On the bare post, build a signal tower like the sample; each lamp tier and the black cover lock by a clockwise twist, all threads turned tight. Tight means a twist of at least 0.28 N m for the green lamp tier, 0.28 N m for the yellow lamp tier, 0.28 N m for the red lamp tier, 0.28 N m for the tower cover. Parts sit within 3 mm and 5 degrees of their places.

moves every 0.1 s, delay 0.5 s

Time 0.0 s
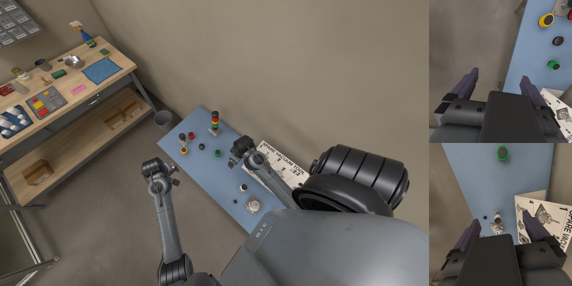C567 R528693307500600500567500575094e585644237 L439692283500600500566500575094e469645198

hold
B500500501
B500500503
B500499506
B500499509
B500499511
B499499513
B499498515
B500498516
B500498516
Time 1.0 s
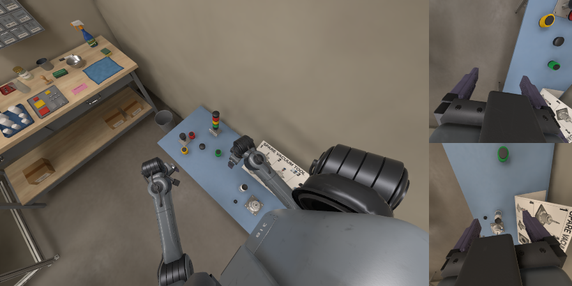C567 R528693308500600500566500575094e585644237 L439692283500600500566500575094e470645198

B500498516
B500498515
B500499514
B499499512
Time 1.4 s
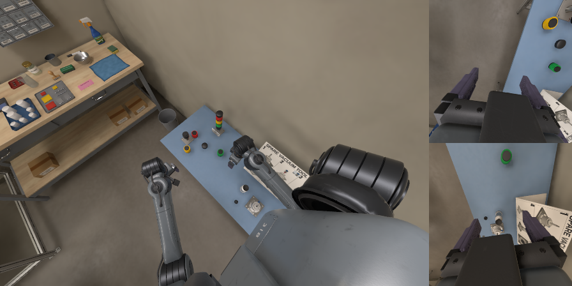C567 R529690304500600500567500574094e584640233 L440689280500600500567500574094e469642195

B499499510
B500499507
B500499504
hold
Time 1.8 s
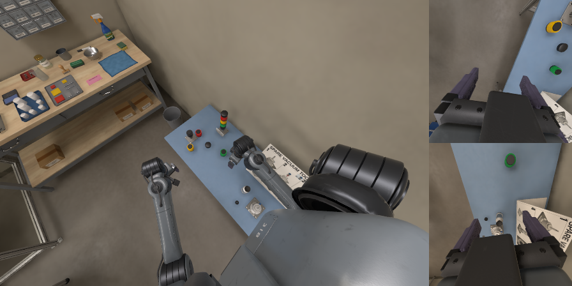C567 R529694310500600500567500575094e585644239 L440693286500600500566500575094e470646201

hold
hold
hold
hold
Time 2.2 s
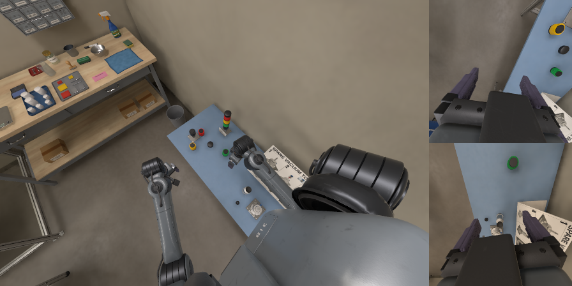C567 R529694310500600500567500574094e585644239 L440693286500600500566500575094e470646201

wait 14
B500500501
B500500505
B501500509
B501501512
B501501514
B500500514
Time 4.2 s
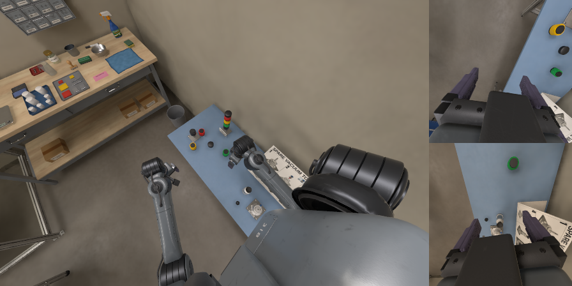C568 R529694305500600500568500574094e584644234 L440693282500600500567500574094e468646197

B500500512
B501500509
B501500505
hold
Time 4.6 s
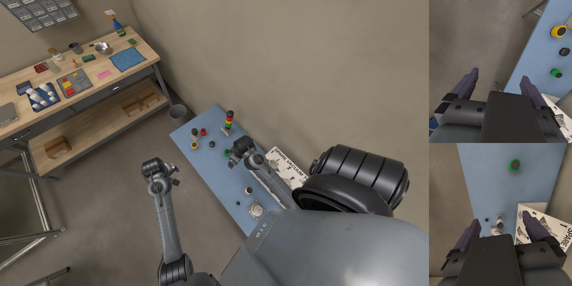C567 R529694310500600500567500575094e585644239 L440693286500600500566500575094e470646200

B499500492
B499499483
B499499484
hold
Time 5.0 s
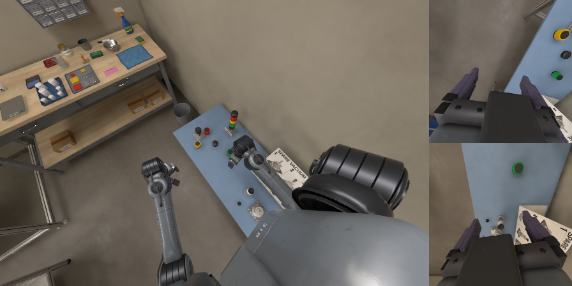C567 R528693308500600500567500574094e583643236 L438692284500600500567500574094e468645199

hold
hold
hold
hold
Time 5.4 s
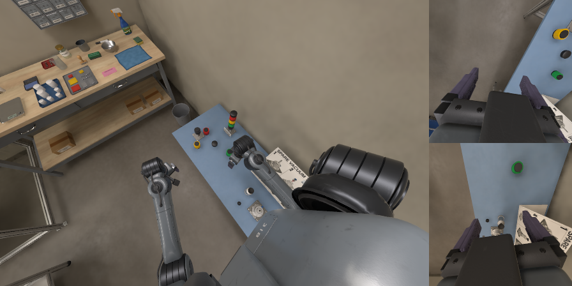C567 R532697302500600500568500573094e587647230 L443696279500600500568500574094e471649194

hold
hold
hold
hold
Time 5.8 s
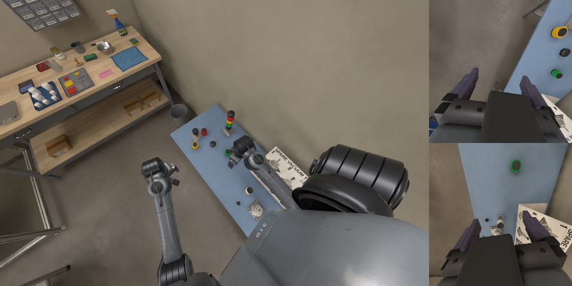C567 R531697302500600500568500574094e586647230 L442696279500600500567500574094e471649193

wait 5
B501502500
B505511500
B512524500
B516532500
B515531499
B510520499
B504507502
B500499510
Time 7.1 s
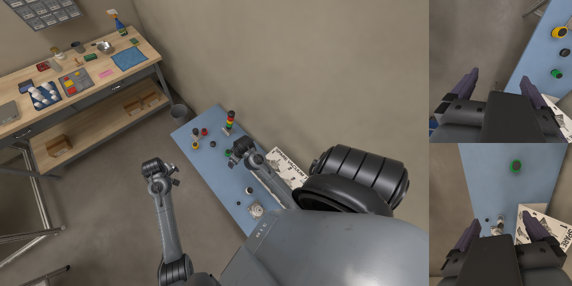C567 R528693307500600500568500574094e582643236 L438692284500600500567500574094e467645198

B499498522
B499499535
B500500546
B500500555
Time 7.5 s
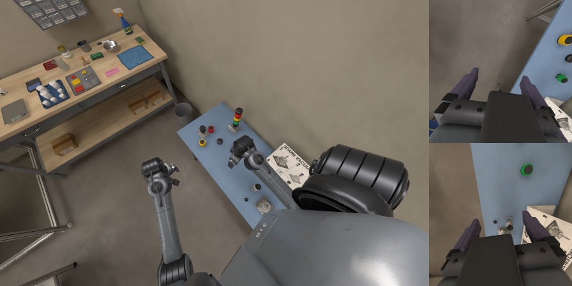C567 R529694304499600500567500574094e586645234 L440693281500600500566500575094e470646196

B500500563
B500501569
B500501574
B500500575
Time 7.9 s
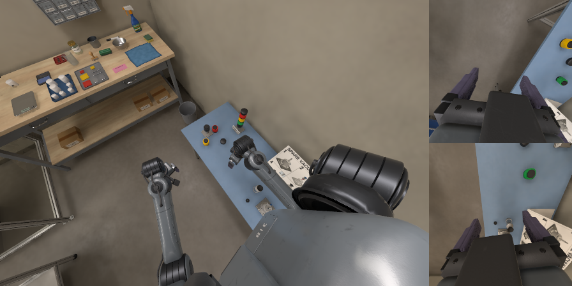C567 R526693309500600500565500576094e584643239 L438692283500600500565500576094e470645198

B500500575
B500500573
B500500569
B500500562
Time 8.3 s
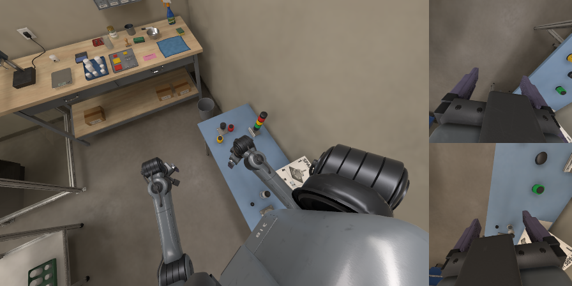C567 R529694308500600500565500576094e586645239 L440693282500600500564500577094e472647198

B500500554
B500500545
B500500534
B500500522
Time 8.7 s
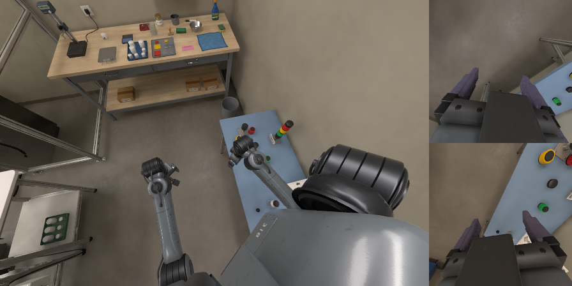C567 R532693304500600500565500576094e589644234 L443692278500600500565500576094e475645193

B500500510
hold
hold
hold
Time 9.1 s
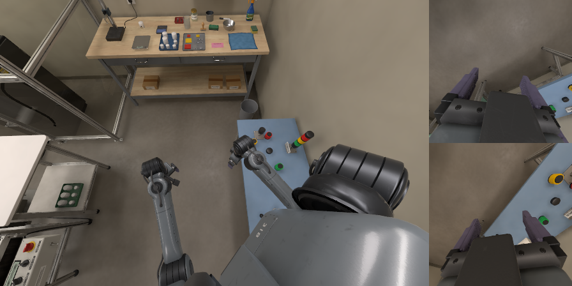C567 R532692303500600500567500574094e588642232 L443691280500600500567500574094e473644194

hold
R500501500 L500501500
R500504500e500504500 L500504500e500504500
R500510500e500511500 L500510500e500511500
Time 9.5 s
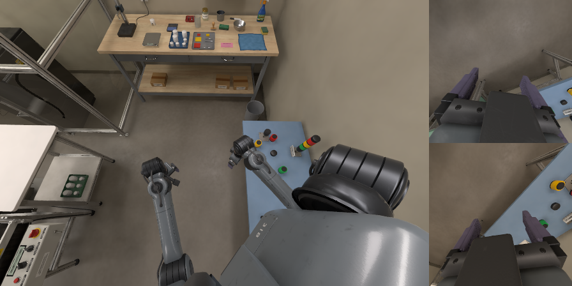C566 R533695313500600500567500575094e590645242 L444694289500600500566500575094e475647203

R500516500e500517500 L500516500e500517500
R500521500e500520500 L500521500e500520500
R500525500e500520500 L500525500e501521500
R500524500e500520499 L500524500e501520500
R500521500e500520500 L500521500e500520500
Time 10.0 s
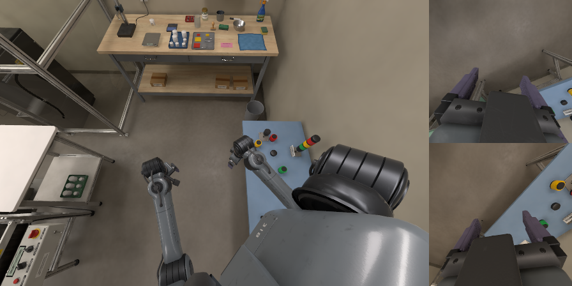C567 R530695307500600500568500574094e585645235 L441694284500600500567500574094e470647198

R500520500e500520500 L500520500e500520500
R500520500e500520500 L500520500e500520500
R500520500e500520500 L500520500e500520500
R500520500e500520500 L500520500e500520500
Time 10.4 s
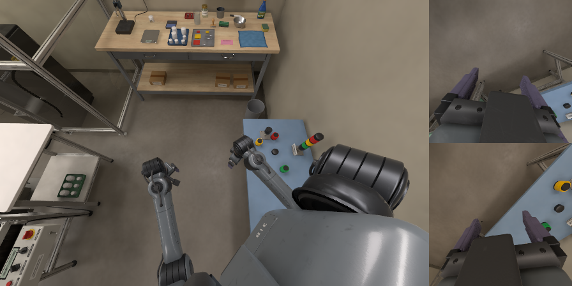C567 R530694307500600500568500574094e585644236 L441693284500600500567500574094e470646199

R500519500e500520500 L500519500e500520500
R500519500e500520500 L500519500e500520500
R500519500e500520500 L500519500e500520500
R500520500e500520500 L500520500e500520500
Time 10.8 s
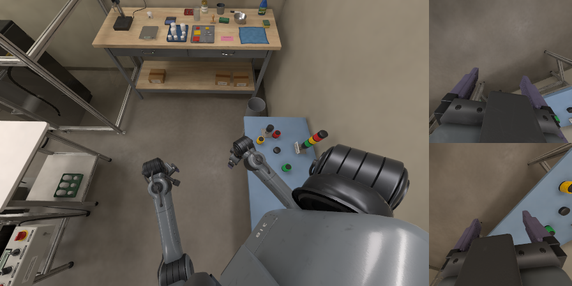C567 R528697307500600500568500573094e583645235 L438695285500600500567500574094e467647199

R500520500e500520500 L500521500e500520500
R500520500e500520500 L500521500e500520500
R500520500e500520500 L501520500e500520500
R500518500e500520500 L501518500e500520500
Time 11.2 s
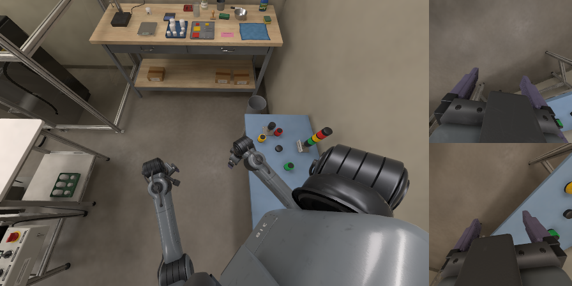C567 R527697308500600500568500574094e583646236 L438696285500600500567500574094e467648199

R500514500e500520501 L500514500e499520500
R500509500e500515501 L499508500e499515500
hold
hold
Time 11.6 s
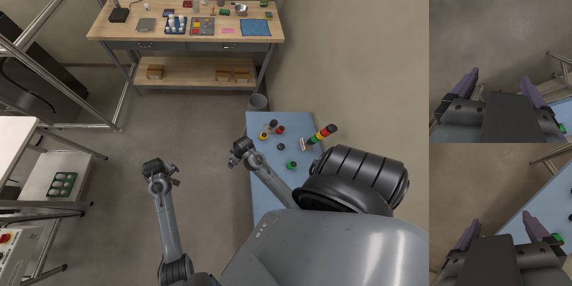C567 R529698305500600500567500574094e585647234 L440697281500600500566500575094e470648196

L500501500
hold
hold
hold
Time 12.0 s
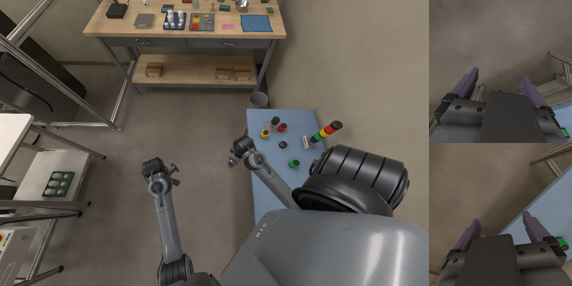C567 R530695308500600500567500574094e586646237 L441694284500600500566500575094e471648199

Re508500508
Re515500515
Re515500517
Re513500518
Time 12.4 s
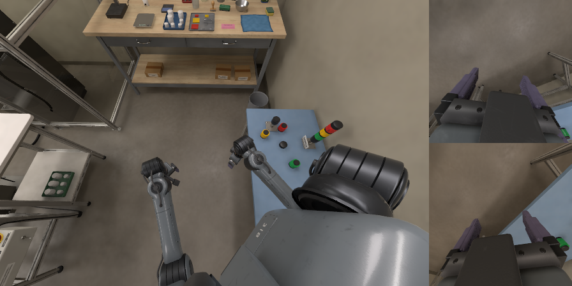C567 R530695308500600500567500574094e586645237 L441694284500600500566500575094e471647199

Re513500519
Re512499520
Re510499520
R507500500500501500500
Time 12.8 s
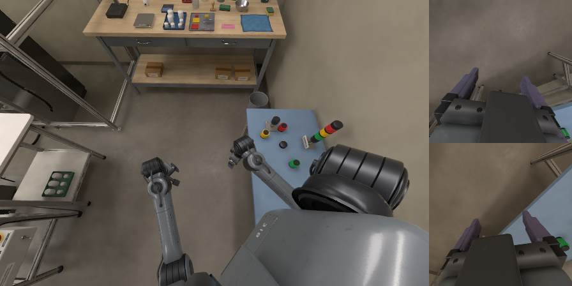C567 R530695308500600500567500574094e589645241 L441694284500600500566500575094e471647199

R515500501500502500500
R524501500500504500500
R530501501500505500500
R535502502500506500500e498494474
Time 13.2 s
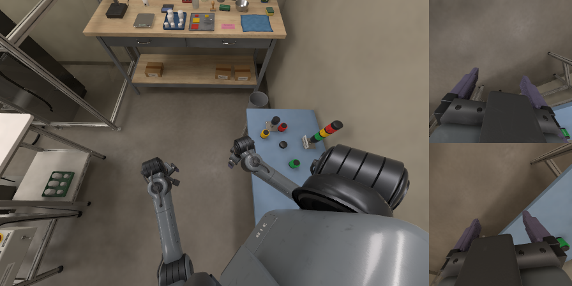C567 R530695308500600500567500574094e595645249 L441694284500600500566500575094e471647199

R537503502500506500500
R539503503500506499500
R540502503500506499500
R540502502500506499500
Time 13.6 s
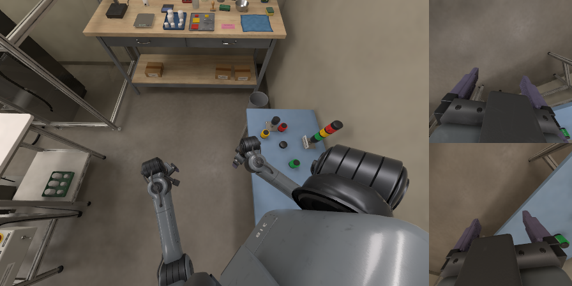C567 R538695308499600500570500571094e597644246 L441694284500600500566500575094e471647199

R539502501500506499500e480500486
R539502501500506500500e486502495
R539502502501506500500e493503502
R536502502501506499500e497503505
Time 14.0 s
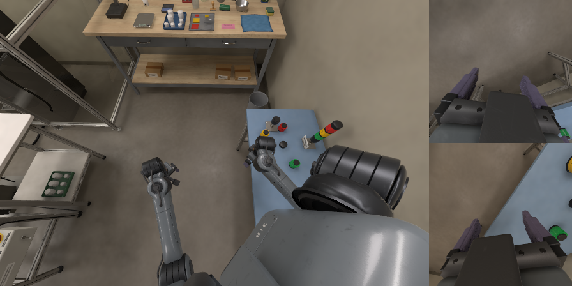C567 R552696309499600500576501566094e593641234 L441694284500600500566500575094e471647199

R532501502500505499500e502503508
R524501503499504499500
R517500503500503499500
R510501501
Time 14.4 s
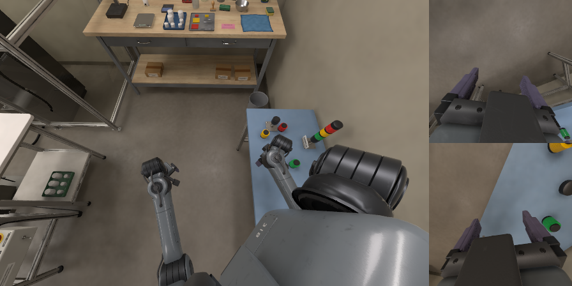C567 R570697310499600500581501558094e584642227 L441694284500600500566500575094e471647199

R503501499
R500500500
hold
R501500501
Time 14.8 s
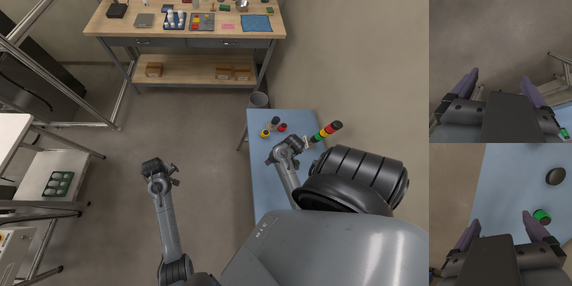C567 R584697311500600500586500551094e583643230 L441694284500600500566500575094e471647199

R506500501500501500500
R514500501500503500500
R523501500500504500500
R530502500500506500500
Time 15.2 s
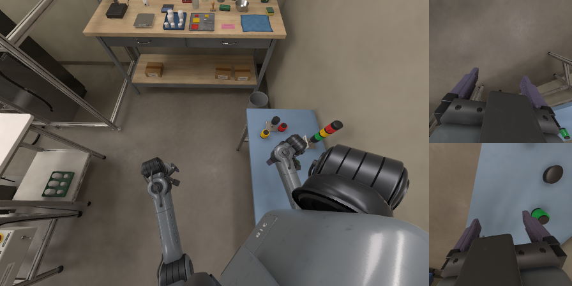C567 R586697311500600500586500551094e582643230 L441694284500600500566500575094e471647199

R534504500500507500500
R537506500500506500500e496507516
R537507500500506500500e496507517
R537507500500506499500e489508519
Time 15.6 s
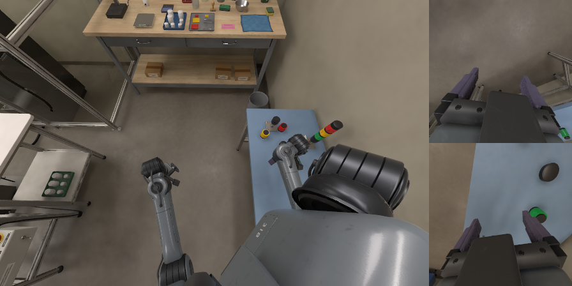C567 R590697311500600501588500548094e582644231 L441694284500600500566500575094e471647199

R536509500500506499500e487508522
R536512500499506500500
R531515500499505499500
R524516500500503499500
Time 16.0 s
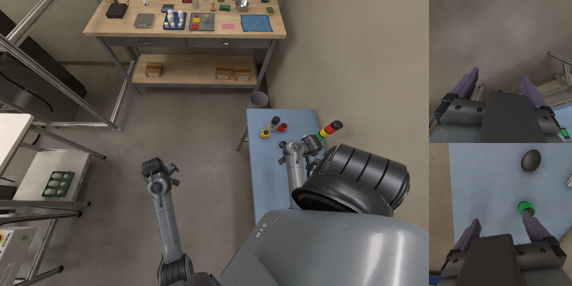C567 R604699311499600501591500541094e578647236 L441694284500600500566500575094e471647199

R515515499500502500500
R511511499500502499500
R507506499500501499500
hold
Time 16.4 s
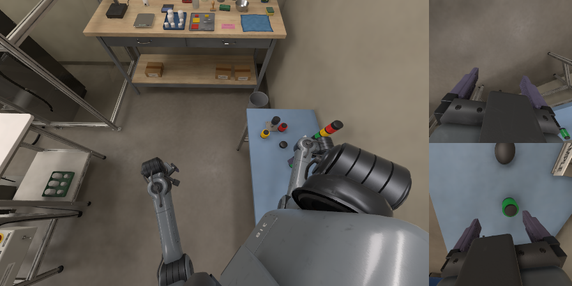C567 R622704312499600500595501531094e574650246 L441694284500600500566500575094e471647199

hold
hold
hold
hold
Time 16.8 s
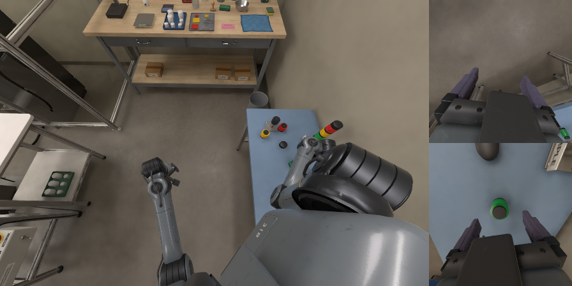C567 R628710311499600500596500528094e570652256 L441694284500600500566500575094e471647199

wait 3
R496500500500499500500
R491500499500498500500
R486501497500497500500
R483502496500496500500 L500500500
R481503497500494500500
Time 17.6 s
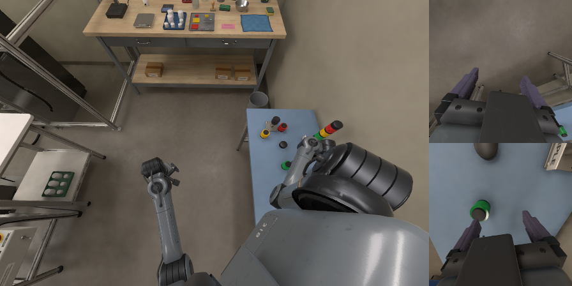C567 R628710311500600500596500528094e569652257 L441694284500600500566500575094e471647199

R480505498500492500500
R483507498500492500500
R487509498500493500500
R492509499500494500500
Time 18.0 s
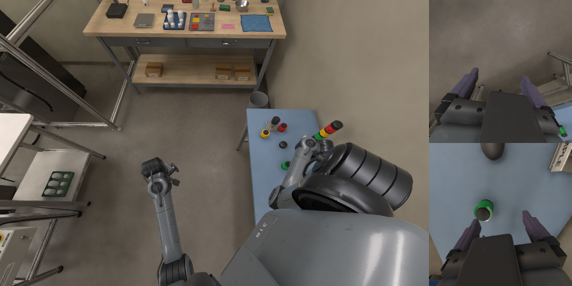C567 R626710311500600500595500530094e567652254 L441694284500600500566500575094e471647199

R495508499500496500500
hold
hold
hold
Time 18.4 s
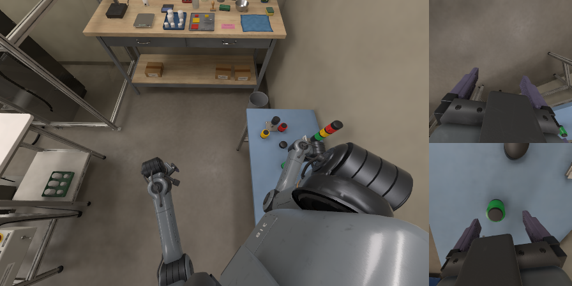C567 R617712309500600500591500541094e561652251 L441694284500600500566500575094e471647199

hold
R500503501500500500495
R500507501
R500512500
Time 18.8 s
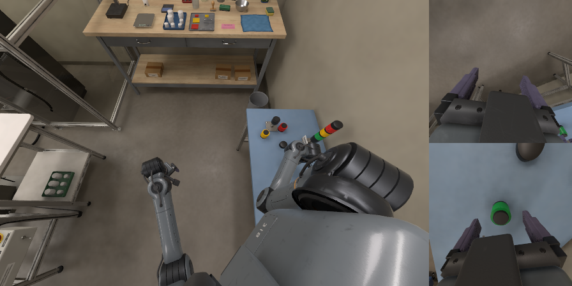C567 R614715309500600500589500546094e555651253 L441694284500600500566500575094e471647199

R500515500
R500517500500500500495e484498523
R501516500e485497522
R500515500500500499495e488497518
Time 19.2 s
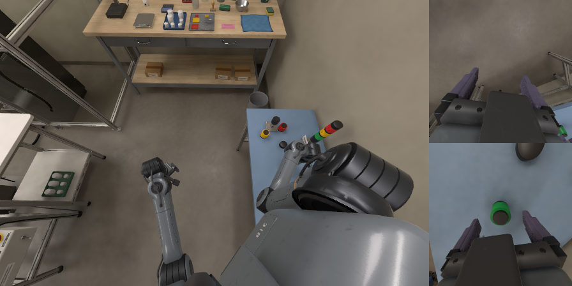C567 R614716309500600500589500546094e555651253 L441694284500600500566500575094e471647199

R499513500
R499510500500500500495
R501507500
R501504500500500500495
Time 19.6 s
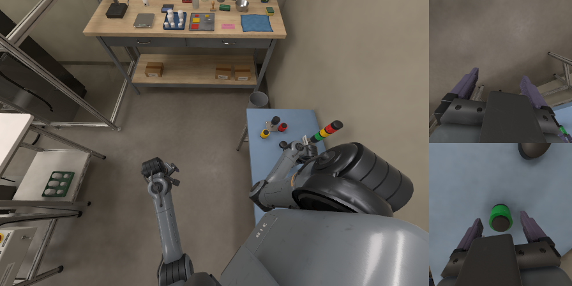C567 R614722309499600500589501547084e549651262 L441694284500600500566500575094e471647199

hold
R499500500500500500497
hold
R500500500500500500495
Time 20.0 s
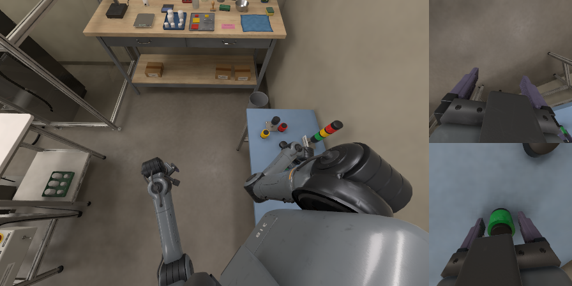C567 R614728309500600500588500547074e544650268 L441694284500600500566500575094e471647199

hold
R500500500500500500495
hold
R500500500500500500495
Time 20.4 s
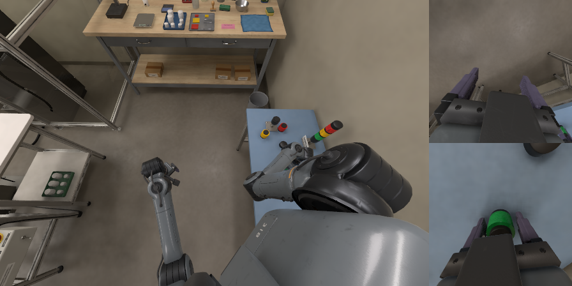C567 R614729309499600500588500547066e544650269 L441694284500600500566500575094e471647199

hold
R500500500500500500495
hold
hold
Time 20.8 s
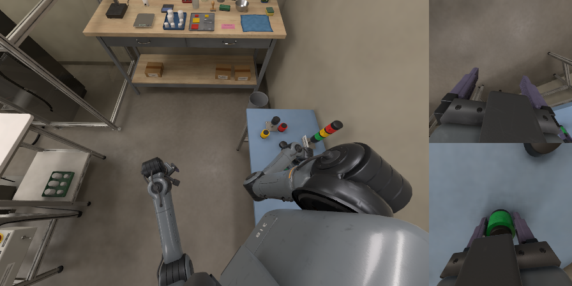C567 R614729309499600500588500547056e544650269 L441694284500600500566500575094e471647199

R500500500500500500505
hold
hold
R501491501
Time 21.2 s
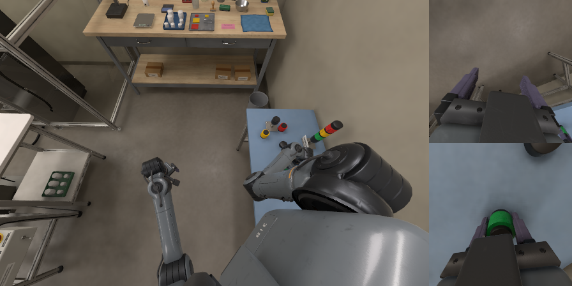C567 R614729309499600500588500547050e544650269 L441694284500600500566500575094e471647199

R501482502500499499500
R501473506500497500500
R499466512500496500500
R498464519500493500500
R496466526500490501500
R495469531500488502500
R494472533500486501500e542497504
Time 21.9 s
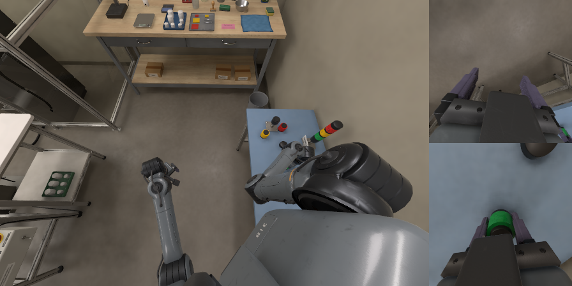C567 R614726309500600500588500547050e546651265 L441694284500600500566500575094e471647199

R494475535500485501500e534497513
R494478537500485501500e526497521
R494481540501484500500e519498528
R495484541501484500500e512498532
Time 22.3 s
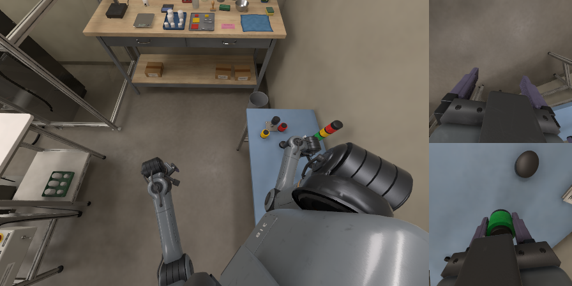C567 R613710317501600500583499556050e566652251 L441694284500600500566500575094e471647199

R495488542500484500500
R495491543500484500500
R494493543501484500500
R493495543501483500500
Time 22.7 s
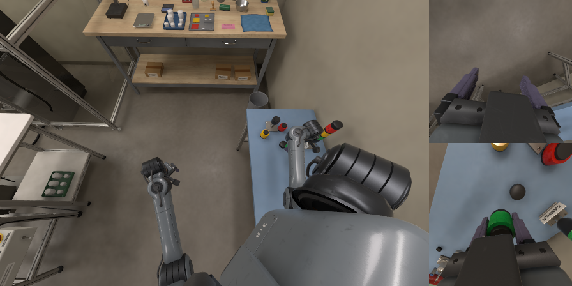C567 R611699332500600500569501573050e582650256 L441694284500600500566500575094e471647199

R493496542500483500500
R494496542500484500500
R495496539501486500500
R495497534501488500500
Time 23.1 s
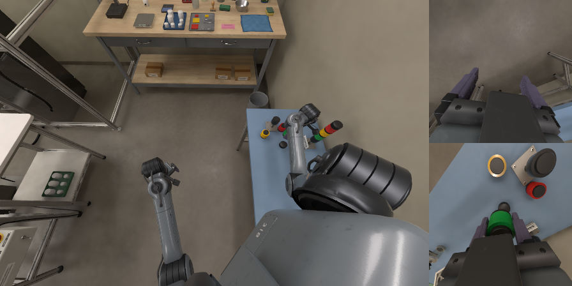C567 R609694348500600500551500586050e585649271 L441694284500600500566500575094e471647199

R497498525501490500500
R498499517501493500500
R499499509
R500500503500499500500
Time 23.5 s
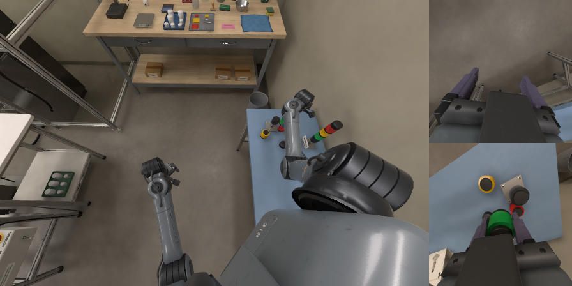C567 R605692370500600499525501597050e582646288 L441694284500600500566500575094e471647199

R500500500
hold
hold
hold
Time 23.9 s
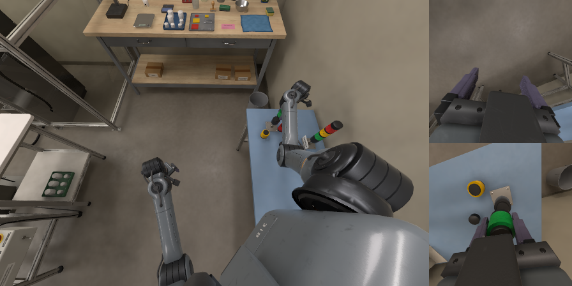C567 R604691381499600500510500600050e579643299 L441694284500600500566500575094e471647199

R499504500
R499508501
R498512501
R498515501
R499516501
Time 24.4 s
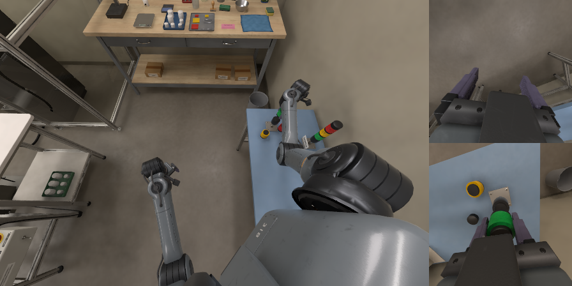C567 R604691382499600500509500600050e579643299 L441694284500600500566500575094e471647199

R499514501
R499511501
R500508500
hold
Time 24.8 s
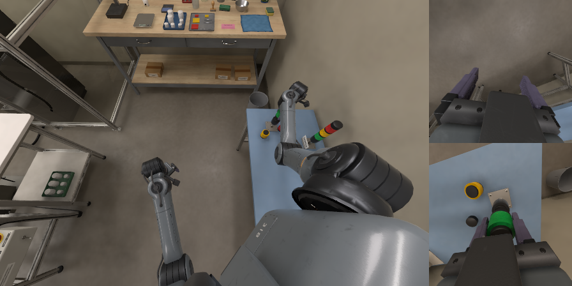C567 R603695382499600500509500600050e577643300 L441694284500600500566500575094e471647199

R500501500
hold
hold
hold
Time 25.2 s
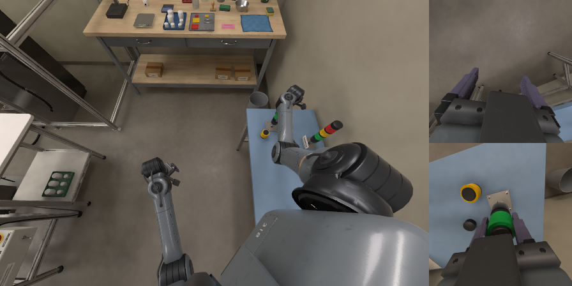C567 R603701383499600500509500600050e574643301 L441694284500600500566500575094e471647199

R500501500
hold
R500502500
R500503499
R500504499
R500504500
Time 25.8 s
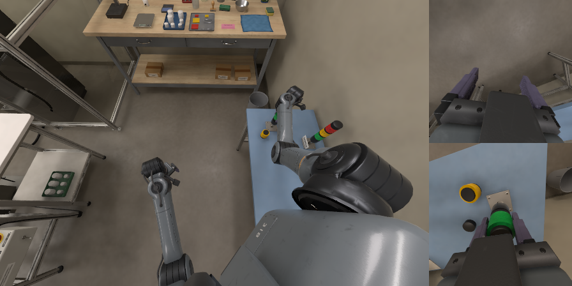C567 R603702383499600500509500600050e574643301 L441694284500600500566500575094e471647199

R499503500
hold
R499503499
hold
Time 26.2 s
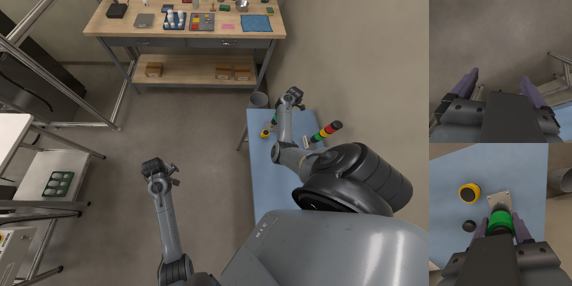C567 R603703382499600500509500600050e573643301 L441694284500600500566500575094e471647199

hold
R500503499500511500500
R500503500500522500500
R500503500500526500500e497496510
R500503500500527500500
R500503500500527500500
R500503500500526500500
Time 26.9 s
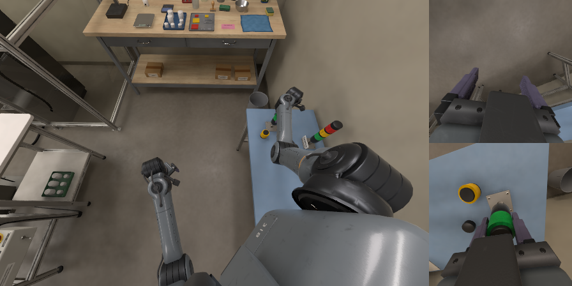C567 R603704382499600500509500600050e573643301 L441694284500600500566500575094e471647199

R500503499500526500500
R500503499500525500500
R500503499500516500500
hold
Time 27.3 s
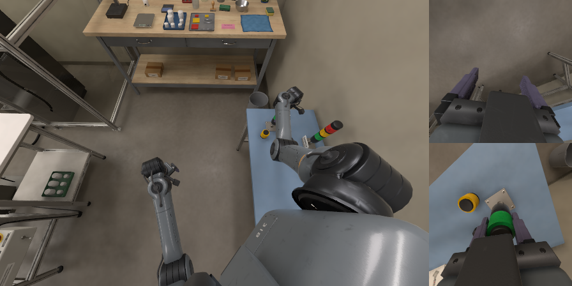C567 R603704383500600500539500592050e572642304 L441694284500600500566500575094e471647199

hold
R500502499500510500500
R500503499500520500500
R500502499500523500500e493493511
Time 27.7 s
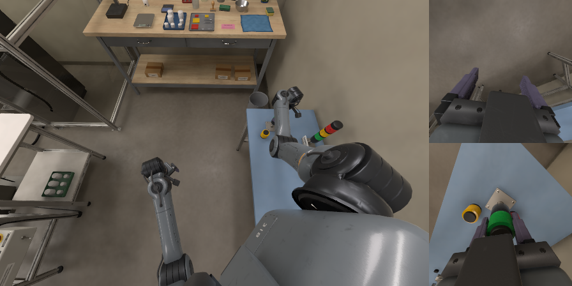C567 R603704383500600500574500567050e571640307 L441694284500600500566500575094e471647199

R500502499500524500500
R500502500500524500500
R500502500500524500500
R500502500500524500500e496498504
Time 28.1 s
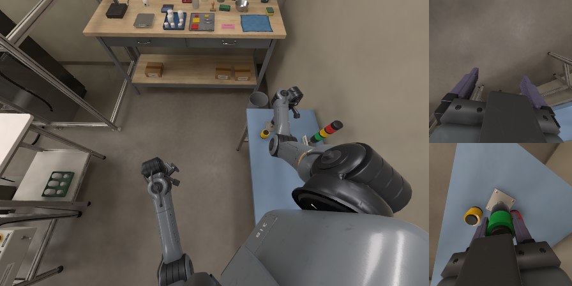C567 R603704383500600500581500558050e571639308 L441694284500600500566500575094e471647199

R500502500500524500500e499501499
R500502500500524500500
R500502500500523500500e497499501
R500502500500515500500
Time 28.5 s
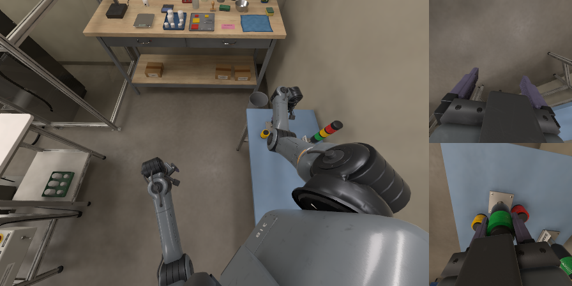C567 R603704383500600500596500527050e569637312 L441694284500600500566500575094e471647199

hold
hold
R500501501500507500500e499502499
R500501501500511500500
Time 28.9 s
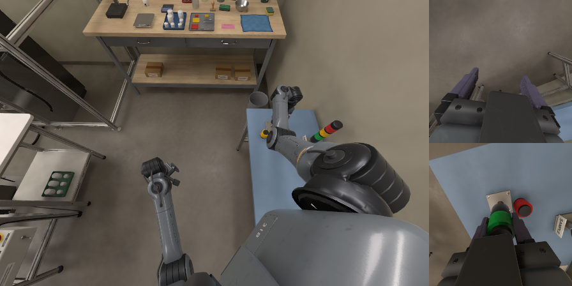C567 R603704383500600500600500492050e568636313 L441694284500600500566500575094e471647199

R500501501500512500500
R500501501500513500500e498499502
R500501501500514500500
R500501501500512500500e500501499
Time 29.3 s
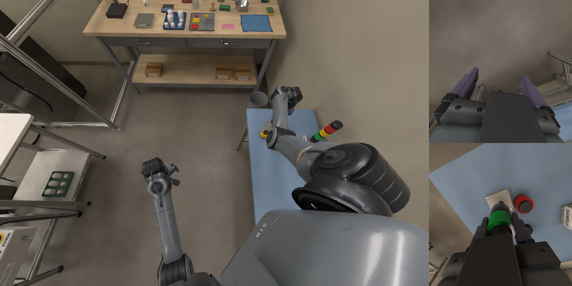C567 R603704383500600500598500480049e568636313 L441694284500600500566500575094e471647199

R500500501500508500500
hold
hold
hold
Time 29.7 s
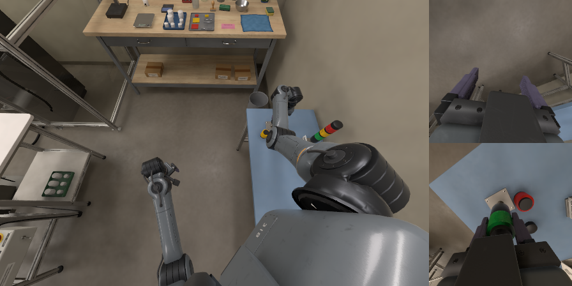C567 R603704383500600500595500468050e568636313 L441694284500600500566500575094e471647199

hold
R500500501500502500505
hold
hold
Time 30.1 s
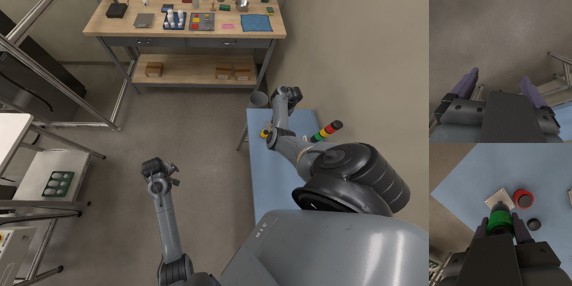C567 R603704383500600500590500457050e568636313 L441694284500600500566500575094e471647199

R500500501500501500529
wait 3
R501500500
hold
hold
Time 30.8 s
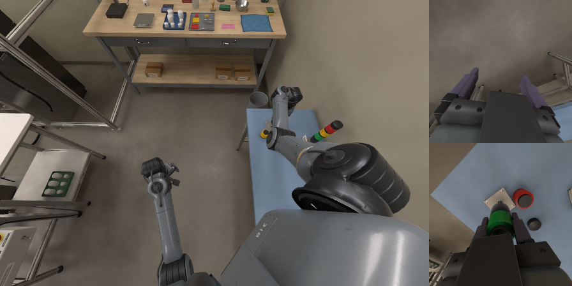C567 R603704383500600500590500456049e568636313 L441694284500600500566500575094e471647199

hold
R498500496
R496500491e503509486
R492500484e506514476
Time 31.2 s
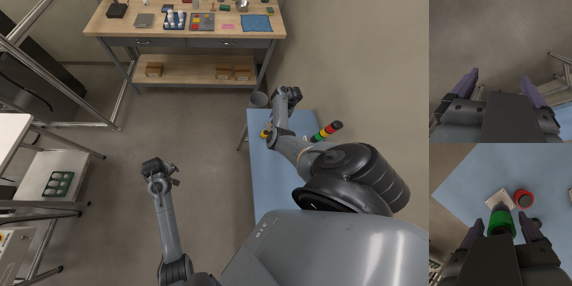C567 R603704383500600500589500455078e568636313 L441694284500600500566500575094e471647199

R490499480e508516472
R487500479e509516471
R485501480e508514471
R483504481e503512473
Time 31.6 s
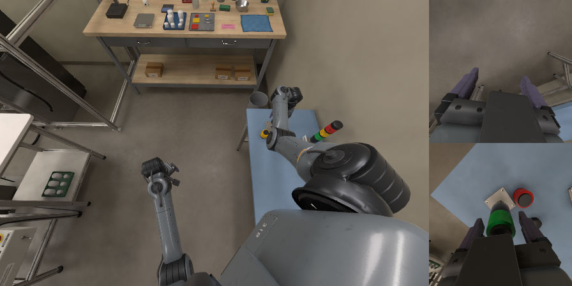C567 R603704382500600500589500455078e568636312 L441694284500600500566500575094e471647199

R482507484e496510477
R481511487e490508481
R483513489
R488516492
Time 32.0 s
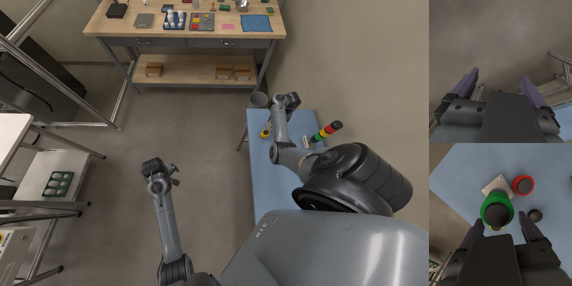C567 R598704374500600500589500455078e572643301 L441694284500600500566500575094e471647199

R493518495
R497515497
R499510499
R500505500
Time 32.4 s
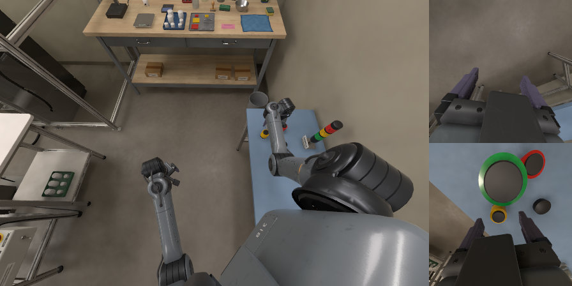C567 R590708367500600500589500455078e571648290 L441694284500600500566500575094e471647199

hold
hold
R500505501
R501510501500500500496
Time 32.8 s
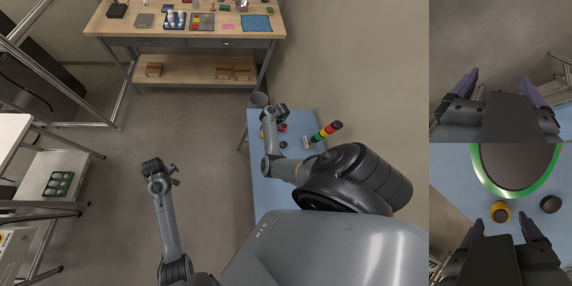C567 R587715365500600500589500455078e563649288 L441694284500600500566500575094e471647199

R500516500
R500520499500500500494
R500521499
R500519501
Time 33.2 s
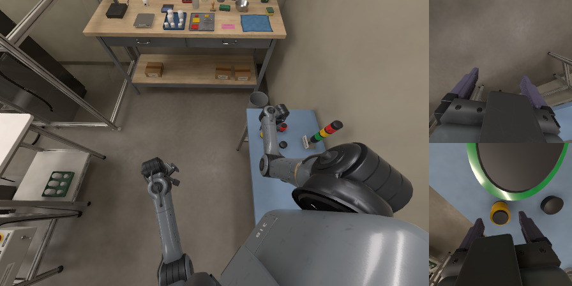C567 R587716365500600500589500455078e561648289 L441694284500600500566500575094e471647199

R500514500501500499494
R499510500
R499506499500500500500
hold
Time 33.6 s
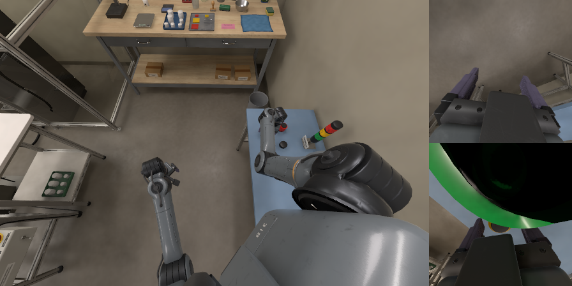C567 R587723365500600500589500455077e556647291 L441694284500600500566500575094e471647199

hold
R500499500500500500494
R500500500
R500500500500500500494
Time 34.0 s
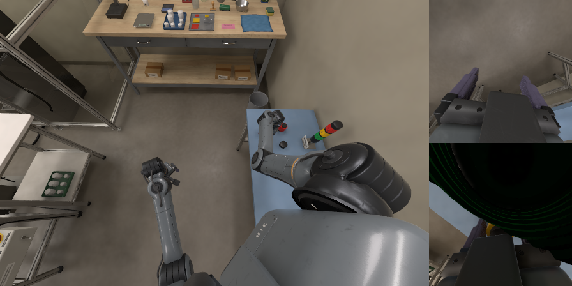C567 R587729365500600501589500455066e553647292 L441694284500600500566500575094e471647199

hold
R500500500500500500494
hold
R500500500500500500494
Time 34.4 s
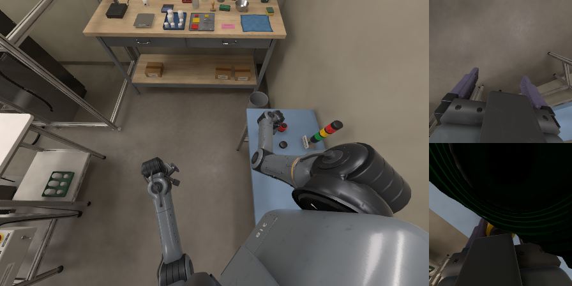C567 R587729365500600500589500455060e553646292 L441694284500600500566500575094e471647199

hold
hold
hold
R500493500500498500500
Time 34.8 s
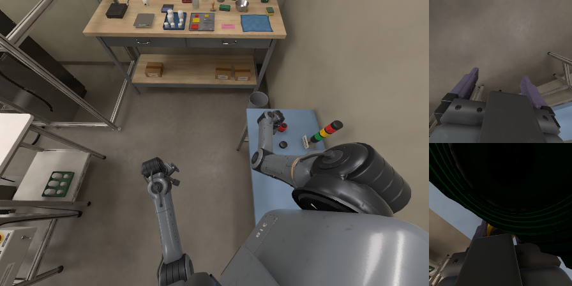C567 R587729365500600500589500455050e553646292 L441694284500600500566500575094e471647199

R500484500500495500500
R501475500500491500500
R502468500500488500500
R502464501500486500500
R501463501499484501500
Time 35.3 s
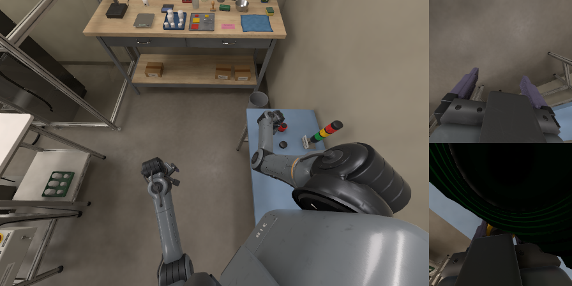C567 R587729365500600500589500455049e553646292 L441694284500600500566500575094e471647199

R501464501499483501500
R502466502500482500500
R502468502500482500500
R502471502499482501500
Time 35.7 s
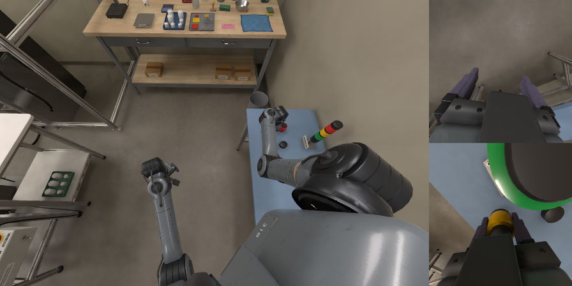C567 R587717365501600501595500469049e559649288 L441694284500600500566500575094e471647199

R503476504499482501500e517495504
R504481506500483500500e512496506
R506485508500483500500e506497506
R508488509500483500500e503498507
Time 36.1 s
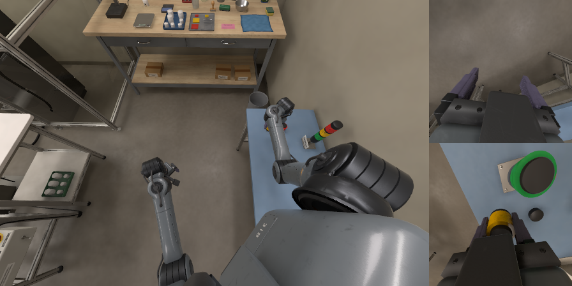C567 R588701365501600501600499495049e575649283 L441694284500600500566500575094e471647199

R509489511500483500500e501497509
R510490512500483500500e500497510
R511492513501482500500e498497511
R511494512501482500500
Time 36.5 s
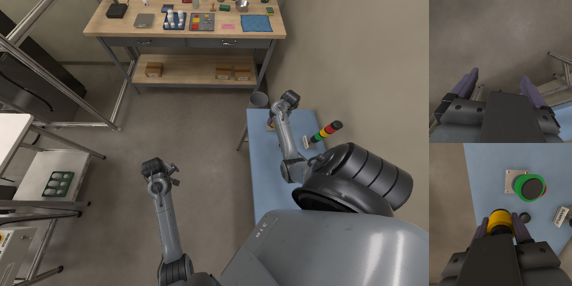C567 R589691367500600500597500522049e583648284 L441694284500600500566500575094e471647199

R511497511500483500500
R511499511500483500500
R511500512500483500500
R510502512500483500500
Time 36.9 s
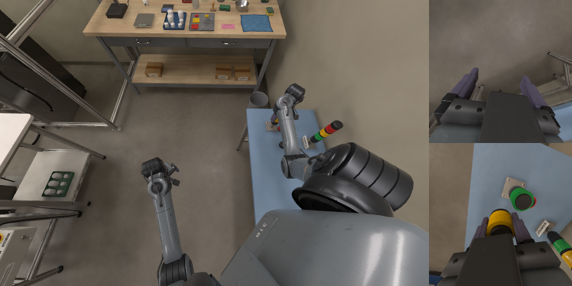C567 R593687372500600500588500548049e583646288 L441694284500600500566500575094e471647199

R509503511501483499500
R509503510501483499500
R507504506500484500500
R504504504500486500500
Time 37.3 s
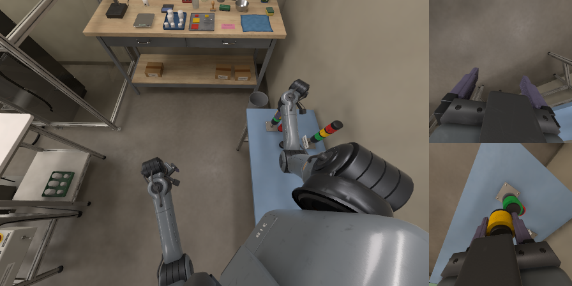C567 R598686376499600500574500567049e581645293 L441694284500600500566500575094e471647199

R502505502500490500500
R501505501500493500500
R501503501500496500500
hold
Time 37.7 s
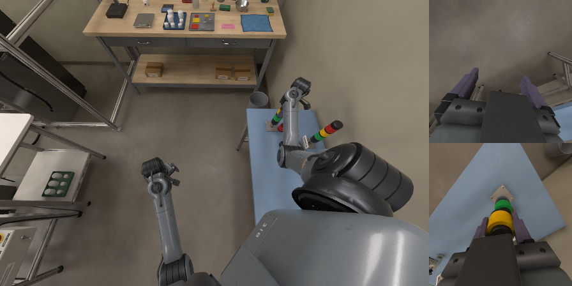C567 R602687381500600500551500586049e580644297 L441694284500600500566500575094e471647199

hold
hold
R500501500
R500502500
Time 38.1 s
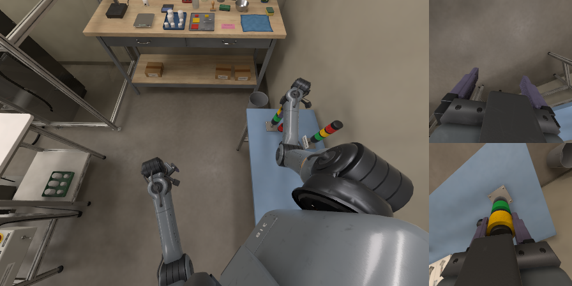C567 R603689382500600500539500592049e578643298 L441694284500600500566500575094e471647199

R499503500
R500504500
R500505500
R500505500
R500503500
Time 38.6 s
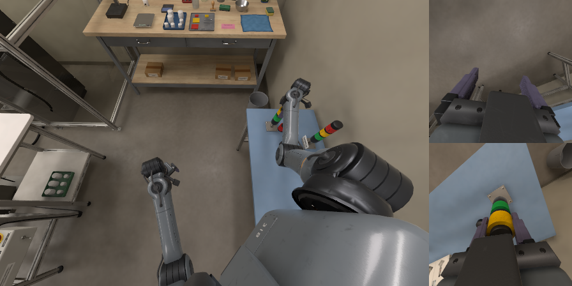C567 R604690382500600500538500592049e578643298 L441694284500600500566500575094e471647199

R500503500
hold
hold
hold
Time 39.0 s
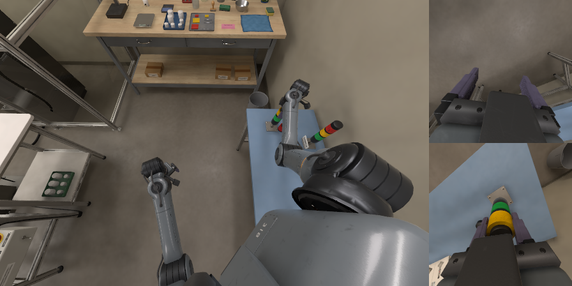C567 R603691382499600500538500592049e577644298 L441694284500600500566500575094e471647199

hold
Re496502497
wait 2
Re495501498
hold
R501503500500503500500
R501503500500511500500
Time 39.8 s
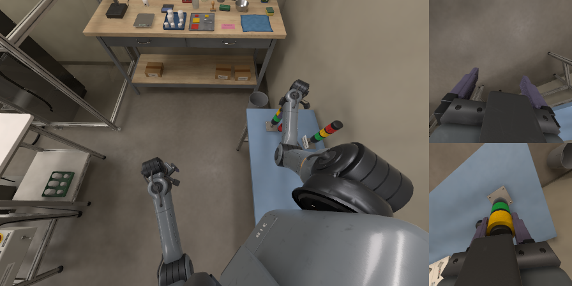C567 R603692383500600500538500593049e577644298 L441694284500600500566500575094e471647199

R501503499500519500500
R501503499500526500500
R501503499500531500500
R500503499500533500500
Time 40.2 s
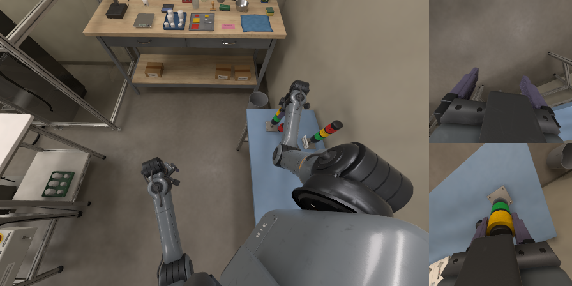C567 R603692383500600500538500593049e575644297 L441694284500600500566500575094e471647199

R500503500500534500500
R500503499500534500500
R500503499500534500500e499501499
R500503499500534500500
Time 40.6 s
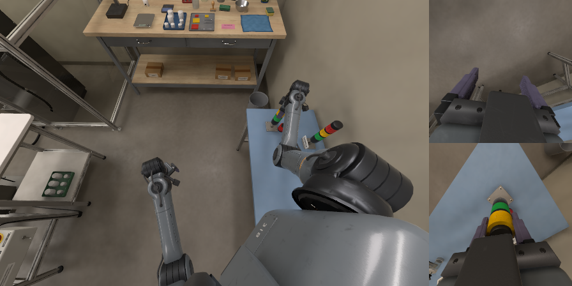C567 R603692383500600500561500579049e576644297 L441694284500600500566500575094e471647199

R500503499500533500500
R500503500500531500500
R500503500500528500500
R500502500500526500500
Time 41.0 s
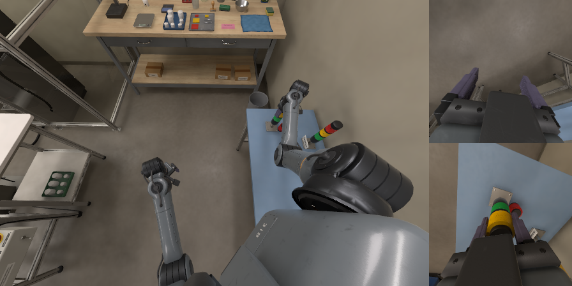C567 R603692383500600500592500540049e577644298 L441694284500600500566500575094e471647199

R500502500500524500500
R500502500500522500500
R499502500500520500500
R500502500500518500500
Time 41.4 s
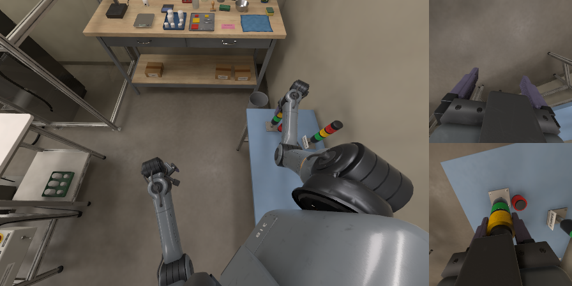C567 R603692383500600500600500492049e577644298 L441694284500600500566500575094e471647199

R500501500500517500500
R499501500500517500500
R499501500500514500500
hold
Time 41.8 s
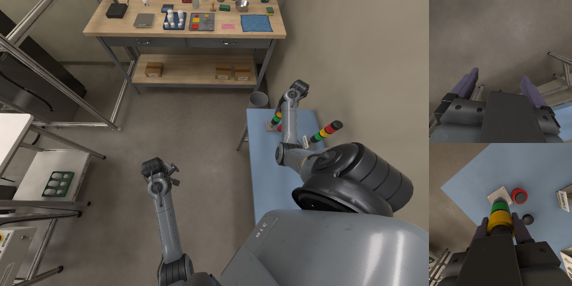C567 R603692383500600500591500459050e578643299 L441694284500600500566500575094e471647199

hold
R499501500500503500531
hold
hold
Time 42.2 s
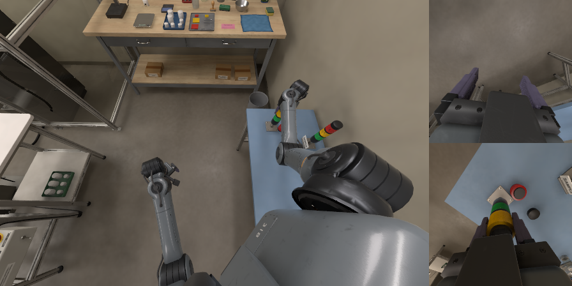C567 R603692383500600501580500440050e578643300 L441694284500600500566500575094e471647199

hold
hold
hold
hold
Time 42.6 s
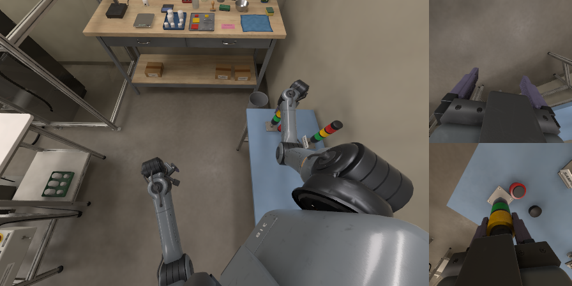C567 R603692383500600501576500435049e578643300 L441694284500600500566500575094e471647199

hold
R500500499500496500500
R500500497500492500500
R499500495501488499500
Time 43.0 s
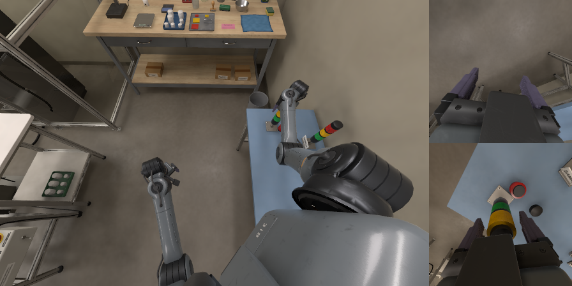C567 R603693383500600501575500434080e578643300 L441694284500600500566500575094e471647199

R498500493501485499500
R498499492501483499500
R499499493501483499500
R499500493502483500500
R499500493502482500500
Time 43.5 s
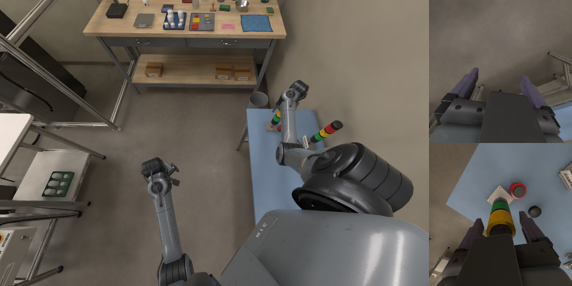C567 R603692383500600501578500437080e578643299 L441694284500600500566500575094e471647199

R500500492502482499500
R501500492502482499500
R503500492502482500500
R505501491502482500500
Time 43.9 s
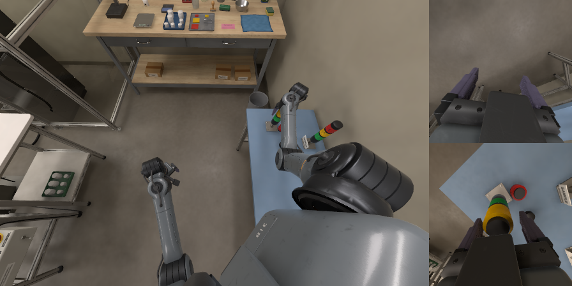C567 R602692380502600503592500460080e578645294 L441694284500600500566500575094e471647199

R506500491503483500500
R507500491502483500500
R508501492502482500500
R509501494503482501500
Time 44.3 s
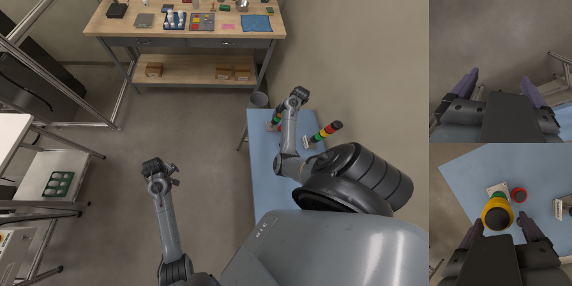C567 R602692376501600506599500487080e575648289 L441694284500600500566500575094e471647199

R509501496502483501500
R509501498502483501500
R511502500502482501500
R511504501502482501500
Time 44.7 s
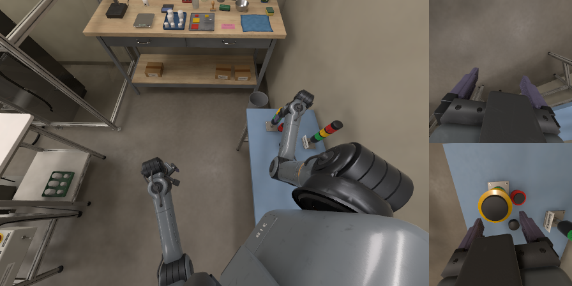C567 R605692372499600510599500514080e572649285 L441694284500600500566500575094e471647199

R512505502502483501500
R512507502502483501500
R512508502502482501500
R511509503502482501500
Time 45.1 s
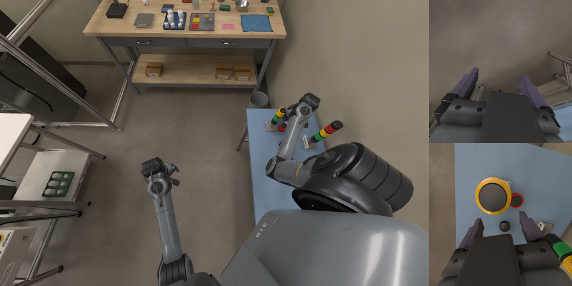C567 R609693370494599513591500540080e568649286 L441694284500600500566500575094e471647199

R510511503502483501500
R509512504501483501500
R509518506501482501500
R509523509501482502500
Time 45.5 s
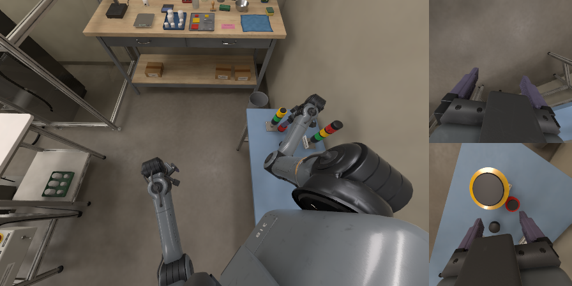C567 R614695370488598513577501564080e567648291 L441694284500600500566500575094e471647199

R507525509501484501500
R506524509501487500500
R504521507500490501500
R503514505500493501500
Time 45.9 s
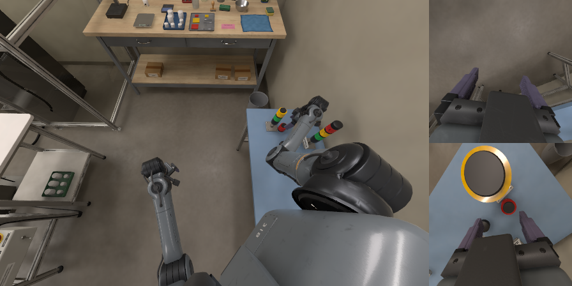C567 R618700372483598511557500582080e570645296 L441694284500600500566500575094e471647199

R502507502501496500500
R500502500
hold
hold
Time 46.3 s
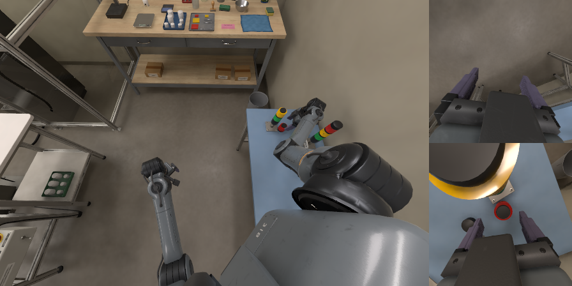C567 R622711376479597508534500594080e578642302 L441694284500600500566500575094e471647199

hold
R499504500
R498508500500500500496
R498512501
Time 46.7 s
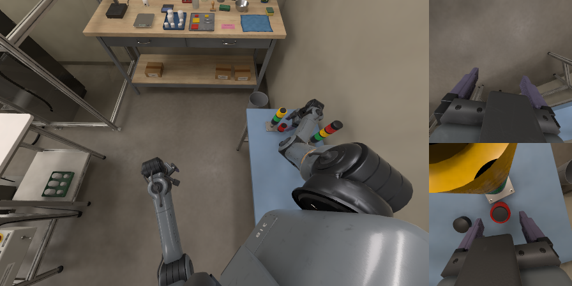C567 R623715377477597506527500596080e582640304 L441694284500600500566500575094e471647199

R497515502500500500494
R496517501
R496517501
R496516501500500499495
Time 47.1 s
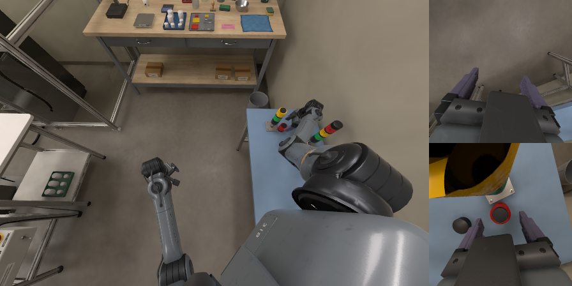C567 R622715377477597507528500596080e582640304 L441694284500600500566500575094e471647199

R497514501
R497511501500500500497
R499508500
R500504500
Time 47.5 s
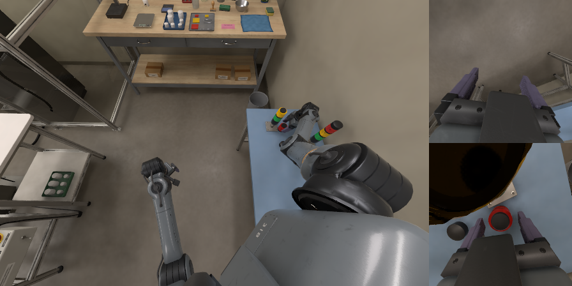C567 R621723377477597506528500596074e584639305 L441694284500600500566500575094e471647199

hold
hold
R500500500500500500494
hold
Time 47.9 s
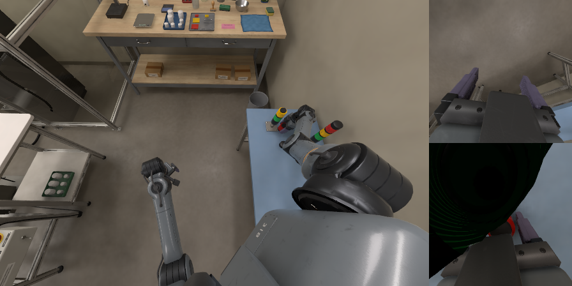C567 R619728378478597506528500596066e586637306 L441694284500600500566500575094e471647199

R500500500500500500494
hold
R500500500500500500494
hold
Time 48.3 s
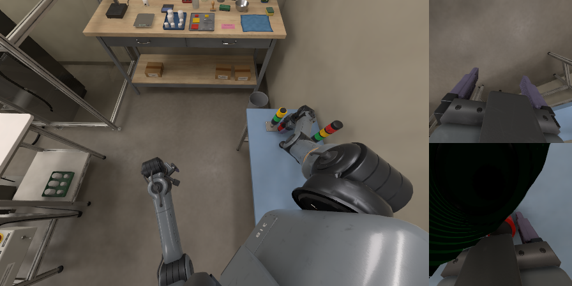C567 R619729378478597506528500596066e587637307 L441694284500600500566500575094e471647199

R500500500500500500494
hold
hold
hold
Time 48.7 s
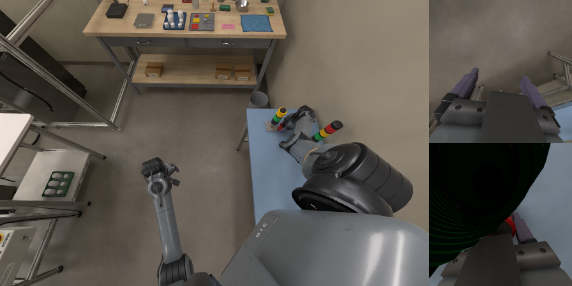C567 R619729378478597506528500596052e587637307 L441694284500600500566500575094e471647199

R501494500
R502486500
R502479500
R503474499
R503471499
R502470499
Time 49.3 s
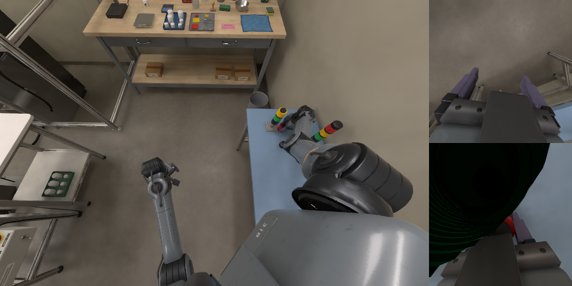C567 R619729378478597506528500596051e587637307 L441694284500600500566500575094e471647199

R500469500
R499469500
R499469500
R500470501
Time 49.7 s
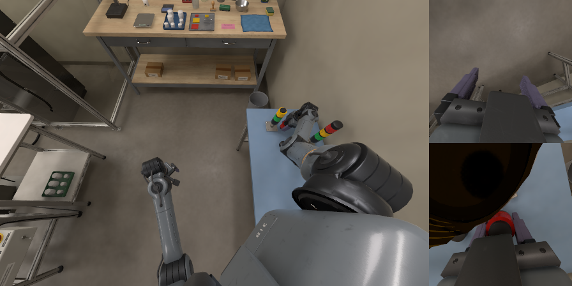C567 R620722378478597506528500596051e583639304 L441694284500600500566500575094e471647199

R500469502
R500469501
R500469500
R500469500
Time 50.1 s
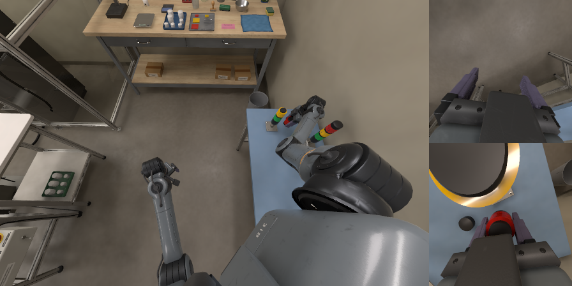C567 R621707377478597506528500596051e579641303 L441694284500600500566500575094e471647199

R498469501e497499503
R494471502
R487475504
R480480506
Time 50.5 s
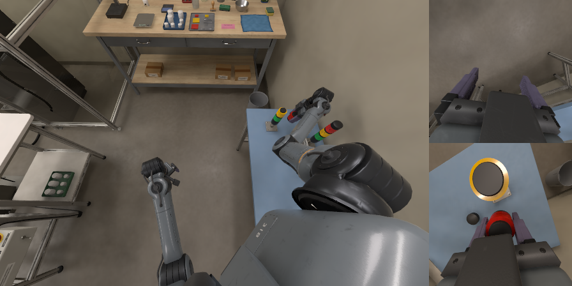C567 R621693378478597506528500596051e576640305 L441694284500600500566500575094e471647199

R475488507
R473495507
R475501507
R479505507
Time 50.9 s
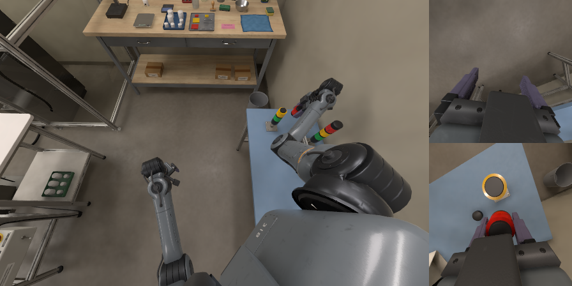C567 R619679378478597506528500596051e574640307 L441694284500600500566500575094e471647199

R486508504500500500500
R494509501
R498506500
hold
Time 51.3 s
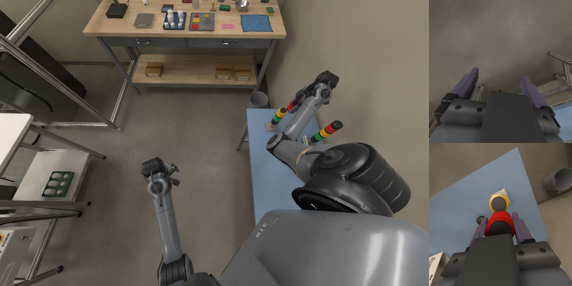C567 R609673381478597506528500596051e569640307 L441694284500600500566500575094e471647199

hold
R500501500
R500503500
R499505500
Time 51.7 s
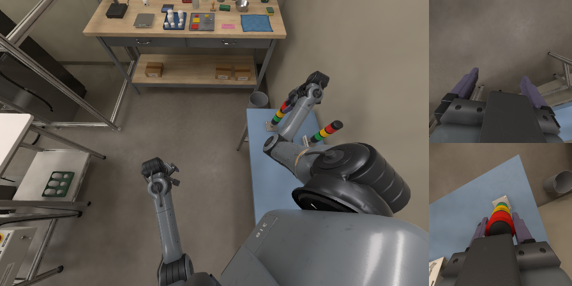C567 R603676382478597506528500596051e566641306 L441694284500600500566500575094e471647199

R499505500
R499504500
R500504500
R500504500
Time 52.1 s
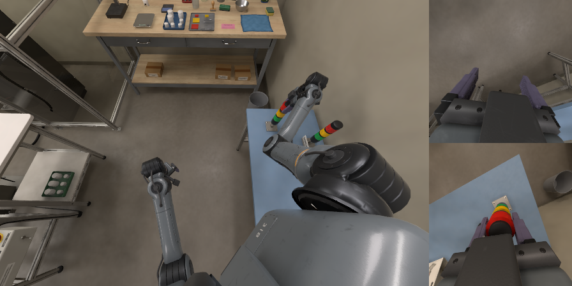C567 R603677383478597506528500596051e566641306 L441694284500600500566500575094e471647199

hold
hold
R500504500500505500500
R500504500500510500500
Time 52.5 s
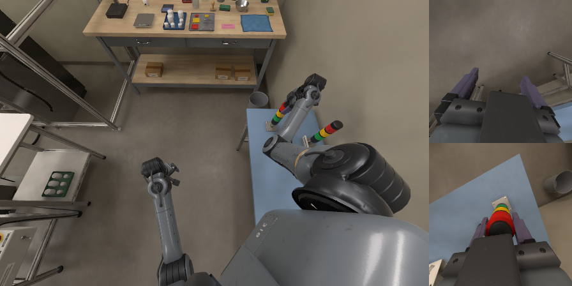C567 R602679383478597506528500596051e566641305 L441694284500600500566500575094e471647199

R500504500500514500500
R500504500500517500500
R500504500500519499500
R500504500500520499500
R500503500500520500500
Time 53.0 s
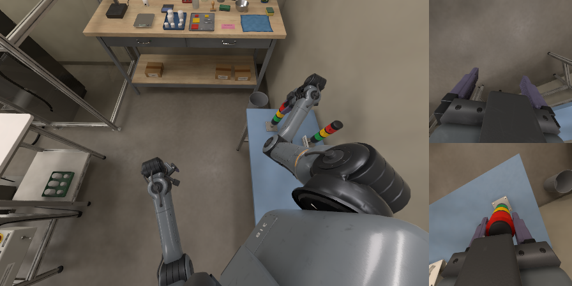C567 R602679383478597506530501595051e566641305 L441694284500600500566500575094e471647199

R500503500500519500500
R501503500500519500500
R501503500500519500500
R500503499500519500500
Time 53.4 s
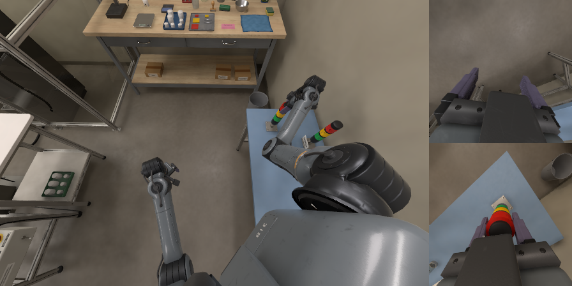C567 R602679383480597511549500587051e565643302 L441694284500600500566500575094e471647199

R500503499500520500500
R500503499499520500500
R500503499499519500500
R500503499500519500500
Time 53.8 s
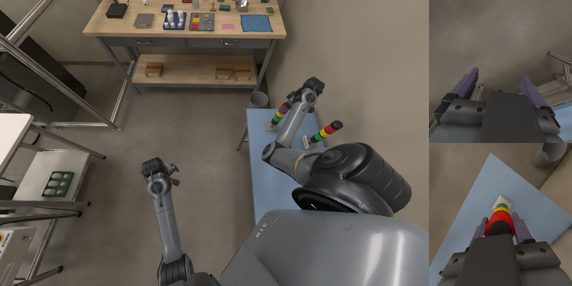C567 R602679384484597516572500569051e565644299 L441694284500600500566500575094e471647199

R500503499500519500500
R501502499499519500500
R501502499499519500500
R500502499500520500500
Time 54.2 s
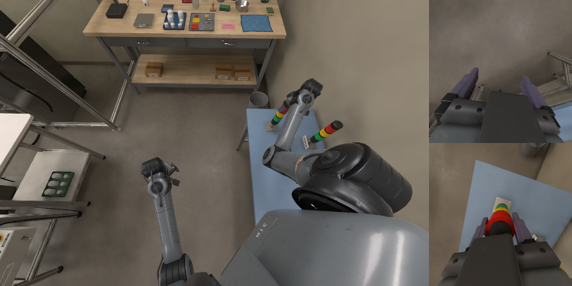C567 R602680384490597521591500542051e566646295 L441694284500600500566500575094e471647199

R500502499500520500500
R501502499500520500500
R501501499500520500500
R500501499500520500500
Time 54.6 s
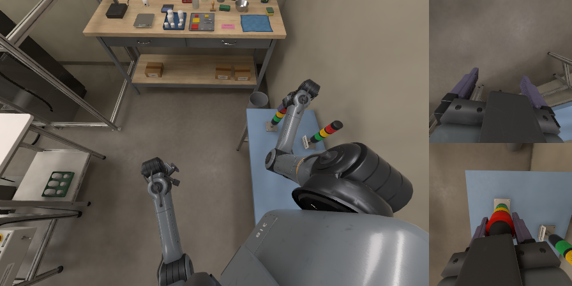C567 R603680384496597523598500519051e568647292 L441694284500600500566500575094e471647199

R500501499499520500500
R500501499500519500500
R500501498500518500500
R499502497500516501504
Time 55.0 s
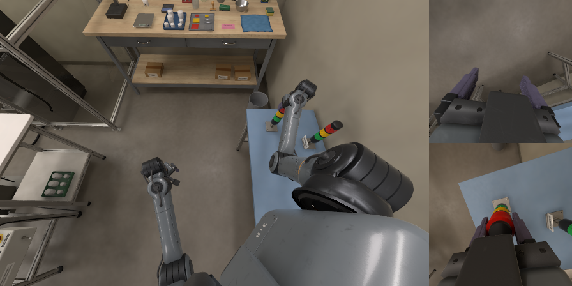C567 R603680384503597523599500486051e572647290 L441694284500600500566500575094e471647199

R499502497500514500500
R499502497500510500500
hold
hold
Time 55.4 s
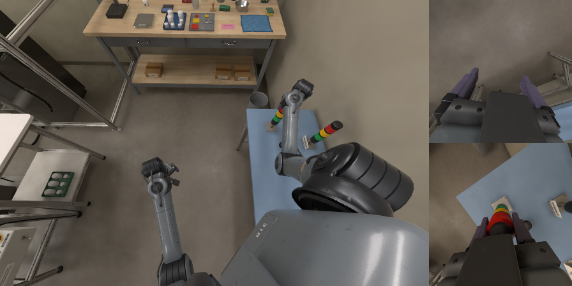C567 R604680385510597521592500460051e578647290 L441694284500600500566500575094e471647199

hold
R498502497500502500504
hold
hold
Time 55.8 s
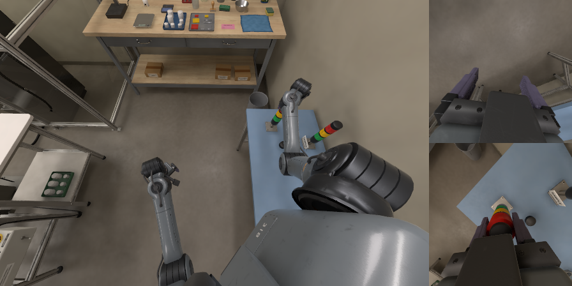C567 R604680385513597519583500444050e581646290 L441694284500600500566500575094e471647199

R498502497500502500530
hold
hold
hold
R500500500
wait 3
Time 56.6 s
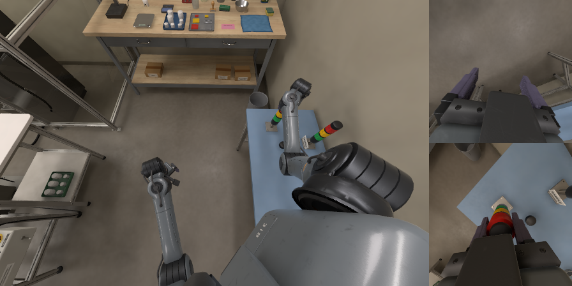C567 R604680385513597519583500444050e581646290 L441694284500600500566500575094e471647199

hold
hold
hold
Re495502496
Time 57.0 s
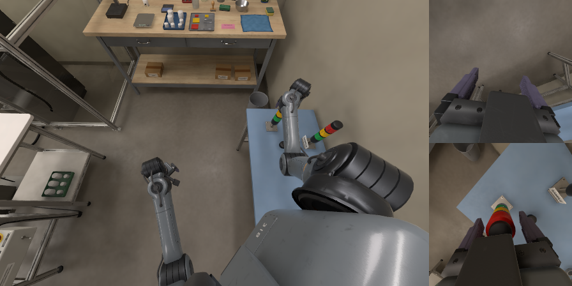C567 R604680384513597519582500443080e582646290 L441694284500600500566500575094e471647199

hold
R498500496500499501500
R494499491499496501500e494505490
R490501484499492501500e492507483
R488503475498489501500e491507478
R489505471497486501500
R494507471497485501500
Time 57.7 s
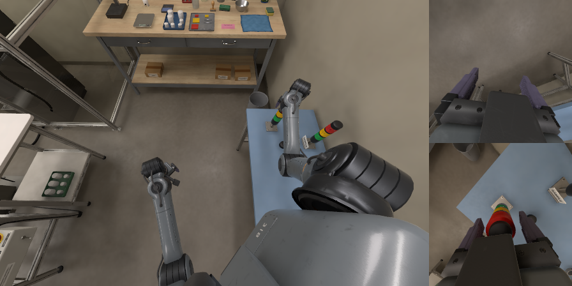C567 R604680384513597519582500443080e581647289 L441694284500600500566500575094e471647199

R499511472496484502500
R505517473496484502500
R509522475496484501500
R511526477496484500500
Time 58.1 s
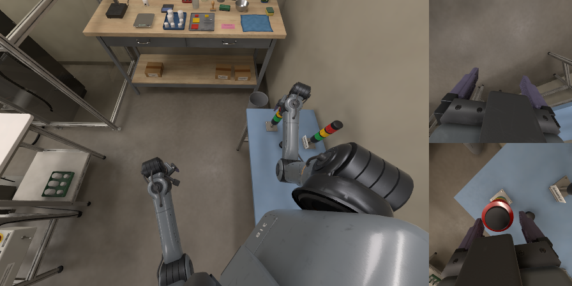C567 R600680377510598518588500452080e577649282 L441694284500600500566500575094e471647199

R513528479496484500500
R514528481496484500500
R516528482496484500500
R519528484496485500500
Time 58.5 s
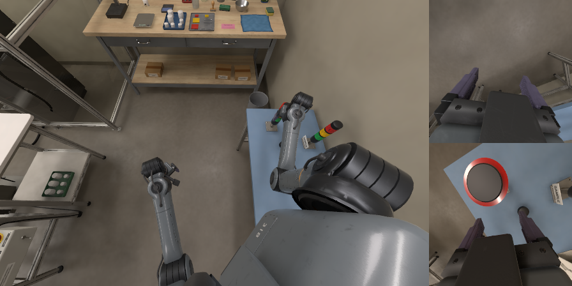C567 R599686365503599515597500475080e570652273 L441694284500600500566500575094e471647199

R520529486496486499500
R520530488497486499500
R518530489497487499500
R513529493498488499500
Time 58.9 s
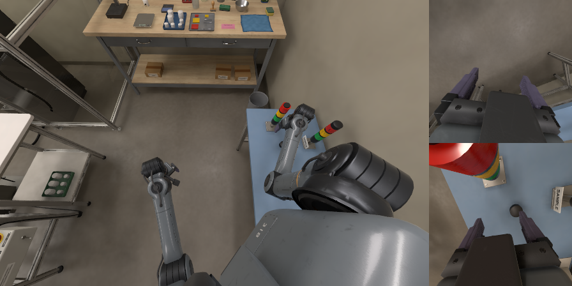C567 R605698355500600509600500500080e565652270 L441694284500600500566500575094e471647199

R508525496499491499500
R504519498499494499500
R502512499499496500500
hold
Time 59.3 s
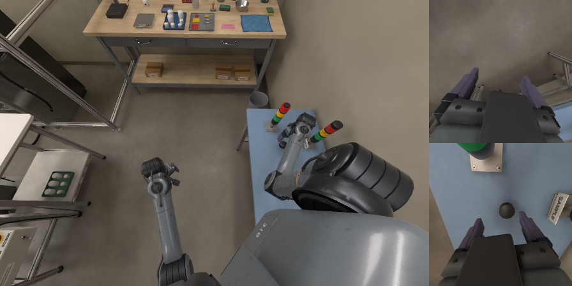C567 R613711348499600503597500522080e566652270 L441694284500600500566500575094e471647199

hold
hold
hold
hold
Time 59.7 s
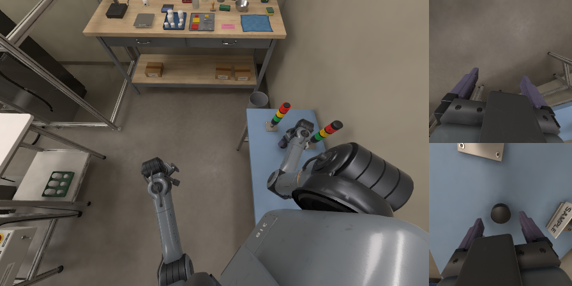C567 R617722346500600500593500536080e569652271 L441694284500600500566500575094e471647199

R500503500501500500496
R500506500
R499509500500500500494
R500510500
R500511500500500499494
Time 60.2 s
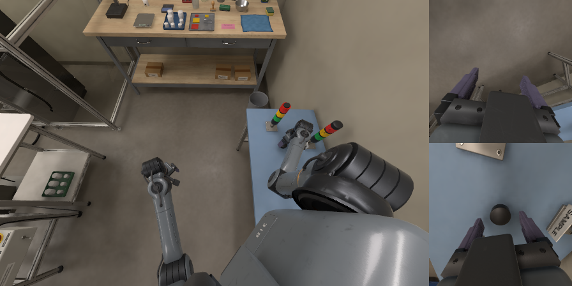C567 R618723346499600500593501538080e570652271 L441694284500600500566500575094e471647199

R500510500
R500507500500500500496
R500505501
hold
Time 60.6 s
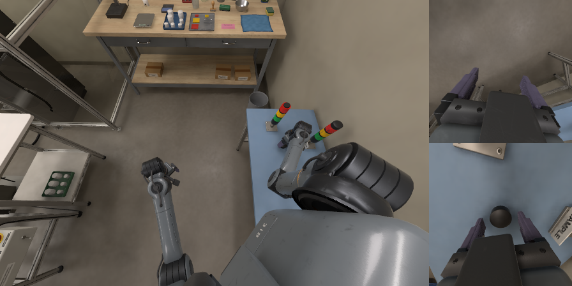C567 R617726346499600500593501538074e569652272 L441694284500600500566500575094e471647199

hold
R500500500500500500494
hold
R500500500500500500494
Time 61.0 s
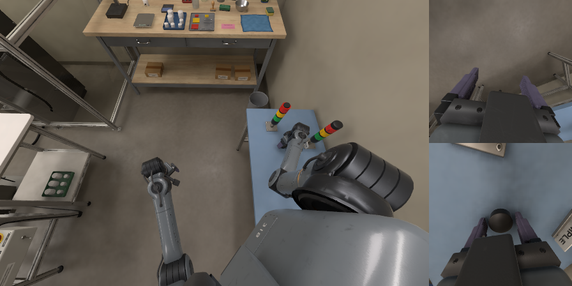C567 R617730346500600500593500538064e570652272 L441694284500600500566500575094e471647199

hold
R500500500500500500494
hold
hold
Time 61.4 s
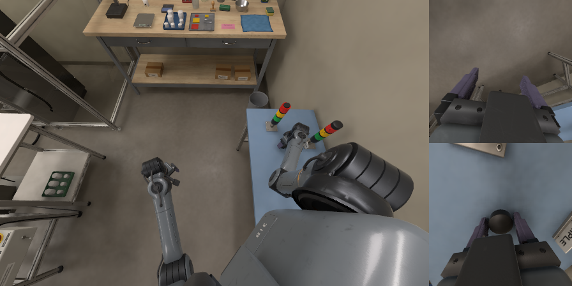C567 R617731346500600500593500538058e571652272 L441694284500600500566500575094e471647199

hold
R500498500500500500494 L500498500
R500493500e499493500 L500493500e500493500
R500487500e500485501 L500486500e500485500
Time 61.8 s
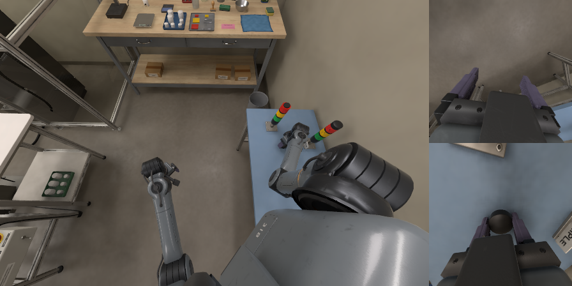C567 R617731346500600500593500538049e571652272 L441694284500600500566500575094e471647199

R500480500e500480500 L500480501e500480500
R500475500e500480499 L500476500e499479500
R500474500e499480499 L500474500e499479500
R500478500e500480500 L499478500e500480500
R500480500e500480500 L500481500e500480500
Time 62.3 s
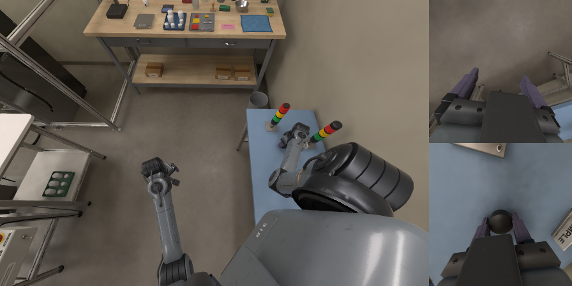C567 R617729346500600500593500538049e570652272 L441692284500600500566500575094e471647199

R501481500e500480500 L500481500e500480500
R500481500e500480500 L500481500e500480500
R500480500e500480500 L500480500e500480500
R500481500e500480500 L500481500e500480500
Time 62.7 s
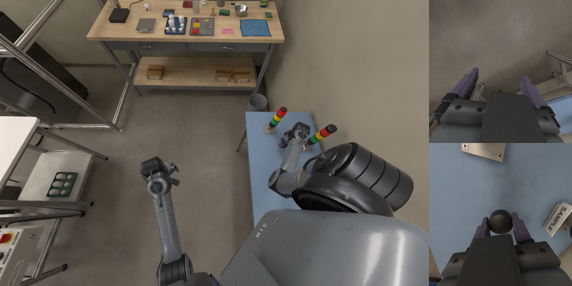C567 R616729342500600500593500538049e569652269 L440692281500600500567500575094e469647196

R500480500e500480500 L500480500e500480500
R500481500e500480500 L500481500e500480500
R500485500e501480501 L500485500e501480500
R500492500e501486501 L500493500e501486500
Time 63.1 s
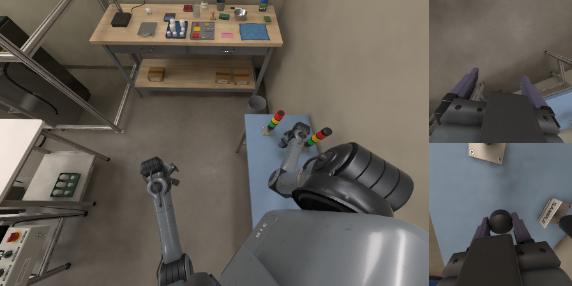C567 R619723346500600500593500537049e571647273 L442686286500600500567500574094e471642200

R500498500
hold
hold
hold
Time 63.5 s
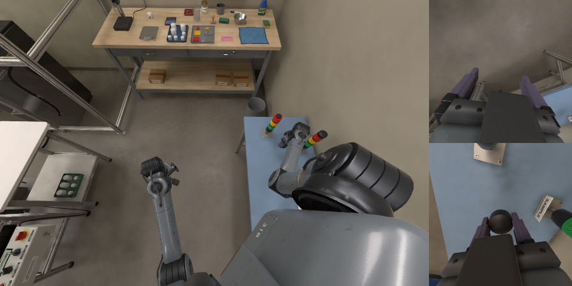C567 R616727344500600500593500536049e568650271 L439690285500600500567500574094e467646199

R500498500
R500493501500498500500
R499485502500496500500
R498477504500493500500
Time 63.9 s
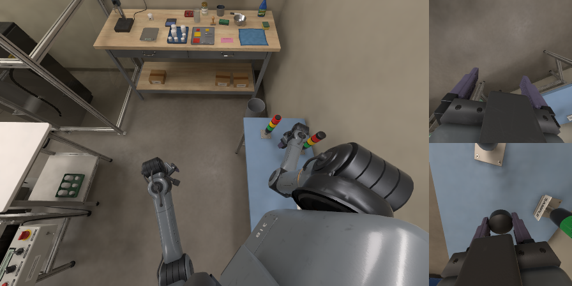C567 R618730343500600500593500537049e571650270 L442693283500600500567500575094e471646197

R497471506500490500500
R496468509500489500500
R496468512500488500500
R495468514499486501500
R494469517499485501500
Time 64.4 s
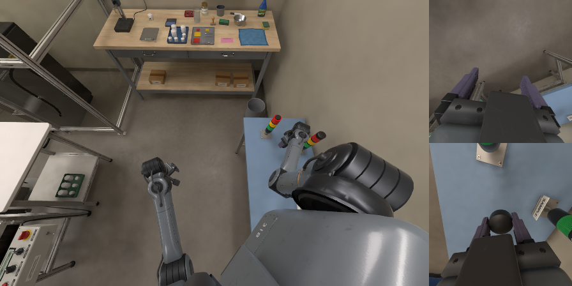C567 R618726344500600500592500540049e571651270 L442693283500600500567500575094e471646197

R493471520500486500500
R492473522500486500500
R492475524500486500500
R491478527500486500500
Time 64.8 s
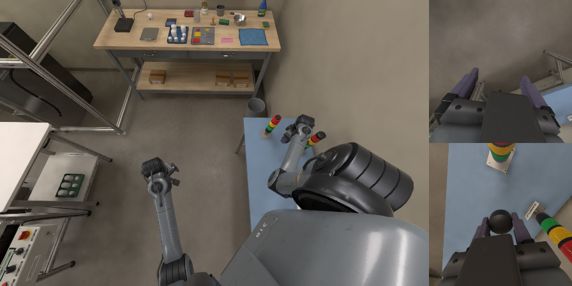C567 R617714347500600501585499552049e570651270 L442693283500600500567500575094e471646197

R489486528500485500500
R489493529500484500500
R488498530500484500500
R488500529501484501500
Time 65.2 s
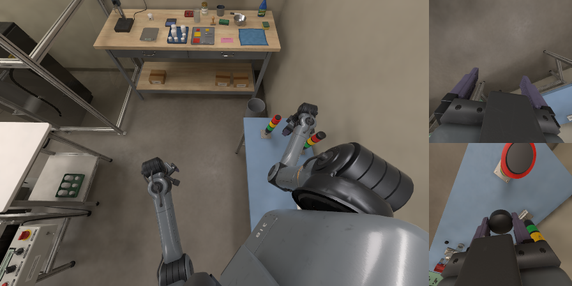C567 R614700356500600500569500572049e571649277 L442693282500600500567500575094e471646197

R491502523501486501500
R494504516500488500500
R496507510500490500500
R497508506501493500500
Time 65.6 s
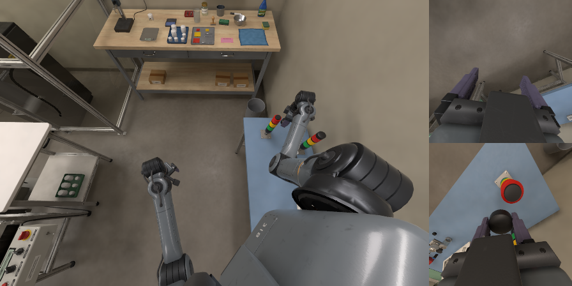C567 R610693366500600500554500584049e573647287 L442693283500600500567500575094e471646197

R499506502501496500500
R500502500
hold
hold
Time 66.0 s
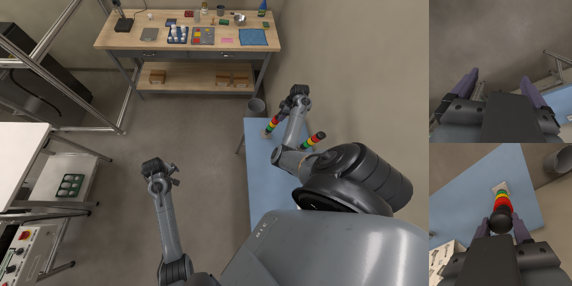C567 R605694378499600500531501595049e575643295 L442693283500600500567500575094e471646197

hold
R500501500
R500502501
R500504501
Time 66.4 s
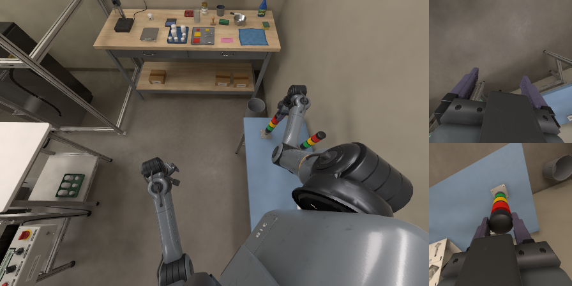C567 R605696380499600500524500597049e576643296 L442693283500600500567500575094e471646197

R500505501
R500506500
R500505500
R500504500
R500504500
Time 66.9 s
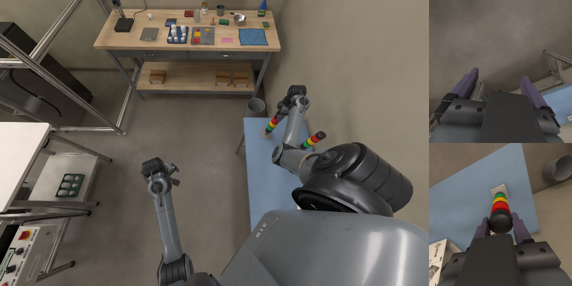C567 R605697380499600500524500597049e576643296 L442693283500600500567500575094e471646197

hold
hold
R500504499500508500500
R500504499500516500500
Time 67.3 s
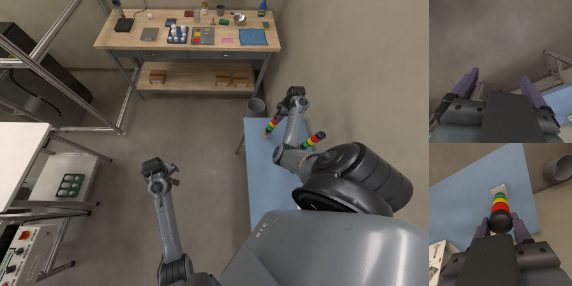C567 R605699380499600500524500597049e576643296 L442693283500600500567500575094e471646197

R500504499500524500500
R500504499500529500500
R500504499500532500500
R500504499500534500500
R500503499500535499500
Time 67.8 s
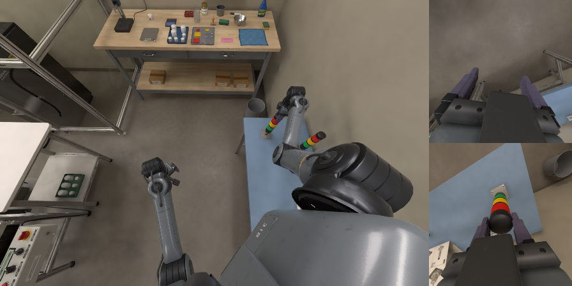C567 R605699380499600500532500595049e576643296 L442693283500600500567500575094e471646197

R500503499500534500500
R500503499500534500500
R500502499500533500500
R500502499500531500500
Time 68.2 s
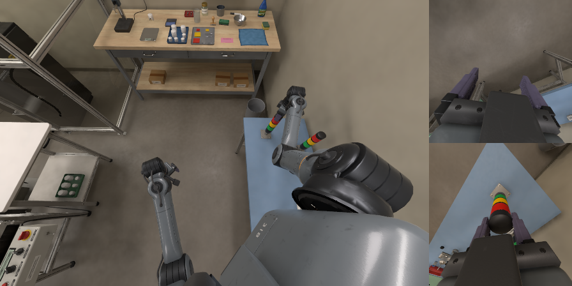C567 R605699380499600500569500572049e576643295 L442693283500600500567500575094e471646197

R500502499499530500500
R500502499499528500500
R500502499500525500500
R500502499500522500500
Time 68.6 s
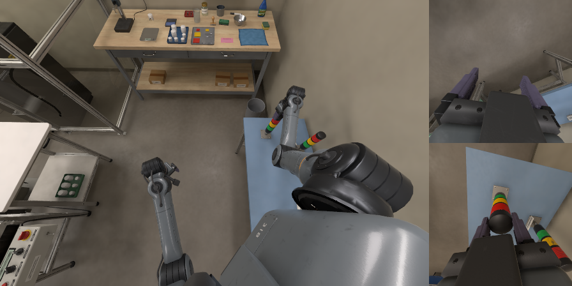C567 R604699380500600501596500528049e575643295 L442693283500600500567500575094e471646197

R500502499500520500500
R500502499500519500500
R500501499500517500500
R500501500500516500500
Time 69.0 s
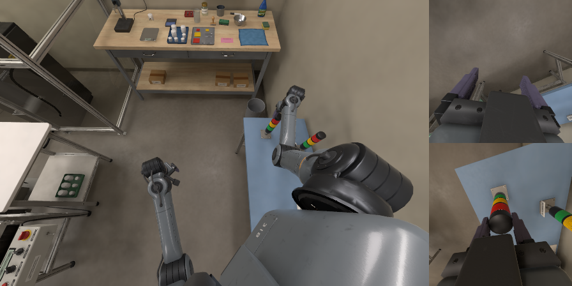C567 R604699381500600500600500491049e576643295 L442693283500600500567500575094e471646197

R500501500500514500500
R500501500500509500500
hold
hold
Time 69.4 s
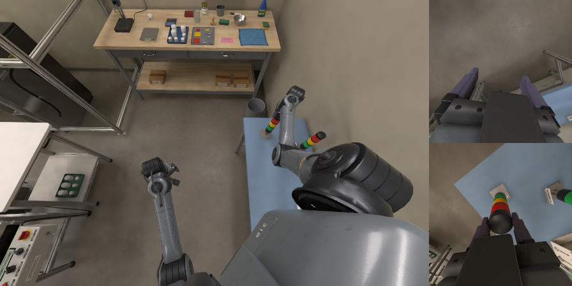C567 R604700381500600501593500463050e575643296 L442693283500600500567500575094e471646197

R501500500500502500504
R501498500
hold
R501496501
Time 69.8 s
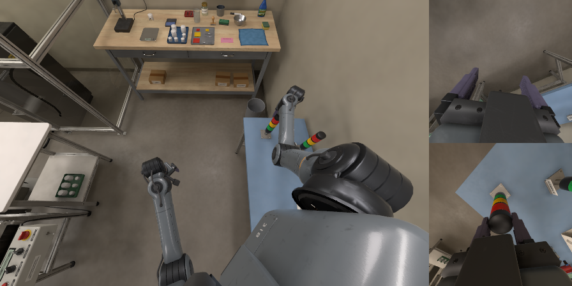C567 R604700381500600501585500448048e575643296 L442693283500600500567500575094e471646197

hold
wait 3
R500497500500503500492
R500498500500505500500
R500499500500508500500
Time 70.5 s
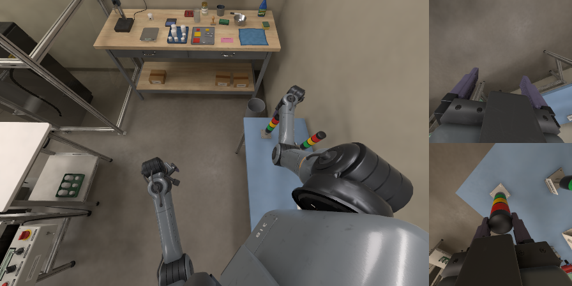C568 R605701378500600501584500446048e576644294 L442694280500600500567500574094e471647195

R500499500500512500500
R500499499500515500500
R500500499500516500500
R501500500500514500500
R501500500500511500500
R501500500500507500500
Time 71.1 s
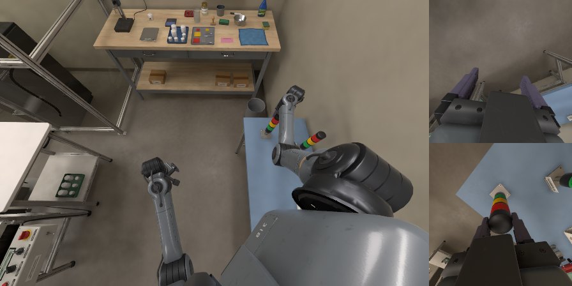C567 R604700381500600501583500444048e575643297 L442693283500600500567500575094e471646197

hold
hold
R500500499499502500536
hold
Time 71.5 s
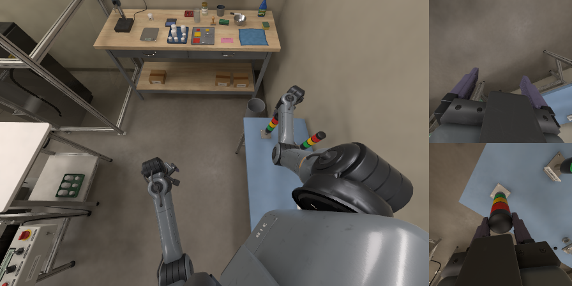C567 R604700381500600501572500430049e575642297 L442693283500600500567500575094e471646197

R501500500500502500500
hold
hold
R499500500
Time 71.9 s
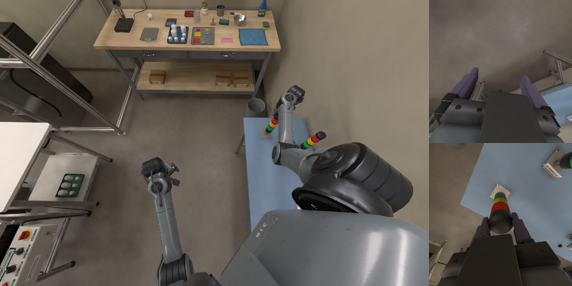C567 R604700381500600501567500426049e575642297 L442693283500600500567500575094e471646197

hold
hold
hold
R494500494500500499509
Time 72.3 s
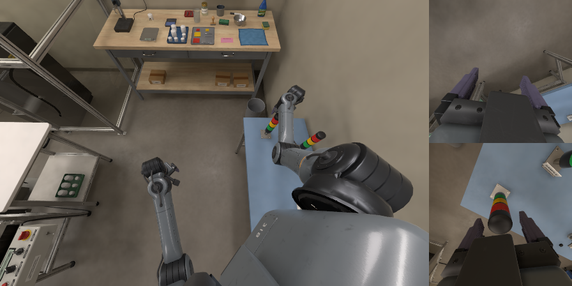C567 R605700381500600501566500425085e575642298 L442693283500600500567500575094e471646197

R486501488501500499500
R479501480502500498500
R474499476502500497500
R470498473502500497500
R468497472503500497500
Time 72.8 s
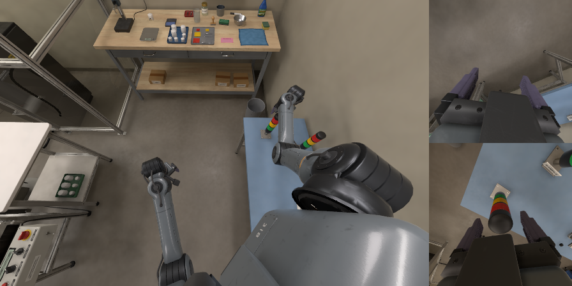C567 R604700381500600500566500425085e575642298 L442693283500600500567500575094e471646197

R467498471503500497500
R468499472502500498500
R471499475502500498500
R474498479502500498500
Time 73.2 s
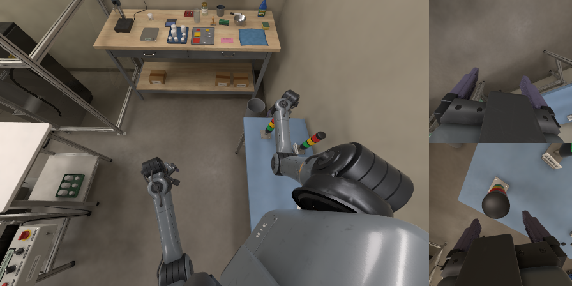C567 R596699373504600503566500425094e574647286 L442693283500600500567500575094e471646197

R480499483501499498500e515498489
R486500488501499499500e512498494
R493500494e505499497
Re501499499
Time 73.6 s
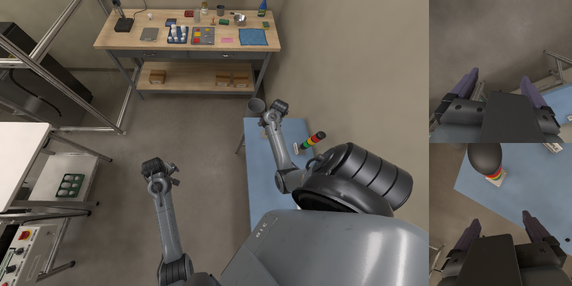C567 R582698360508599507566500424094e578650270 L442693282500600500567500575094e471646197

R500500500
hold
hold
hold
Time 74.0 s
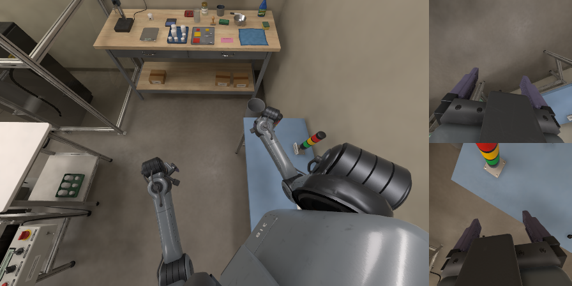C568 R573699350511599510566500425094e584650262 L442694280500600500567500574094e471647195

hold
hold
hold
hold
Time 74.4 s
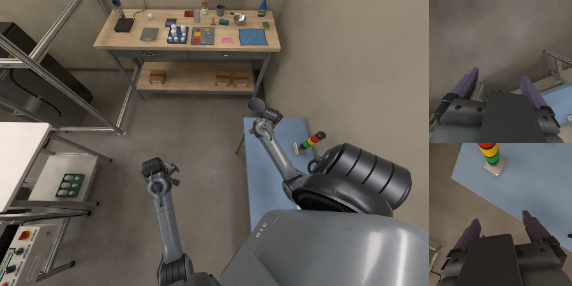C567 R572698352511599510566500425094e584649264 L442693283500600500567500575094e471646197

hold
hold
hold
hold
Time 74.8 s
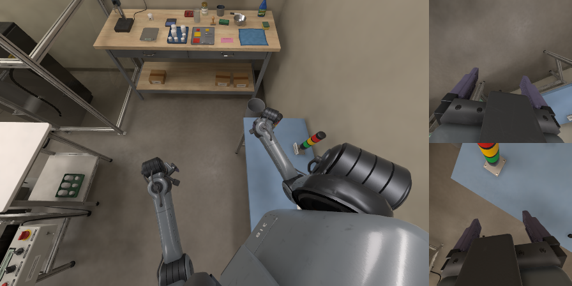C568 R572699349511599510566500425094e584650261 L442694280500600500567500574094e471647195

hold
hold
hold
hold
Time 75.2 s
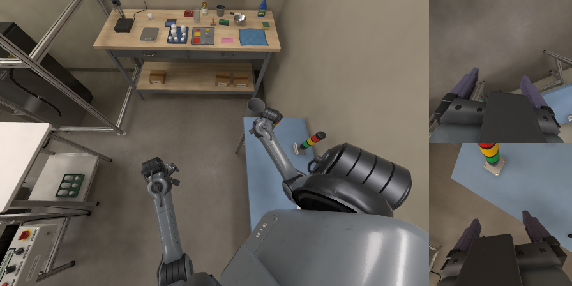C568 R572699349511599510566500425094e584650261 L442694280500600500567500574094e471647195

done
